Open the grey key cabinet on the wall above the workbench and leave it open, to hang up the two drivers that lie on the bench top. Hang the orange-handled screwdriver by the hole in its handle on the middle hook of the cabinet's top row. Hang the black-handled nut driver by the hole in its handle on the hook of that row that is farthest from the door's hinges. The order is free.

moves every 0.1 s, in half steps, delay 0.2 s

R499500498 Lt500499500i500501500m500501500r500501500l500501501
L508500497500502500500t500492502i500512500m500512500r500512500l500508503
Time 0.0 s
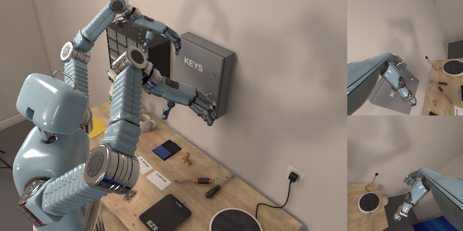C539 R515649433500600500600500497108t516523626i525655627m507655627r489656622l472656603e470632364 L491651543500600500400500503108t516477626i525345627m507345627r489344622l472344603e402658541

L521498494500504500500t500490502i500512500l500509503
L545500490501510502500t500490500i500512500m500512500r500512500l500512501
L570504486501514502500t500488500i500512500m500512500r500512500l500511499
L592510482502518499500t500489500i500512500m500512500r500512500l500511499
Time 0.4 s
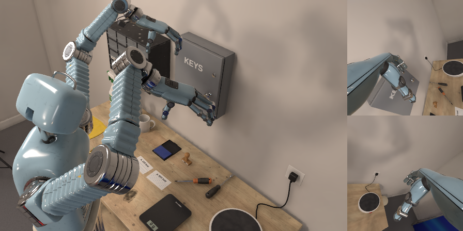C539 R514649433500600500600500497108t516523626i525655627m507655627r489656622l472656603e470632364 L496651542500600500400500507094t516468628i525357627m506357627r489357622l473355607e408658543

L607516478502520496500i500512500m500512500r500512500l500511499
L609530477501516492500t500494499i500505500m500505500r500505500l500505500
L601544478498512484500t500496499i500504500m500505500r500504500l500503500
L586560484496504475500t500501499i500501500m500501500r500502500
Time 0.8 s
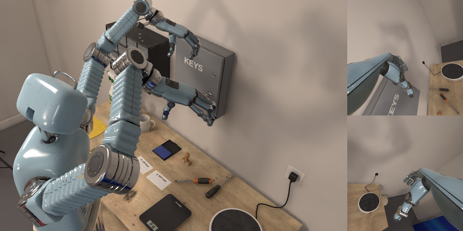C539 R515649433500600500600500497108t516523626i525655627m507655627r489656622l472656603e470632364 L518655538502600500402502520069t516457628i525372627m506371627r489371622l473369606e428661544

L571574491496496468500t500495501i500506500m500503500
L552584495494488462500t500495500i500501500m500501500
L534590502493482458500
L516576505494480462500t500497500
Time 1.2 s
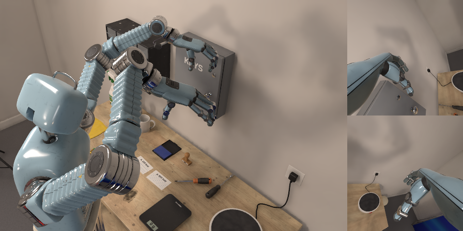C539 R515649433500600500600500497108t516523626i525655627m507655627r489656622l472656603e470632364 L536670535523597497404523519062t516453628i525376627m506374627r489373622l473370606e421662544

L502548503495484474500t500497500i500502500m500501500
L497528502498490484500t500491501i500507500m500504500
L495520514499490488500t500498500i500502500m500501500
L495518514499490488500i500497500m500499500
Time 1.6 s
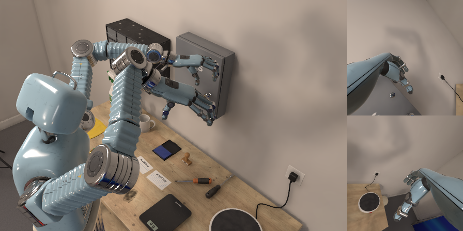C539 R514649433500600500600500497108t516523626i525655627m507655627r489656622l472656603e470632364 L539682537543590498410543507055t516448628i525377627m506375627r489373622l473370606e411656542

L498520494499496488500t500503499
L499522486497498490500e525430453
L501522492498494491500m500499500e535434450
L504536495498488484500e550452457
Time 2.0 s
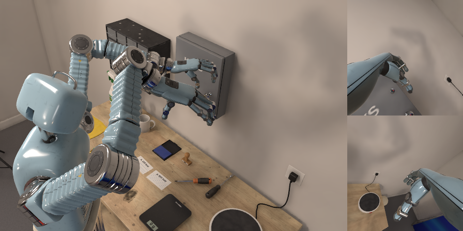C539 R514649433500600500600500497108t516523626i525655627m507655627r489656622l472656603e470632364 L539686538551586499414551502057t516448628i525374627m506374627r489373622l473370606e413645535

L501556504497478470500e559490485
L494568515497470460500e552542528
L490570520498468458500
L490560520498470464500
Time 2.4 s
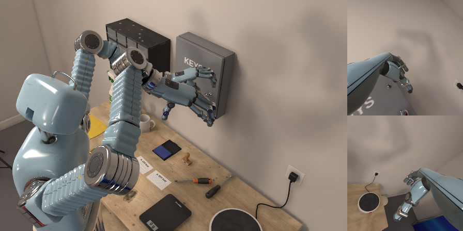C539 R515649433500600500600500497108t516523626i525655627m507655627r489656622l472656603e470632364 L540696538568573506428568489057t516447628i525374627m506374627r489373622l473370606e424643532

L489540521498474471500e458694590
L489526519500480477500e455690560
R498498497 L495522506500484480500
L498528504499482476500
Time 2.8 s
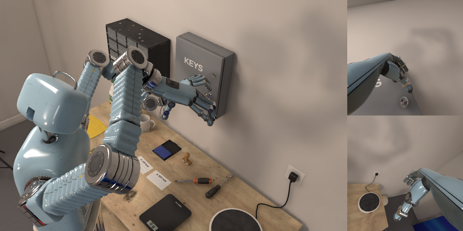C539 R514649434500600500600500497108t516523626i525655627m507655627r489656622l472656603e470632364 L538705543580556521449582475057t516447628i525374627m506374627r489373622l473370606e419680549

L500536510500474467500e516666488
L499544516500468460500
R500500503 L499544518501466459500
R498500501 L501540517501466459500
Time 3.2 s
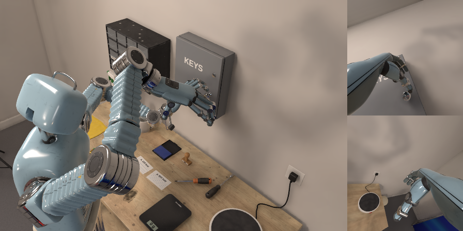C539 R515649433500600500600500497108t516523626i525655627m507655627r489656622l472656603e470632364 L538712547585537537475591467057t516447628i525374627m506374627r489373622l473370606e422714547

L503536518501466459500
L508530517502468463500
L513522520501472469500
L518516524502480476500
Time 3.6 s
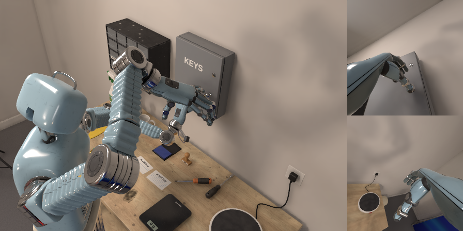C539 R515649433500600500600500497108t516523626i525655627m507655627r489656622l472656603e470632364 L538718552580511559512594467057t516447628i525374627m506374627r489373622l473370606e436737533

L524510527502488486500
L526504528500492493500
R499500498 L524500525
L520498520
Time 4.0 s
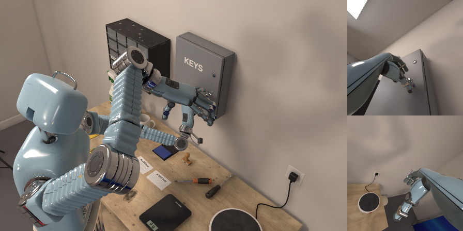C539 R515649433500600500600500497108t516523626i525655627m507655627r489656622l472656603e470632364 L544720558573499568528591471057t516447628i525374627m506374627r489373622l473370606e448740524

L514500515
L508500507
hold
L500498500
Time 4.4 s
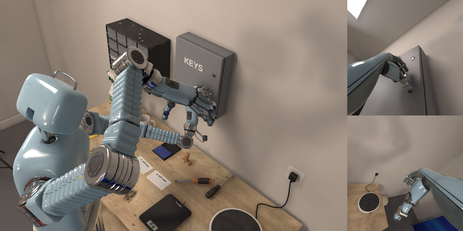C539 R515649433500600500600500497108t516523626i525655627m507655627r489656622l472656603e470632364 L547720561573500568528591470057t516447628i525374627m506374627r489373622l473370606e452739523

hold
hold
L492502499t500495500i500505500m500505500r500505500l500505500
L486506498500498500500
L489504499t500495500i500505500m500505500r500505500l500505500
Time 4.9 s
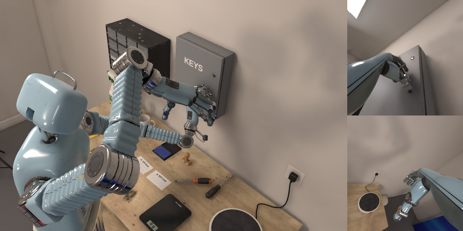C539 R515649433500600500600500497108t516523626i525655627m507655627r489656622l472656603e470632364 L546720561573500568528591470055t516447628i525375627m506375627r489374622l473371606e451739523

Lt500496499i500505500m500505500r500505500l500505500
Lt500496499i500505500m500505500r500505500l500505500
Lt500496499i500505500m500505500r500505500l500505500
Lt500495499i500505500m500505500r500505500l499505500
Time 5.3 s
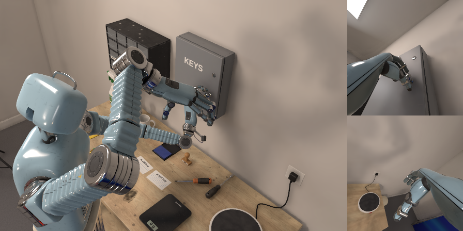C539 R515649433500600500600500497108t516523626i525655627m507655627r489656622l472656603e470632364 L545721561573500569528591470041t517440627i525382627m506382627r489381622l473378606e450740523

Lt499500500i500505500m500505500r500505500l499505500
Li500505500m500505500r500505500l500505500
Lt500502500i500505500m500505500r500505500l500506500
Li500499500m500505500r500505500l500506500
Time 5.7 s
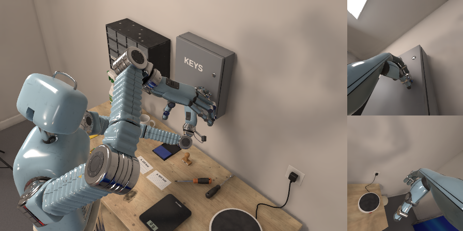C539 R515649433500600500600500497108t516523626i525655627m507655627r489656622l472656603e470632364 L545721561573500569528591470033t516438627i525388627m506388627r489387622l472385606e451740523

Li500501500m501500500r500506500l500505500
Lt500491499i499506499m500502499
Lt500484498i499511498m500504498
Lt501483498i499511498m499506499
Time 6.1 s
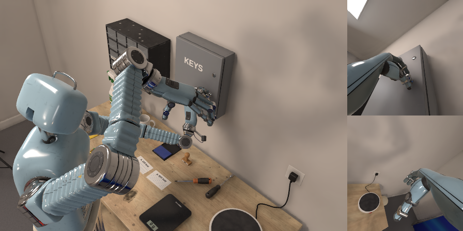C539 R515649433500600500600500497108t516523626i525655627m507655627r489656622l472656603e470632364 L545721561573500569528591470031t516437627i525389627m507390627r489394622l472391606e450740523

Lt501483498i499512498m500507499r500501500l500502500
Lt501482496i499515497m500510498r500504500l500504500
Lt501482496
L497496500t501481495i498516497m500511498
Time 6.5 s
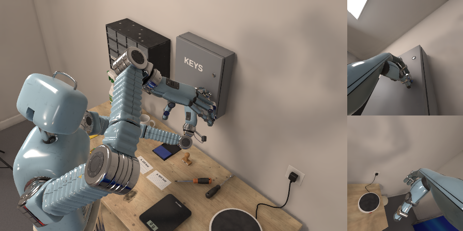C539 R515649433500600500600500497108t516523626i525655627m507655627r489656622l472656603e470632364 L545721561573500569528591471027t516433627i525389627m507390627r489396623l473393606e451740523

L497494500t501478495i497517496
Lt502476494i497519496m499512497
hold
hold
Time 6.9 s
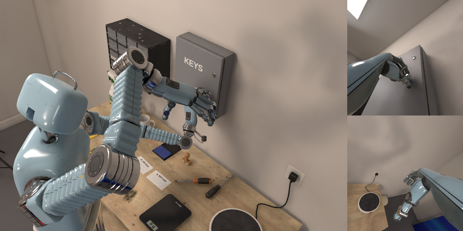C539 R515649433500600500600500497108t516523626i525655627m507655627r489656622l472656603e470632364 L545721561573500569528591471025t516432629i525391627m506391627r489398623l473395606e451740523

hold
L492498496500502500500
L487498493498504501500
L473498485500510503500e462496526
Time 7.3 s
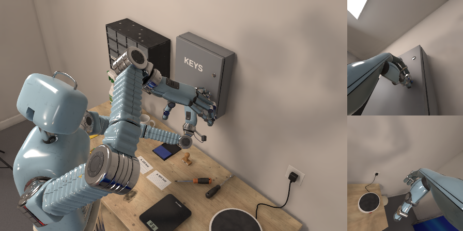C539 R515649433500600500600500497108t516523626i525655627m507655627r489656622l472656603e470632364 L544721561573500568528591470025t516433629i525391627m506392627r489398623l473395606e450740524

L457498477500516503500e442494537
L436498469498522504500e419490545
L416498466498526504500e399482550
L403498469498530504500e387466554
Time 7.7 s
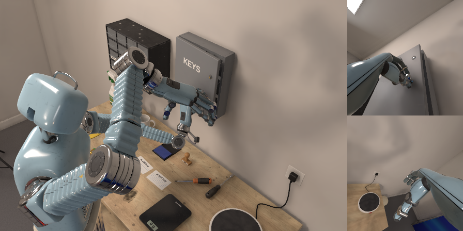C539 R515649433500600500600500497108t516523626i525655627m507655627r489656622l472656603e470632364 L537721556580503559522591466025t516433629i525391627m506392627r489398623l473395606e438739531

L396498476498532504500t502475492i498516496m500509498e385446553
L393498486499534506500e388426548
L392498494499534506500e396408542
L392498504501532504500e410396534
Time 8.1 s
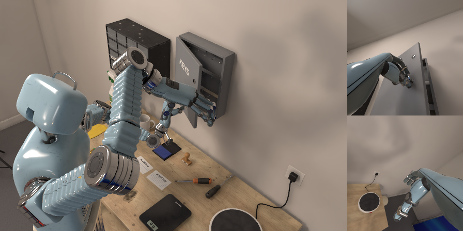C539 R515649433500600500600500497108t516523626i525655627m507655627r489656622l472656603e470632364 L515721549592507538509591461025t516433629i525392627m506392628r489398623l473395606e412727542

L393498514501532504500e428386525
R498498501 L395500525501532504500e448378517
L397500534501532504500
L402500543502530506500
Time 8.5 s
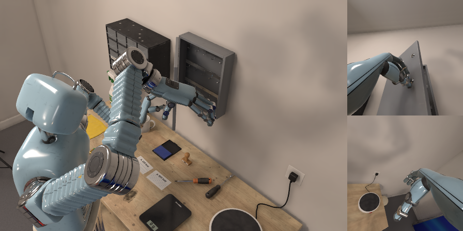C539 R514649433500600500600500497108t516523626i525655627m507655627r489656622l472656603e470632364 L492721550599512513494592460025t516433629i525392627m506392628r489398623l473395606e396702549

L405500550502530506500
L409500559502532506500e503446498
L414500569504532505500
L420500577504530505500
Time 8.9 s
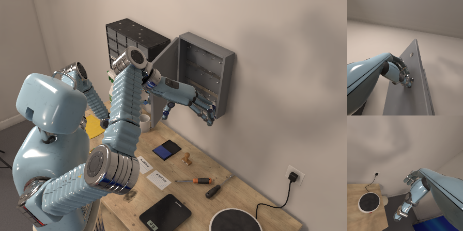C539 R514649433500600500600500497108t516523626i525655627m507655627r489656622l472656603e470631364 L471720559598516487480591465025t516433629i525391626m506391629r489398623l473395606e395683548

L427500582504528505500
L436498584504528505500
L448498583504526502500
L461500568504518502500
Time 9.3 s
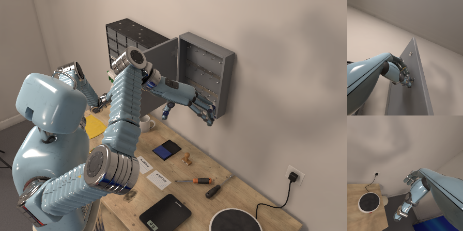C539 R514649433500600500600500497108t516523626i525655627m507655627r489656622l472656603e470631364 L455720574591520463469591474025t516433629i525392626m506391629r489398623l473395606e390688548

L475500549502512503500
L486500531501506502500t501475491i499516498m501511495
L492500519501500502500
Le493512498
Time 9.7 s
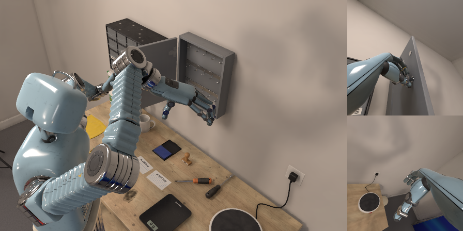C539 R514649433500600500600500497108t516523626i525655627m507655627r489656622l472656603e470631364 L448720585584522451464591480025t516433629i525392626m506391629r489398623l473395606e390702547

hold
L500500500502498499500
L500500500
hold
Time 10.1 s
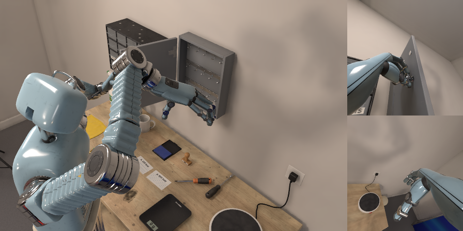C539 R514649433500600500600500497108t516523626i525655627m507655627r489656622l472656603e470631364 L448720586584522451464591480025t516432629i526391626m507391629r489398623l473395606e389704547

Lt501481495i498512499m500509497
Lt500494499i499504500m500503499
Lt500501499i500499500m500499500r500499500l500499500
Lt500503498i500497500m500497500r500496500l500496500
Lt500506498i500495500m500495500r500494500l500494500
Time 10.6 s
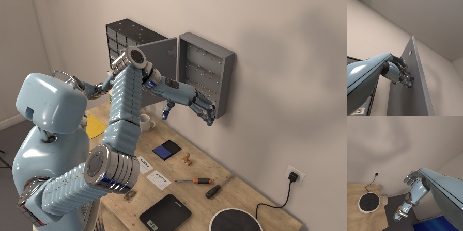C539 R514649433500600500600500497108t516523626i525655627m507655627r489656622l472656603e470631364 L448720586585522452464591480027t516433629i526391627m507390629r489398623l473395606e389704547

Lt500515498i500485500m500484498r500478500l500482501
Lt500515499i499485500m500487498l500484500
Lt500506500i499491500m500492498
Li499499500m500499499l500494499
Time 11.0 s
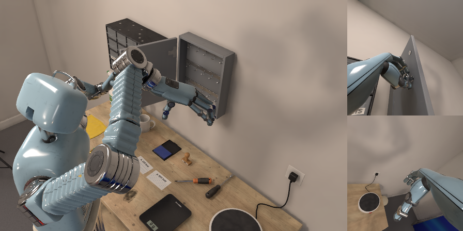C539 R514649433500600500600500497108t516523626i525655627m507655627r489656622l472656603e470631364 L448721586585522452465591480049t516444628i526380627m507379628r489383623l473382607e389704547

Lm500501500
hold
hold
hold
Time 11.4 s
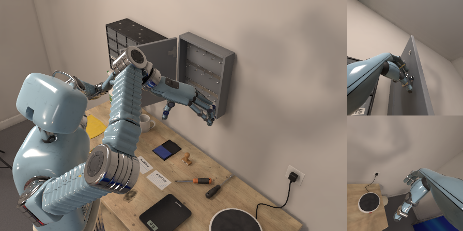C539 R514649433500600500600500497108t516523626i525655627m507655627r489656622l472656603e470631364 L448721586585522452465591480054t516446628i525375627m507375627r489375623l473373606e389704547

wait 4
L496498501
L488496501
L481494502e488504497
L473490501e477502493
R499500498 L458488494e464500490
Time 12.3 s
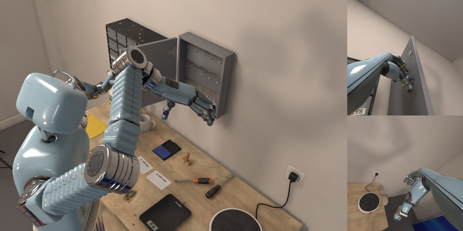C539 R515649433500600500600500497108t516523626i525655627m507655627r489656622l472656603e470631364 L446720587585523452465591480053t516445628i525375627m507376627r489375623l473373606e388704546

L443488485e453494485
L432490474e440490478
L429494464e432488471
L438506452502496499500e432486467
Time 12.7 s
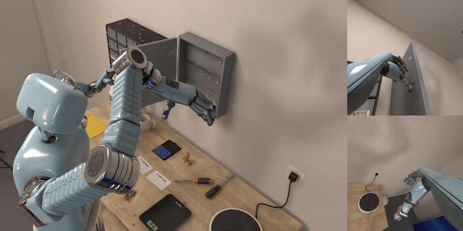C539 R515649433500600500600500497108t516523626i525655627m507655627r489656622l472656603e470632364 L436718585585523452464591480053t516445628i525375627m507376627r489375623l473373606e378703543

L455524441504492499500e439484466
L482546433506488501500e450490468
L506566430508484501500e455510464
L526578425508480501500e459530463
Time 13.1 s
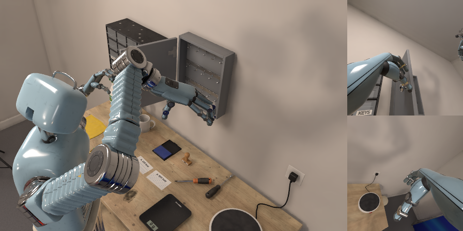C539 R514649433500600500600500497108t516523626i525655627m507655627r489656622l472656603e470631364 L425721574587524457465592480053t516445628i525375627m507376627r489375623l473373606e364700535

L537586424507476502500
L548586428507474502500
L557586433504474502500
L566586439501474504500
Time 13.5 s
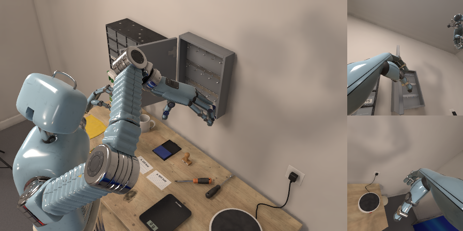C539 R514649433500600500600500497108t516523626i525655627m507655627r489656622l472656603e470631364 L431739559593526474468592479053t516445628i525375627m507376627r489375623l473373606e356708527

L576582444498472504500
L584578448495470506500
L590574453490468507500e517582459
L597568458486466508500
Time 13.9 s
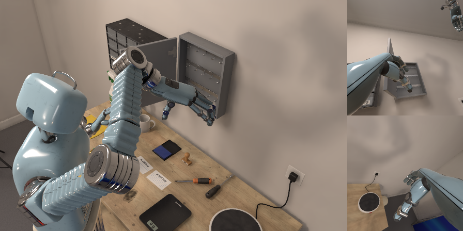C539 R514649433500600500600500497108t516523626i525655627m507655627r489656622l472656603e470631364 L446757547596527494472592473053t516445628i525375627m507376627r489375623l473373606e356725518

L603564464483466511500
L607556468477468513500
L612550472474468515500
L616542477471466518500e563586418
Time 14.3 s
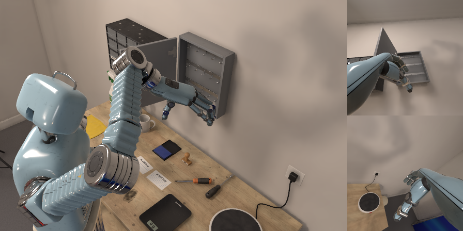C539 R514649433500600500600500497108t516523626i525655627m507655627r489656622l472656603e470632364 L467771540593534515476586456053t516445628i525375627m507376627r489375623l473373606e363744506

L617534478467468520500e577582410
L617526478463470521500e592572422
L617520481461470522500e607558448
L617516481461472525500e619546477
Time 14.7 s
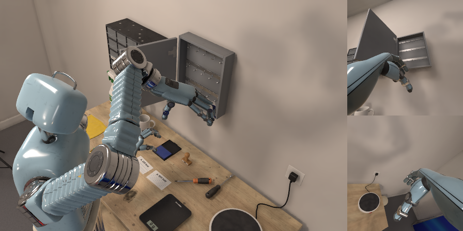C539 R514649433500600500600500497108t516523626i525655627m507655627r489656622l472656603e470632364 L491780537582550528480571432053t516445628i525375627m507376627r489375623l473373606e379762489

L614514481461476528500e631532503
L610514479460478530500e641516523
L604510481460480530500e650504518
L598510480460480533500e653490509
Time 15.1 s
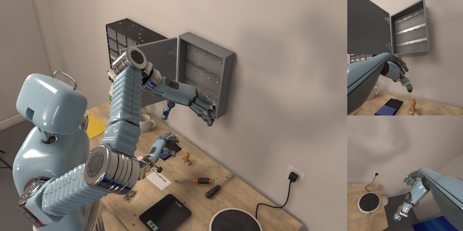C539 R514649433500600500600500497108t516523626i525655627m507655627r489656622l472656603e470632364 L514785534565571526486544411053t516445628i525375627m507376627r489375623l473373606e407769488

L593508479463482534500e654476503
L581504481468484530500e638468492
L565504483471488525500e615464485
L545504486479492519500
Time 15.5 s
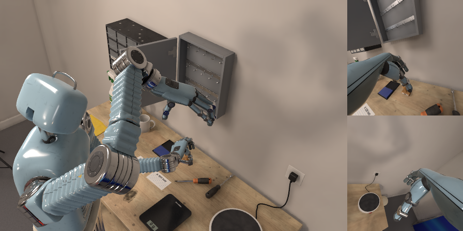C539 R515649433500600500600500497108t516523626i525655627m507655627r489656622l472656603e470632364 L534788529543590511493515401053t516445628i525375627m507376627r489375623l473373606e440765488

L525502491489496511500
L510500497494498505500
hold
L500498500
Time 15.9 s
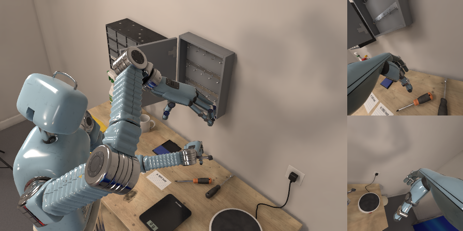C539 R515649433500600500600500497108t516523626i525655627m507655627r489656622l472656603e470632364 L543790526531595500498500400053t516445628i525375627m507376627r489375623l473373606e452760486

hold
hold
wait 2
L500502500
hold
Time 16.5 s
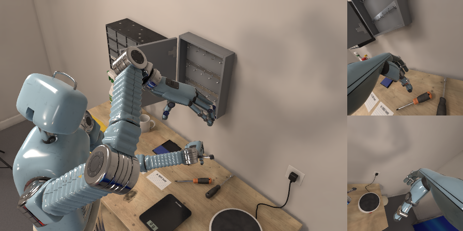C539 R515649433500600500600500497108t516523626i525655627m507655627r489656622l472656603e470632364 L543790526531595499498500400053t516445628i525375627m507376627r489375623l473373606e452760486

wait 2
R499502498 L499502498
R499514498e500514500 L499512498e501518482
R500530500e500532500 L500528500e502536470
R500542500e501542502 L502542499e502546470
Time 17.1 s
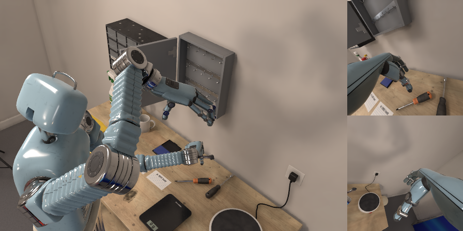C539 R514650433500600500600500497108t516523626i525655627m507655627r489656622l472656603e470633364 L543791526531595499498500400053t516445628i525375627m507376627r489375623l473373606e452761484

R500550500e503546498 L500552500e502546473
R500552500e505546496 L499554498e500544477
R499544498e503542498 L499544498e501542482
R499538498e500540500 L498536501e502540486
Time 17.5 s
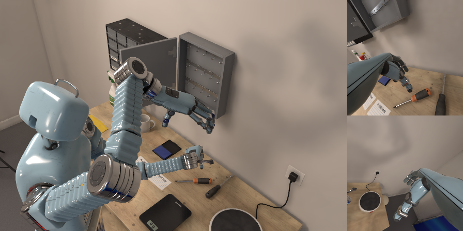C539 R515660433500600500600500497108t516523626i525655627m507655627r489656622l472656603e471643363 L543801525531595499498499400053t516445628i525375627m507376627r489375623l473373606e453771478

R499538498e501540502 L499536498e502540486
R498538501e501540502 L500538500e502540486
R498540501e501540502 L500540500e503540485
R500540500e500540500 L500540500e504540482
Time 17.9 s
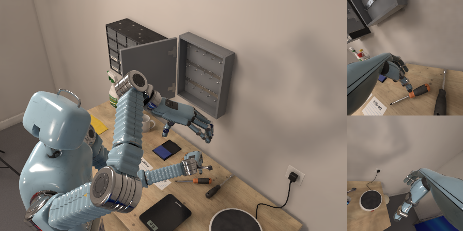C539 R515669433500600500600500497108t516523626i525655627m507655627r489656622l472656603e471651363 L543809525531595499498500400053t516445628i525375627m507376627r489375623l473373606e453780475

R499534498e498538501 L500532500e504540482
R499520498e498530504 L499520498e505532481
Le505514486
hold
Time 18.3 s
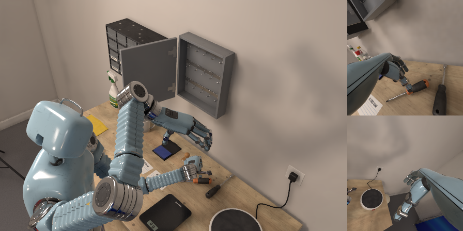C539 R515677433500600500600500497108t516523626i525655627m507655627r489656622l472656603e471660364 L543817525531595499498500400053t516445628i525375627m507376627r489375623l473373606e454788471

hold
hold
hold
L502512503t499500500i500501500m500501500r500501500l500501500e500502513
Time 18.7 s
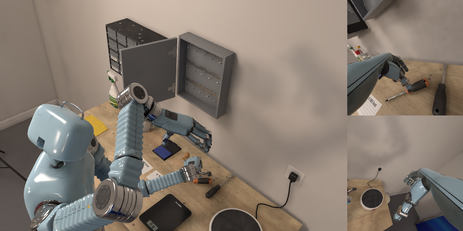C539 R515677433500600500600500497108t516523626i525655627m507655627r489656622l472656603e471660364 L543818525531595499498500400053t516445628i525375627m507376627r489375623l473373606e454788470

L503526508498500501500t499500500e501500527
L504544512497498502500t500499500e504498525
L507558515495498504500t501500500
L507564512
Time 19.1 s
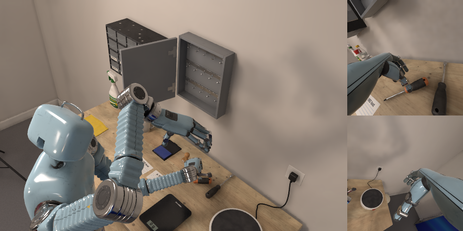C539 R515677433500600500600500497108t516523626i525655627m507655627r489656622l472656603e471660364 L544823527530595499499499400053t516445628i525376627m507376627r489376623l473373606e455788474

L505558509498500501500
L501546504
L500532503
L498520501
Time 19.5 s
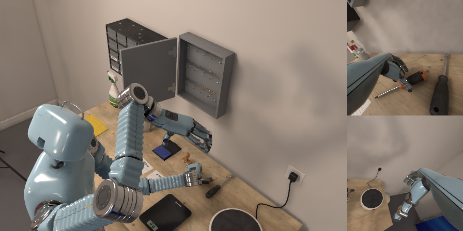C539 R515677433500600500600500497108t516523626i525655627m507655627r489656622l472656603e471660364 L545836529528596497499497400052t517445628i525376627m507376627r489376623l473373606e457787476

L500510500
hold
hold
L499498496t500495500i500505501m500505500r500505500l500506500
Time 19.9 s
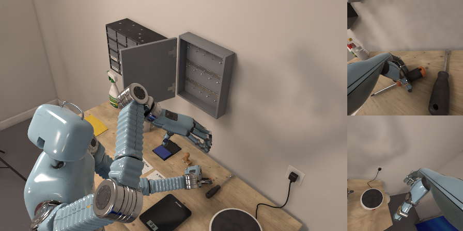C539 R515677433500600500600500497108t516523626i525655627m507655627r489656622l472656603e471660364 L545839529529596497499497400052t517445628i525376627m507376627r489376623l473373606e457787477

L498498494498500501500
Li500505500m500505500r500505500l500506500
Lt500496499i500505500m500505500r500505500l500506500
Li500505500m500505500r500505500l500505500
Lt500496499i500505500m500505500r500505500l500505500
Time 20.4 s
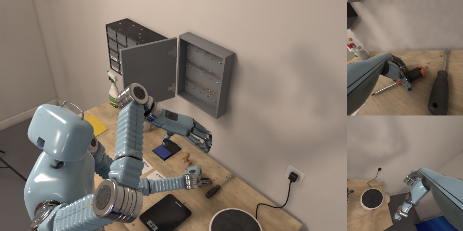C539 R515677433500600500600500497108t516523626i525655627m507655627r489656622l472656603e471660364 L544839528528596496499496400042t517441628i525382628m507382627r489381623l473380606e457787476

Lt500495499i500505500m500505500r500505500l500505500
Lt499495500i500505500m500505500r500505500l500505501
Lt499495502i500505500m500505500r500505500l500505501
Lt499497502i500501500m500501500r499500500l500505500
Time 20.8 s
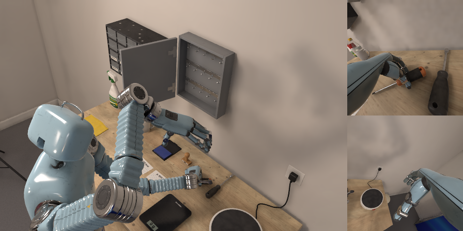C539 R515677433500600500600500497108t516523626i525655627m507655627r489656622l472656603e471660364 L545839528528596496499496400030t517434627i525388628m507388627r489388623l473387606e457787476

Lt500492498i499505499m500502499r500501499l500502500
Lt501483494i498511497m499505498r500503499
Lt502475492i498516496m499508498r500504499
L500500500t502477494
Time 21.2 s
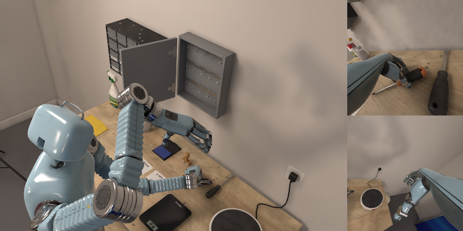C539 R515677433500600500600500497108t516523626i525655627m507655627r489656622l472656603e471660364 L545839528528596496499496400026t516432628i525390628m507390627r489389622l473392606e457787476

Lt502477494i499517496m500509498r500504500l499502500
Lm500510498
R500498500 L500498500
R500488500e500490500 L500490500e503488490
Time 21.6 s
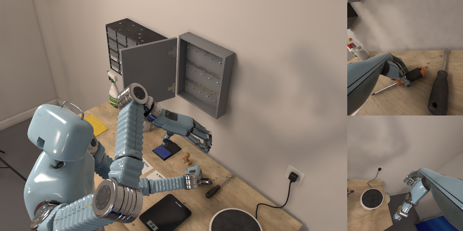C539 R515677433500600500600500497108t516523626i525655627m507655627r489656622l472656603e471660364 L545839528528596496499496400023t516430627i525390627m506390627r489390622l472392606e457787476

R497472500e498472501 L500474500e505470481
R497458500e497460500 L499456498e507456477
R497452500e496456501 L499448498e506452475
R499450498e497456502 L499448498e506454478
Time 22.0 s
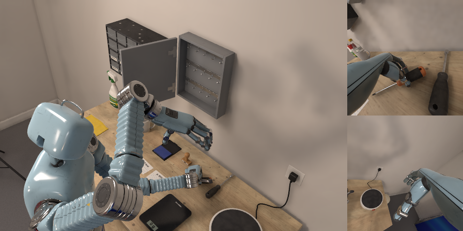C539 R515673433500600500600500497108t516523626i525655627m507655627r489656622l472656603e471654364 L545835529528596496499496400023t516430628i525390627m506391627r489390623l472393606e457781473

R500458500e500460500 L500456500e507454482
R500470500e502464496 L500470500e506454485
Re502480496 Le506470488
L499498498
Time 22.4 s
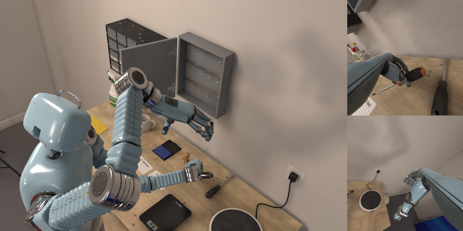C539 R514663433500600500600500497108t516523626i525655627m507655627r489656622l472656603e470645364 L545825528528596496499496400023t516430628i525390627m506391627r489390623l472393606e459771469

hold
hold
hold
L499488508500496500500
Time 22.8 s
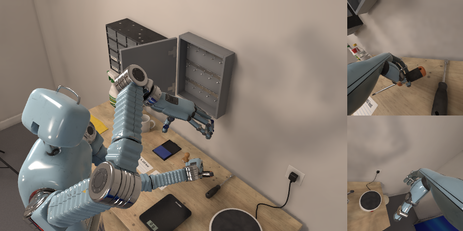C539 R515662433500600500600500497108t516523626i525655627m507655627r489656622l472656603e471645364 L545824528528596496499496400023t516430628i525390627m506391627r489390623l472393606e459770468

L502476519501492502500e510492523
L502456532502486503500e519486528
L497438542505480504500
L492418549507474502500
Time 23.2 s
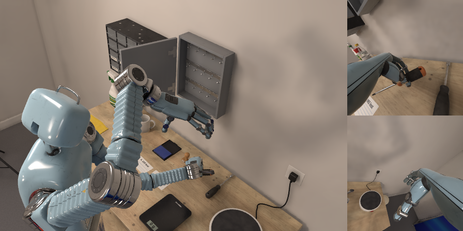C539 R514662433500600500600500497108t516523626i525655627m507655627r489656622l472656603e471645364 L545821531527596498504497400023t516430628i525390627m506391627r489390623l472393606e462768471

L486406551508472501500
L483398546509474498500
L479392541509476495500
L474388532512476493500
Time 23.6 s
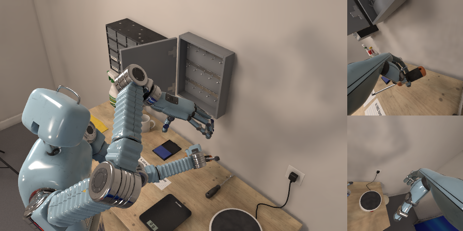C539 R515662433500600500600500497108t516523626i525655627m507655627r489656622l472656603e471645364 L543802542526596508523502403023t516430628i525390627m506391627r489390623l472393606e468763475

L469386526514478492500
L469386522515482486500
L467386520515484483500e505494509
L466386518515486483500e504494512
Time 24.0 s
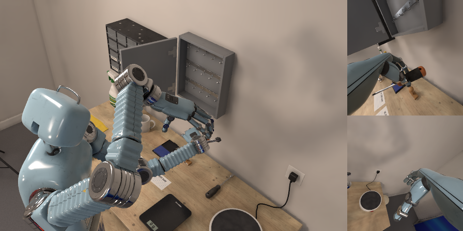C539 R515662433500600500600500497108t516523626i525655627m507655627r489656622l472656603e471645364 L537778550530593521539508408023t516429628i525390627m506391627r489390623l472393606e471760475

L468386517515488481500
L469386516515490476500t503477492m500509498r500505499
L471386518515492473500
L471388522514492472500
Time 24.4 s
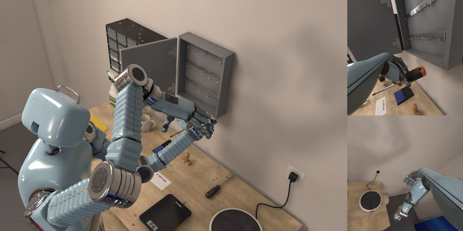C539 R515662433500600500600500497108t516523626i525655627m507655627r489656622l472656603e471645364 L531753555541585534549511414023t516429628i525390627m506391627r489390623l472393606e473758477

L475388527514494469500
L478390530514496466500e519474528
L480390530514496466500e522468526
L483390533513498465500e528460516
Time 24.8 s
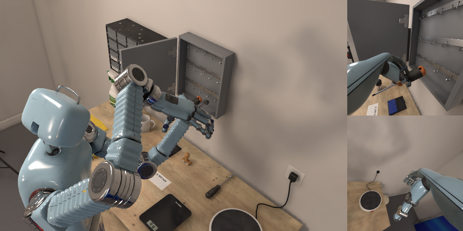C539 R515662433500600500600500497108t516523626i525655627m507655627r489656622l472656603e471645364 L526727560557569544555507417022t517429628i525390627m507391627r489390623l472393606e477753481

L484392538511498461500e527454519
L489398541511500461500
L494408545510500464500
L504428545505500471500
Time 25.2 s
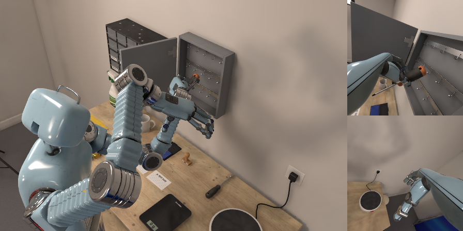C539 R515662433500600500600500497108t516523626i525655627m507655627r489656622l472656603e471644364 L523703569573547550557498418022t517429628i525390627m507391627r489390623l472393606e483743486

L513450540504502479500
L520472533503502488500
L522488526
L518496517502500499500
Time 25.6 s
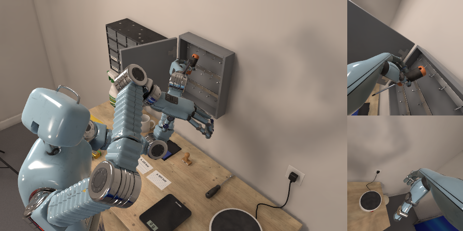C539 R515662433500600500600500497108t516523626i525655627m507655627r489656622l472656603e471645364 L525688578581530551556490417022t517429628i525390627m507391627r489390623l472393606e486735492

L510500510
hold
L500500500
hold
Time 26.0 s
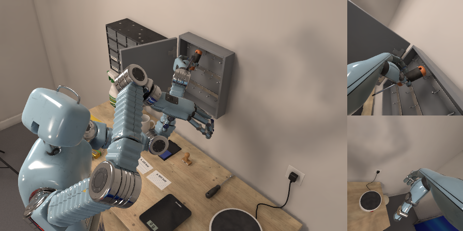C539 R515662433500600500600500497108t516523626i525655627m507655627r489656622l472656603e471645364 L529687582581529551555490417022t517429628i525390627m507391627r489390623l472393606e486733493

Lt502476491
hold
L503502500
L505504504503498500500
L509508505504498502500
L510510507505500504500
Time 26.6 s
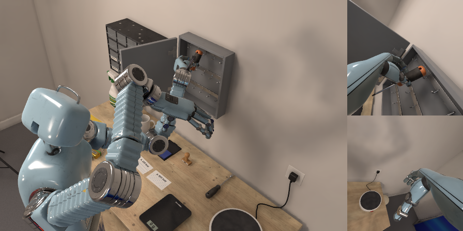C539 R514662433500600500600500497108t516523626i525655627m507655627r489656622l472656603e471645364 L529688583581529552556491418022t517429628i525390627m507391627r489390623l472393606e486734493

L509510508504500502500
L508506507
L508506507
L506506505
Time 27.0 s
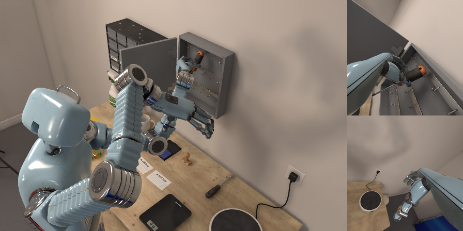C539 R515662433500600500600500497108t516523626i525655627m507655627r489656622l472656603e471645364 L532690584580528553556494418022t517429628i525390627m507391627r489390623l472393606e485735494

L504504505
L505504506502500499500
L505506506503500498500
L504508505504500495500
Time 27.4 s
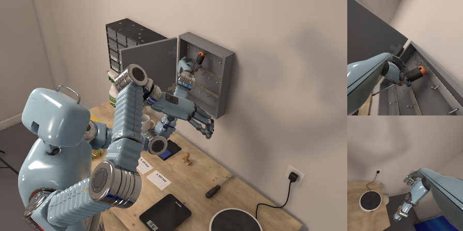C539 R515662433500600500600500497108t516523626i525655627m507655627r489656622l472656603e471645364 L533691586580528553556494417022t517429628i525390627m507391627r489390623l472393606e485735495

L505508504504500495500
L506506505505500494500
L506506505507500492500
L506506505507500492500
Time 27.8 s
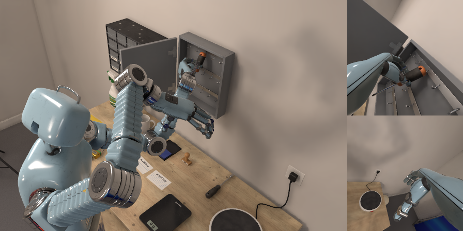C539 R515662433500600500600500497108t516523626i525655627m507655627r489656622l472656603e471645364 L535693587581523554556494417022t517429628i525390627m507391627r489390623l472393606e484737495

L506506505508500494500
L505504504508500494500
L504504505505500494500
L502502503
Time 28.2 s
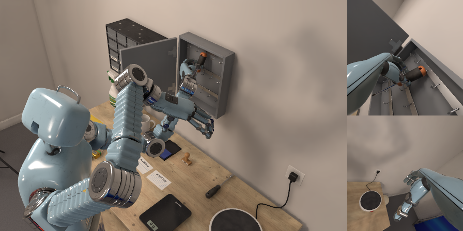C539 R515662433500600500600500497108t516523626i525655627m507655627r489656622l472656603e471645364 L536694589582516555556496417022t517429628i525390627m507391627r489390623l472393606e482740496

L501500502502500499500
hold
hold
Lt501482494i498513498m500506499r500503500
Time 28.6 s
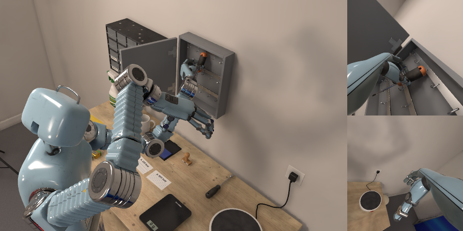C539 R514662433500600500600500497108t516523626i525655627m507655627r489656622l472656603e471645364 L537694589583513555556496417022t516429628i525390627m507391627r489390623l472393606e482741496

L499500498t500494499i499505500m500502500r500501500
Lt500501500i500499500m500499500r500499500l500499500
Lt500503500i500497500m500497500r500497500l500496500
Lt500504501i500495500m500495500r500495500l500494500
Lt500513499i500487499m500487499r500487500l500487499
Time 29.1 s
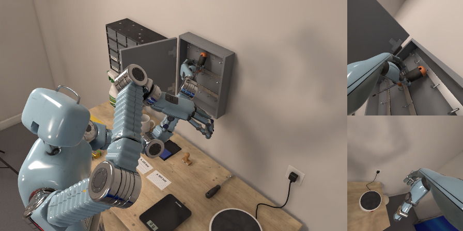C539 R514662433500600500600500497108t516523626i525655627m507655627r489656622l472656603e471645364 L537694589583513555556496417026t516431629i525388628m507390628r489389623l472393606e482741496

Lt501508498i500490499m500491499r500492500l500488500
Lt500506498i500497500m500497500r500496499l500491500
Lt500499499i500503500
hold
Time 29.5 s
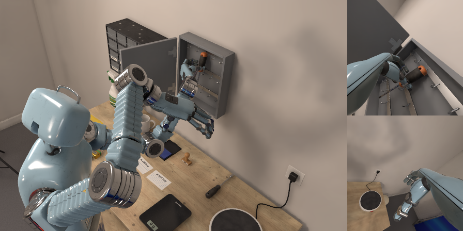C539 R515662433500600500600500497108t516523626i525655627m507655627r489656622l472656603e471645364 L537694589583513555556496417048t517442628i525377627m507379627r488379623l472379606e482741496

hold
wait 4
L495498496
L491498492
L482500483
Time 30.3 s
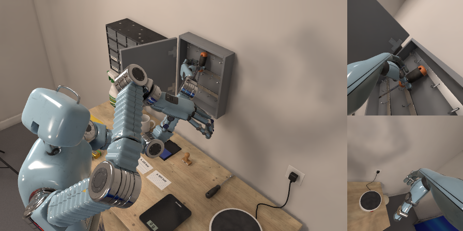C539 R515662433500600500600500497108t516523626i525655627m507655627r489656622l472656603e471645364 L537694589583513555556496417045t516442627i525380627m507381628r488380622l472377606e481741496

L471500472
L458500459
L451502449502500499500
L455514449509500498500
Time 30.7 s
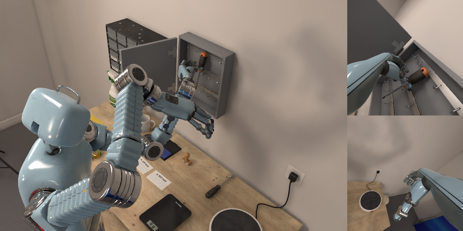C539 R515662433500600500600500497108t516523626i525655627m507655627r489656622l472656603e471645364 L532694585583513555556496417045t516442627i525380627m507381628r488380622l472377606e480746492

L472534454517502499500
L496560462530502502500
L520582470539504505500e408588498
L534600472546506507500e395580518
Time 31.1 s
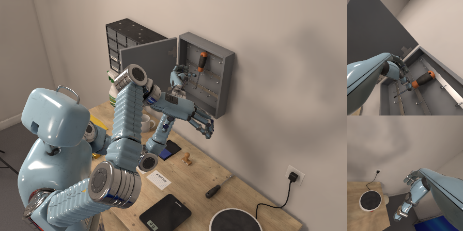C539 R514662433500600500600500497108t516523626i525655627m507655627r489656622l472656603e471644364 L524699574583508555555504416045t516442627i525380627m507381628r489380622l472377606e470760486

L538610471549506511500e397560526
L538612464549508515500
L536610458549510521500
L533608454548510526500
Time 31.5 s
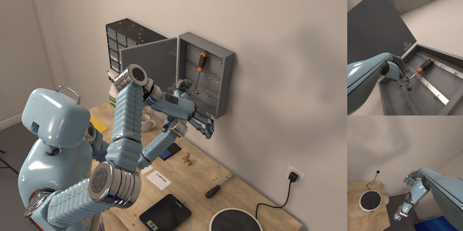C539 R514662433500600500600500497108t516523626i525655627m507655627r489656622l472656603e471645364 L531721567585495553551536422045t516442627i525380627m507381628r489380622l472377606e449773491

L529602452546510530500
L526592452541510534500
L525584451538510539500
L523576452534512542500
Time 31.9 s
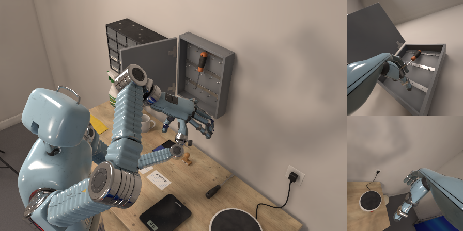C539 R515662433500600500600500497108t516523626i525655627m507655627r489656622l472656603e471645364 L538743557589495546535570438045t516442627i525380627m507381628r489380622l472377606e439775498

L522568453533514543500e462500529
L522560453530514545500e458498530
L521552456528516546500e455498527
L520540457524518547500e454498525
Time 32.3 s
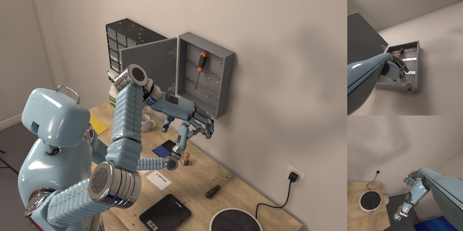C539 R515662433500600500600500497108t516523626i525655627m507655627r489656622l472656603e471645364 L543760546591512539506590457045t516442627i525380627m507381628r489380622l472377606e431775503

L520534460521518547500
L519526463521520547500
L520522464519524548500
L520516467517526548500
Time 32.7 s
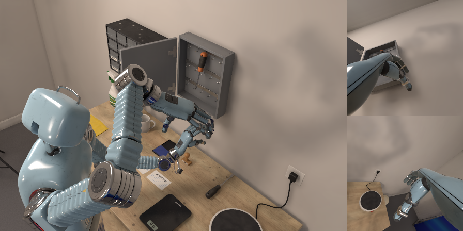C539 R514662433500600500600500497108t516523626i525655627m507655627r489656622l472656603e471645364 L548770536587538532469592475045t516442627i525380627m507381628r489380622l472377606e422775508

L518510468514526547500
L520502470511528544500
L520498470512532541500
L519496473512532541500
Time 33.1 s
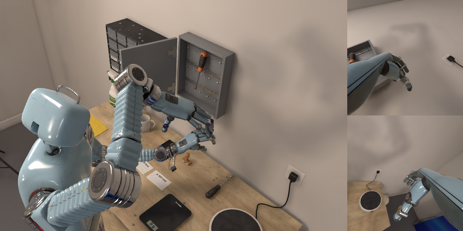C539 R514662433500600500600500497108t516523626i525655627m507655627r489656622l472656603e471645364 L551775529573564523435576495044t516442627i525380627m507381628r489380622l472377606e421776504

L519496478510532543500
L519492483507534542500
L521490481506536541500e558444569
L520486480506536538500
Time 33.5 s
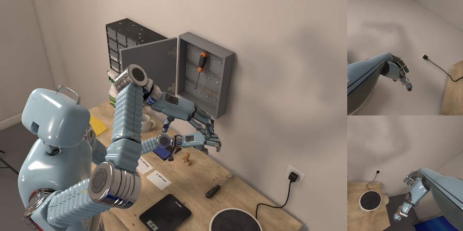C539 R514662433500600500600500497108t516523626i525655627m507655627r489656622l472656603e471645364 L555775523554583513416551519044t516442627i525380627m507381628r489380622l472377606e431771511

L521484479506538538500
L519482483504540538500
L519480485504540535500
L517480487503538530500
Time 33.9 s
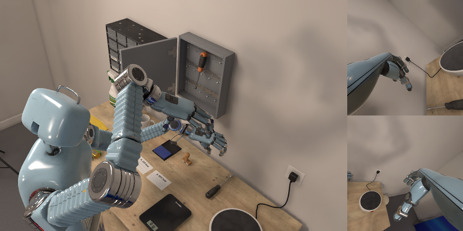C539 R514662433500600500600500497108t516523626i525655627m507655627r489656622l472656603e471645364 L558773518529595506414523546044t516442627i525380627m507381628r489380622l472377606e447756523

L516482488501532524500
L510488490501522517500
L505492494501514512500
hold
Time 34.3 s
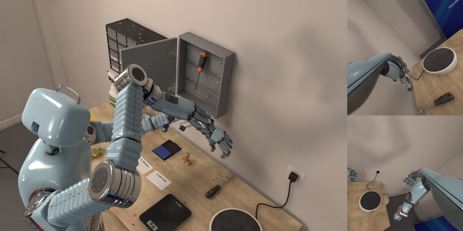C539 R515662433500600500600500497108t516523626i525655627m507655627r489656622l472656603e471645364 L561770515509600502427505568044t516442627i525380627m507381628r489380622l472377606e464740523

L500496500
hold
hold
hold
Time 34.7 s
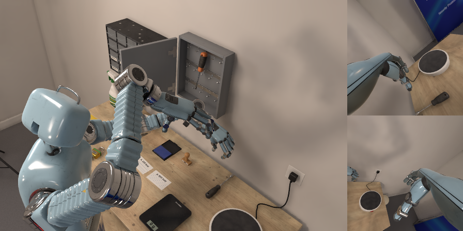C539 R514662433500600500600500497108t516523626i525655627m507655627r489656622l472656603e471645364 L561769515506600502430502571044t516442627i525380627m507381628r489380622l472377606e466738523

R499504498 L499506498
R499514498e500516500 L499516498e502518496
R500526500e500530500 L500526500e505532496
R502538499e500540500 L502536499e503540498
R502544499e502542499 L502544499e502542499
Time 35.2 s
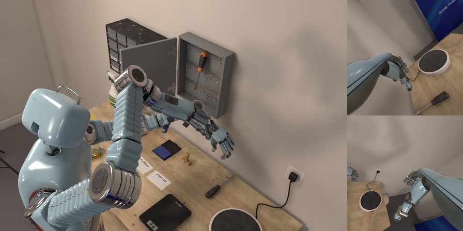C539 R514664433500600500600500497108t516523626i525655627m507655627r489656622l472656603e471648364 L561772515506600502429502571044t516442627i525380627m507381628r489380622l472377606e466742522

R499552498e505546496 L499552498e500546497
R499548498e503544498 L497548500e500544497
R499542498e502540499 L500540500e500542500
R500538500e501540502 L500538500e501540502
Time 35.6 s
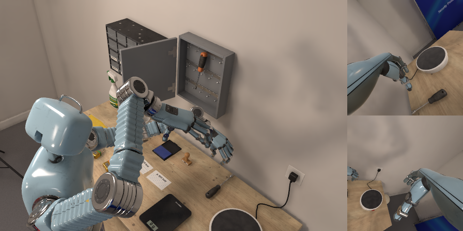C539 R515675433500600500600500497108t516523626i525655627m507655627r489656622l472656603e472658363 L561782515506600502430502571044t516442627i525380627m507381628r489380622l472377606e466751521

R500540500e503540500 L499540498e500542500
R500538500e503538500 L499538498e500540500
R499536498e503538500 L500536500e503538500
R499536498e501538502 L498536501e501540502
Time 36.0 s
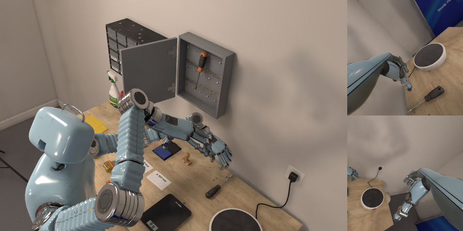C539 R515684433500600500600500497108t516523626i525655627m507655627r489656622l472656603e472666363 L561791515506600502429502571044t516442627i525380627m507381628r489380622l472377606e466761522

R499538498e501540502 L499538498e501542502
R499538498e501540502 L500538500e501542502
R500542500e503540500 L500542500e501544502
R500542500e503540500 L499540498e501544502
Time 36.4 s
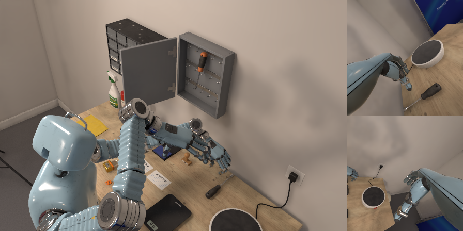C539 R515692433500600500600500497108t516523626i525655627m507655627r489656622l472656603e473675363 L562800515506600502429502571044t516442627i525380627m507381628r489380622l472377606e466770522

R499538498e504540502 L499538498e501544502
R499538498e504540502 L498538501e501542502
R499538498e504540502 L498540501e501542502
R499540498e506540501 L499540498e501542502
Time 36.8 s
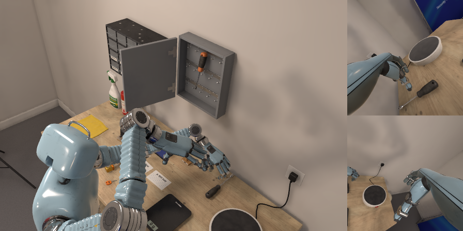C539 R515701433500600500600500497108t516523626i525655627m507655627r489656622l472656603e473684363 L562808515506600502429502571044t516442627i525380627m507381628r489380622l472377606e466779522

R497538500e506538501 L499538498e501542502
R497532500e502536503 L499532498e502540503
R497522500e501532504 L500522500e502536506
R499512498e500520503 L500510500e502522503
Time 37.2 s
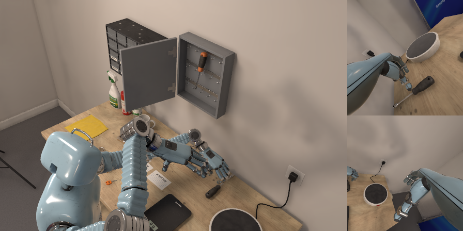C539 R515710433500600500600500497108t516523626i525655627m507655627r489656622l472656603e474692363 L561817515506600502429502571044t516442627i525380627m507381628r489380622l472377606e466789522

hold
R499500498 L499498498
hold
R500502500
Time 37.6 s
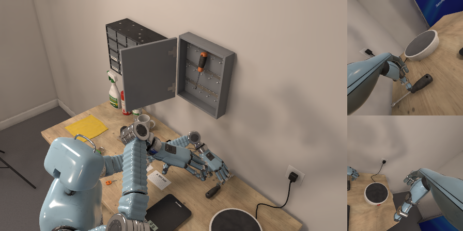C539 R515712433500600500600500497108t516523626i525655627m507655627r489656622l472656603e474695364 L562819515506600502429502571044t516442627i525380627m507381628r489380622l472377606e467791523

hold
L500508497t500504500i500496500m500496499r500496500l500496500
L502524496501500502500
L504546495t500503500i500497500m500497500r500497500
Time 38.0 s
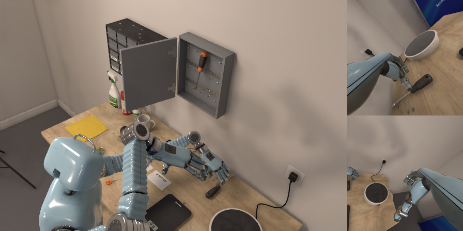C539 R515712433500600500600500497108t516523626i525655627m507655627r489656622l472656603e474695364 L562819515506600502429503571045t516442627i525380627m507381628r489379622l472377606e467792523

L505566491502502503500
L504574492
L504562495501500502500
L499544498
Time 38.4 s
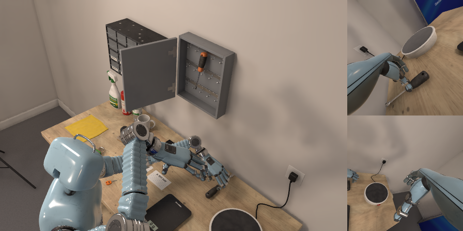C539 R515712433500600500600500497108t516523626i525655627m507655627r489656622l472656603e474695364 L562831514504600503430500572051t516444628i525377627m507377627r488376622l472373606e468795520

L499524498
L500512500
hold
hold
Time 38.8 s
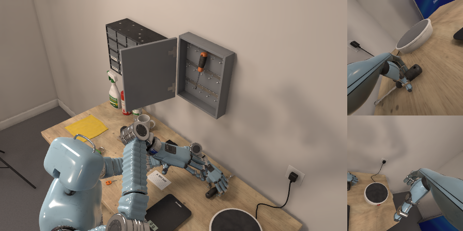C539 R515712433500600500600500497108t516523626i525655627m507655627r489656622l472656603e474695364 L563839513503600504430500571051t516444628i525377627m507377627r488376622l472373606e468796518

hold
L497498500t500495500i500505501m500505500r500505500l500505500
L497498502503500500500
L498498501i500505500m500505500r500505500l500505500
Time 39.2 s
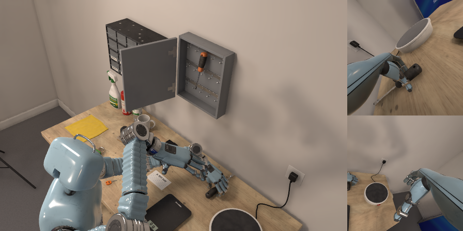C539 R515712433500600500600500497108t516523626i525655627m507655627r489656622l472656603e474695364 L563840513503600504430500571049t516444628i525378627m507378627r488377622l472374606e468796518

Lt500496500i500505500m500505500r500505500l500505500
Lt500497500i500505500m500505500r500505500l500505500
Lt500497499i499500500m500505500r500505500l500505500
Lt500498499i500498500m500505500r500505500l500505500
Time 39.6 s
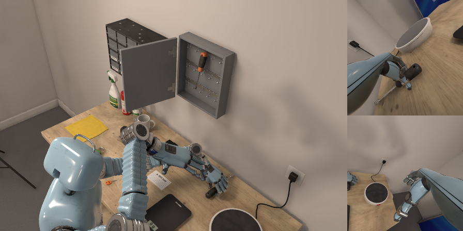C539 R515712433500600500600500497108t516523626i525655627m507655627r489656622l472656603e474695364 L562839514503600505430499571037t516438628i525385628m507385627r489384622l472382606e468796518

Lt500497499m500505500r500505500l500505500
Lt500495500m500500499r500505500l500505500
Li500503499m500501499r500503500l500502500
Lt500488499i499509499m500505499r500501500
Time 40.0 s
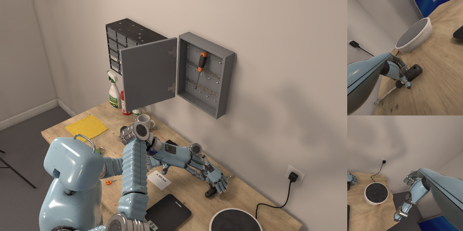C539 R515712433500600500600500497108t516523626i525655627m507655627r489656622l472656603e474695364 L562839514503600505430499571033t516435627i525383628m507389628r489390622l472388606e468796518

Lt501481496i499514498m499509498r500503500
Lt501479495i499514498m499510498r500504499
Lt502477494i499516497m500513497r500505499l500502500
Ll500503500
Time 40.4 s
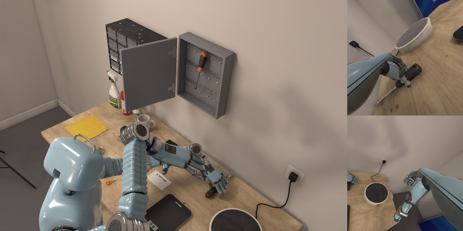C539 R515712433500600500600500497108t516523626i525655627m507655627r489656622l472656603e474695364 L562839514503600505430499571026t516430627i525386627m506388627r489391622l472389606e468796518

hold
R499498498 L499498498i498517497
R497488500e497490500 L499488498e497492500
R497470500e496472501 L500470500e499472498
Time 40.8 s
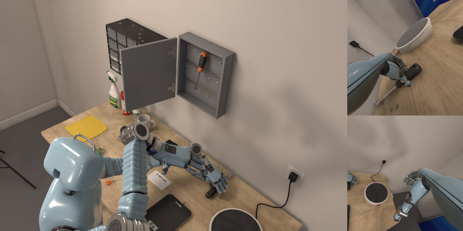C539 R515712433500600500600500497108t516523626i525655627m507655627r489656622l472656603e474695364 L562839514503600505430499571026t517430627i525386627m507389628r489391622l472391606e468796518

R497456500e494460502 L498454501e500458497
R496450498e494456502 L497446500e500456497
R499454498e494458502 L499450498e500458497
R500460500e496462501 L502458499e502458496
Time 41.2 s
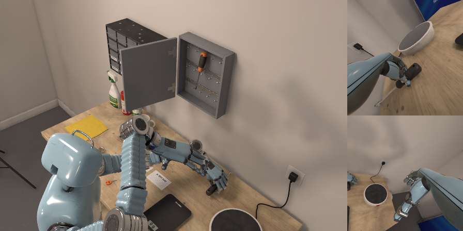C539 R514703433500600500600500497108t516523626i525655627m507655627r489656622l472656603e473687364 L562831514503600505430499571026t517430627i525386627m507389628r489391622l472391606e468789518

R502470499e500466497 L500472500e502462493
Re504476495 L499486498e501472492
hold
hold
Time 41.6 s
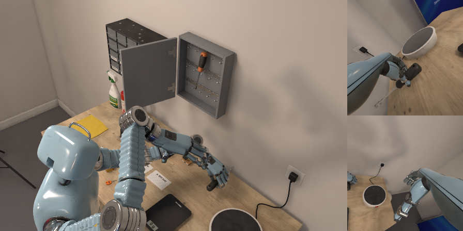C539 R514697433500600500600500497108t516523626i525655627m507655627r489656622l472656603e473680364 L562824514503600505430499571026t517430627i525386627m507389628r489391622l472391606e468780516

hold
hold
L499492498499496496500
L499486498495490491500
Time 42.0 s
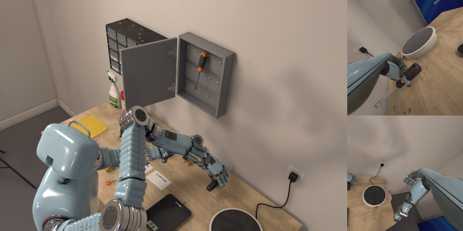C539 R515697433500600500600500497108t516523626i525655627m507655627r489656622l472656603e473680364 L562824514503600505430499571026t517430627i525386627m507389628r489391622l472391606e468780516

L497476500489484486500
L497464502485478481500
L496452505482470476500
L493442508478464474500
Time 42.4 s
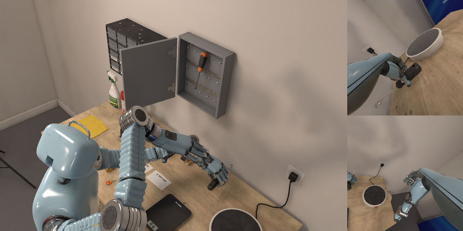C539 R515697433500600500600500497108t516523626i525655627m507655627r489656622l472656603e473680364 L563819513513599499422511562026t517430627i525386627m507389628r489391622l472391606e461787517

L491434512475462474500
L492428516473462475500
L491424522473462478500
L488420524473462478500
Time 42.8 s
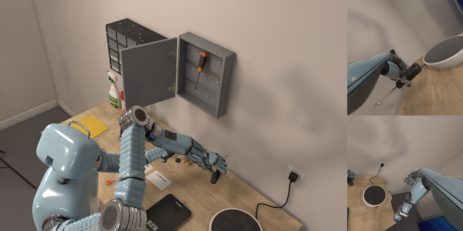C539 R514697433500600500600500497108t516523626i525655627m507655627r489656622l472656603e473680364 L562805516533594487413535534025t517429627i525386627m507389628r488392622l472391606e448798515

L487414525473460481500e482532466
L482412526472460484500e497528460
L484408528472460484500e510520454
R500498500 L483404531473458485500e527514449
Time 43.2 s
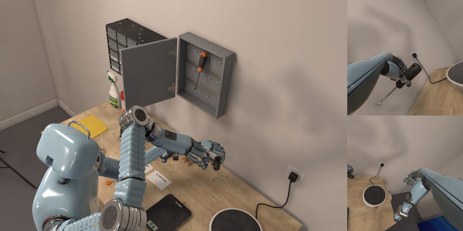C539 R514697433500600500600500497108t516523626i525655627m507655627r489656622l472656603e473680364 L560786521551584481414551497025t517429627i525386627m507389628r488392622l472391606e444804509

L480402530475456487500e543506447
L479402531476456488500t500479494r500505499e556496445
R499500498 L477398533476456488500e570480446
L477396533474456489500e581466451
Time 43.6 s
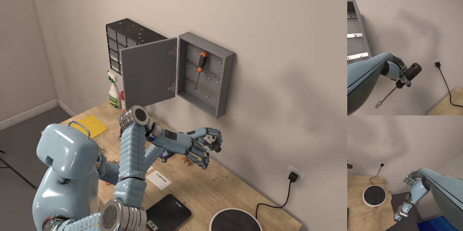C539 R515697433500600500600500497108t516523626i525655627m507655627r489656622l472656603e473680364 L556765529565574484427555460025t517429627i525386627m507389628r488392622l472391606e452806497

L474396532475456491500e587452456
L474396532477454493500e590438463
L477396533478454494500
L477396533478454494500
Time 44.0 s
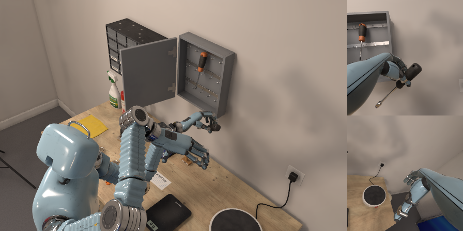C539 R515697433500600500600500497108t516523626i525655627m507655627r489656622l472656603e473680364 L551742537575566494451549428025t516430627i525387627m507389628r488392622l472391606e470796487

L477396533480452493500
L479396531481452495500
L482398532482452496500
L482400532482452496500
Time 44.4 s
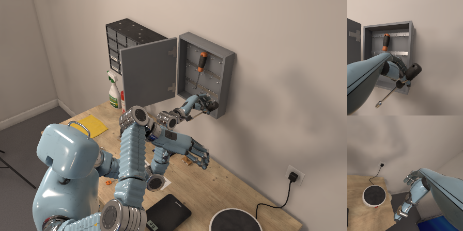C539 R515697433500600500600500497108t516523626i525655627m507655627r489656622l472656603e473680364 L546720545578562510482536409025t516430627i525387627m507389628r488392622l472391606e487776483

L482402532484452495500
L483404531485450497500
L490414530485452497500
L495424529488458497500
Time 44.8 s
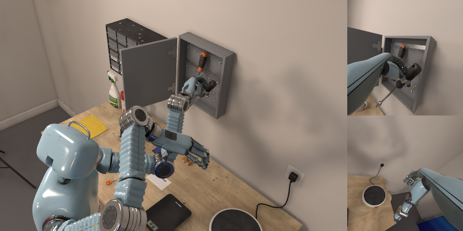C539 R515697433500600500600500497108t516523626i525655627m507655627r489656622l472656603e473680364 L542699554573562529519523404025t516430627i525387627m507389628r488392622l472391606e496750482

L503440530493468498500
L512458531496478498500
L518478529499488498500
L520490523
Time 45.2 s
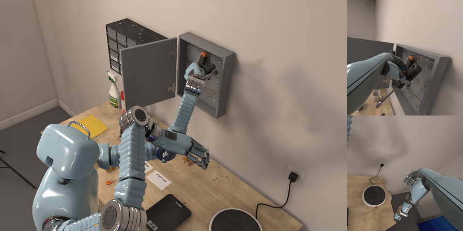C539 R515697433500600500600500497108t516523626i525655627m507655627r489656622l472656603e473680364 L542687561564564543543515411025t516430627i525387627m507389628r488392622l472391606e497729486

L517496515
L509498508
hold
L500498500
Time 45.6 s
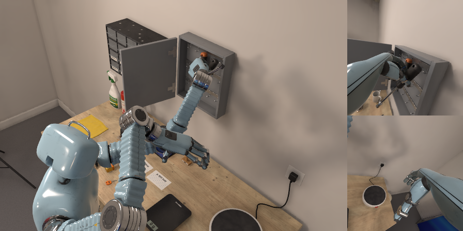C539 R515697433500600500600500497108t516523626i525655627m507655627r489656622l472656603e473680364 L546686565564563544545515412025t516430627i525387627m507389628r488392622l472391606e496725488

hold
hold
L503500500
L507502502
L509504505501498502500
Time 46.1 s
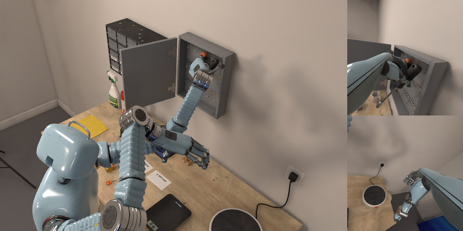C539 R515697433500600500600500497108t516523626i525655627m507655627r489656622l472656603e473680364 L546685565564563544545515412025t516430627i525387627m507389628r488392622l472391606e496724488

L512506509
L510506510501498502500
L508506507
L506504505
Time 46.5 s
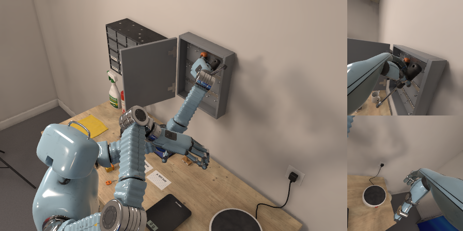C539 R515697433500600500600500497108t516523626i525655627m507655627r489656622l472656603e473680364 L549687567563563545546516413025t516430627i525387627m507389628r488392622l472391606e495723489

L506506505
L504506505
L504506505
L506504505503500498500
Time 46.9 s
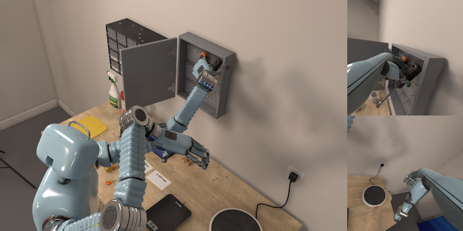C539 R515697433500600500600500497108t516523626i525655627m507655627r489656622l472656603e473680364 L550689569563564545546517413025t516430627i525387627m507389628r488392622l472391606e495723490

L506504505505500496500
L505506504504500495500
L504508505505500494500
L504506505507502492500
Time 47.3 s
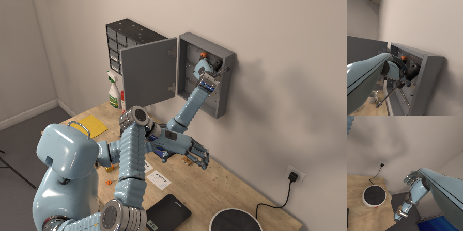C539 R515697433500600500600500497108t516523626i525655627m507655627r489656622l472656603e473680364 L552690570564561546546518413025t516430627i525387627m507389628r488392622l472391606e495725491

L505506504507500492500
L505504504507500492500
L505504504508500494500
L502504503505500494500
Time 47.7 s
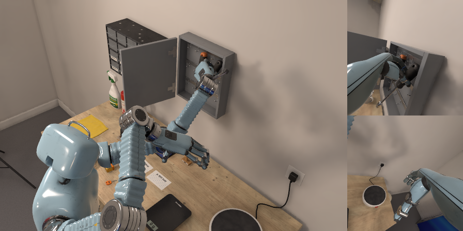C539 R515697433500600500600500497108t516523626i525655627m507655627r489656622l472656603e473680364 L553691571567555549547519414025t516430627i525387627m507389628r488392622l472391606e496730491

L502502503504500495500
hold
hold
hold
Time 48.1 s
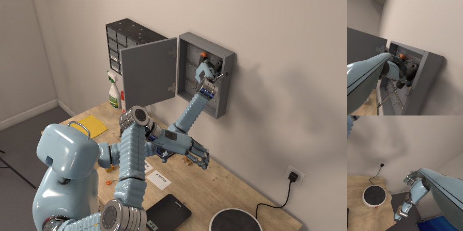C539 R515697433500600500600500497108t516523626i525655627m507655627r489656622l472656603e473680364 L555692572570550551548520414025t516429627i525387627m507389628r488392622l472391606e496733492

Lt502479493i499516497m499513496
hold
L498500501
hold
hold
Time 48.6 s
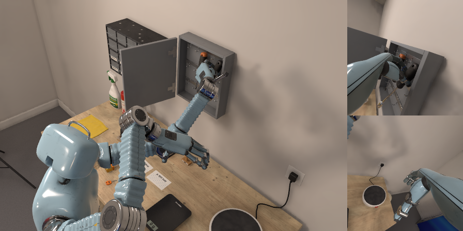C539 R515697433500600500600500497108t516523626i525655627m507655627r489656622l472656603e473680364 L555692572570551551548520414024t516429627i525387627m507389628r488393622l472391606e496733492

L497500500t502483495i499512498m499510497r500503500
Lt501495499i500504499m500503499r500501500
Lt500501500i500499500m500499500r500498500l500499500
Lt500504500i500496500m500496500r500496500l500496500
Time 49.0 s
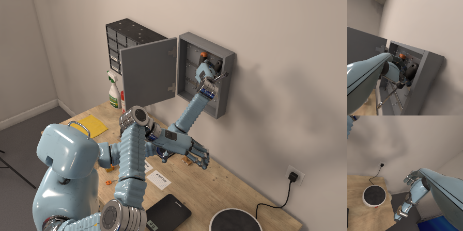C539 R515697433500600500600500497108t516523626i525655627m507655627r489656622l472656603e473680364 L554692572570551551548520414024t516429628i525387627m506390628r488393622l472391606e496733492

Lt500504500i500495500m500494500r500494500l500494500
Lt500511501i500487500m500487499r500489500l500488500
Lt500510499i500492500m500493499l500490500
Lt500506499i500499500m500498500
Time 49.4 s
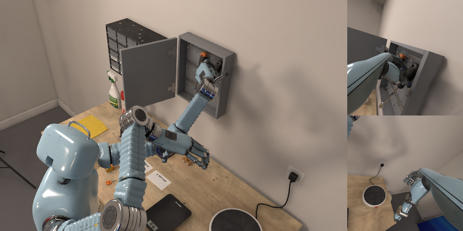C539 R515697433500600500600500497108t516523626i525655627m507655627r489656622l472656603e473680364 L554692572570551551548520414034t516434628i525382627m506384628r488388622l473386606e496733492

Lt500501499i500506500m500503500
Ll500499500
Lt500499500
hold
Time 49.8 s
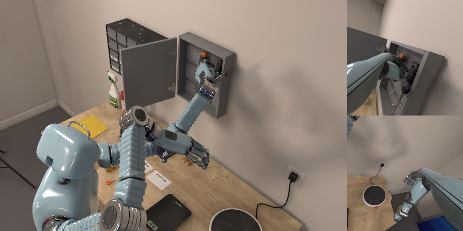C539 R515697433500600500600500497108t516523626i525655627m507655627r489656622l472656603e473680364 L554692572570551551548520414046t516442628i525380628m506380628r488380622l473378606e496733492

Lt500499500
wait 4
L495498496
L492498493
L485500487
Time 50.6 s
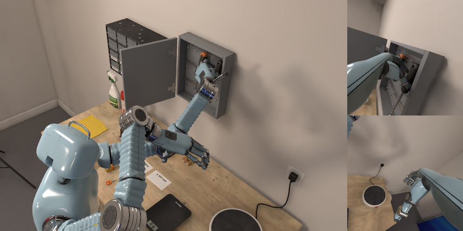C539 R515697433500600500600500497108t516523626i525655627m507655627r489656622l472656603e473680364 L554692572570551551548520414044t516442628i525381628m506381628r488380622l473377606e496733492

L476500478
L466500466
L456498456
L447498447
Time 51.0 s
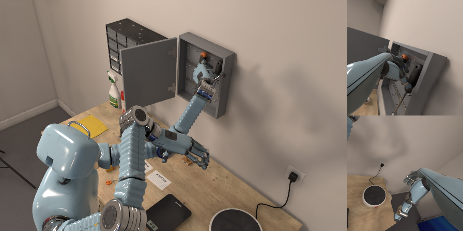C539 R515697433500600500600500497108t516523626i525655627m507655627r489656622l472656603e473680364 L550692569570551550548520414044t516441628i525381628m506381628r488380622l473377606e496738489

L439500444
L440500445
L447500450
L461500462
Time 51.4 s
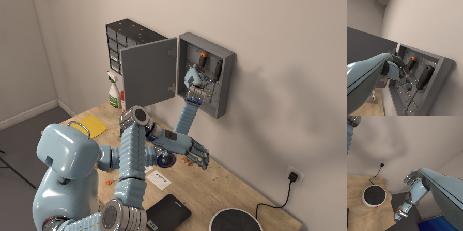C539 R515697433500600500600500497108t516523626i525655627m507655627r489656622l472656603e473680364 L538692557570550550547520414044t516441628i525381628m506381628r488380622l473377606e497747483

L476500475
L490500490
L496500498
hold
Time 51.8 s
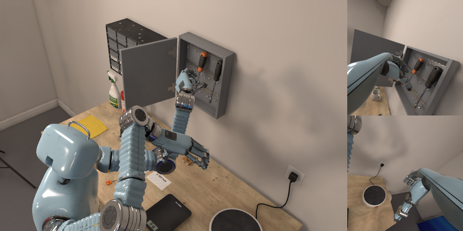C539 R514697433500600500600500497108t516523626i525655627m507655627r489656622l472656603e473680364 L531692550570550551548520414044t516441628i525381628m506381628r488380622l473377606e497749480

hold
hold
hold
hold
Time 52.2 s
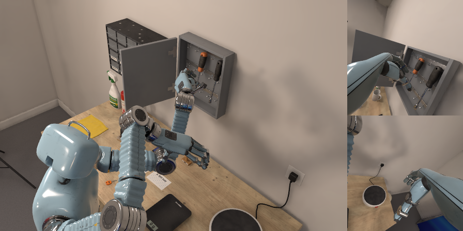C539 R515697433500600500600500497108t516523626i525655627m507655627r489656622l472656603e473680364 L531692550570551551548520414044t516441628i525381628m506381628r488380622l473377606e497749480

hold
hold
hold
hold
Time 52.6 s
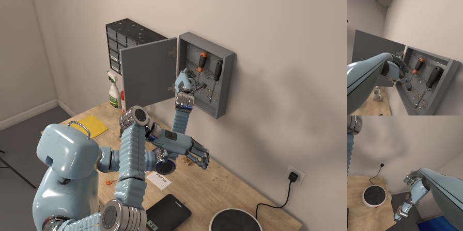C539 R515697433500600500600500497108t516523626i525655627m507655627r489656622l472656603e473680364 L531692550570551551548520414044t516441628i525381628m506381628r488380622l473377606e497749480

done
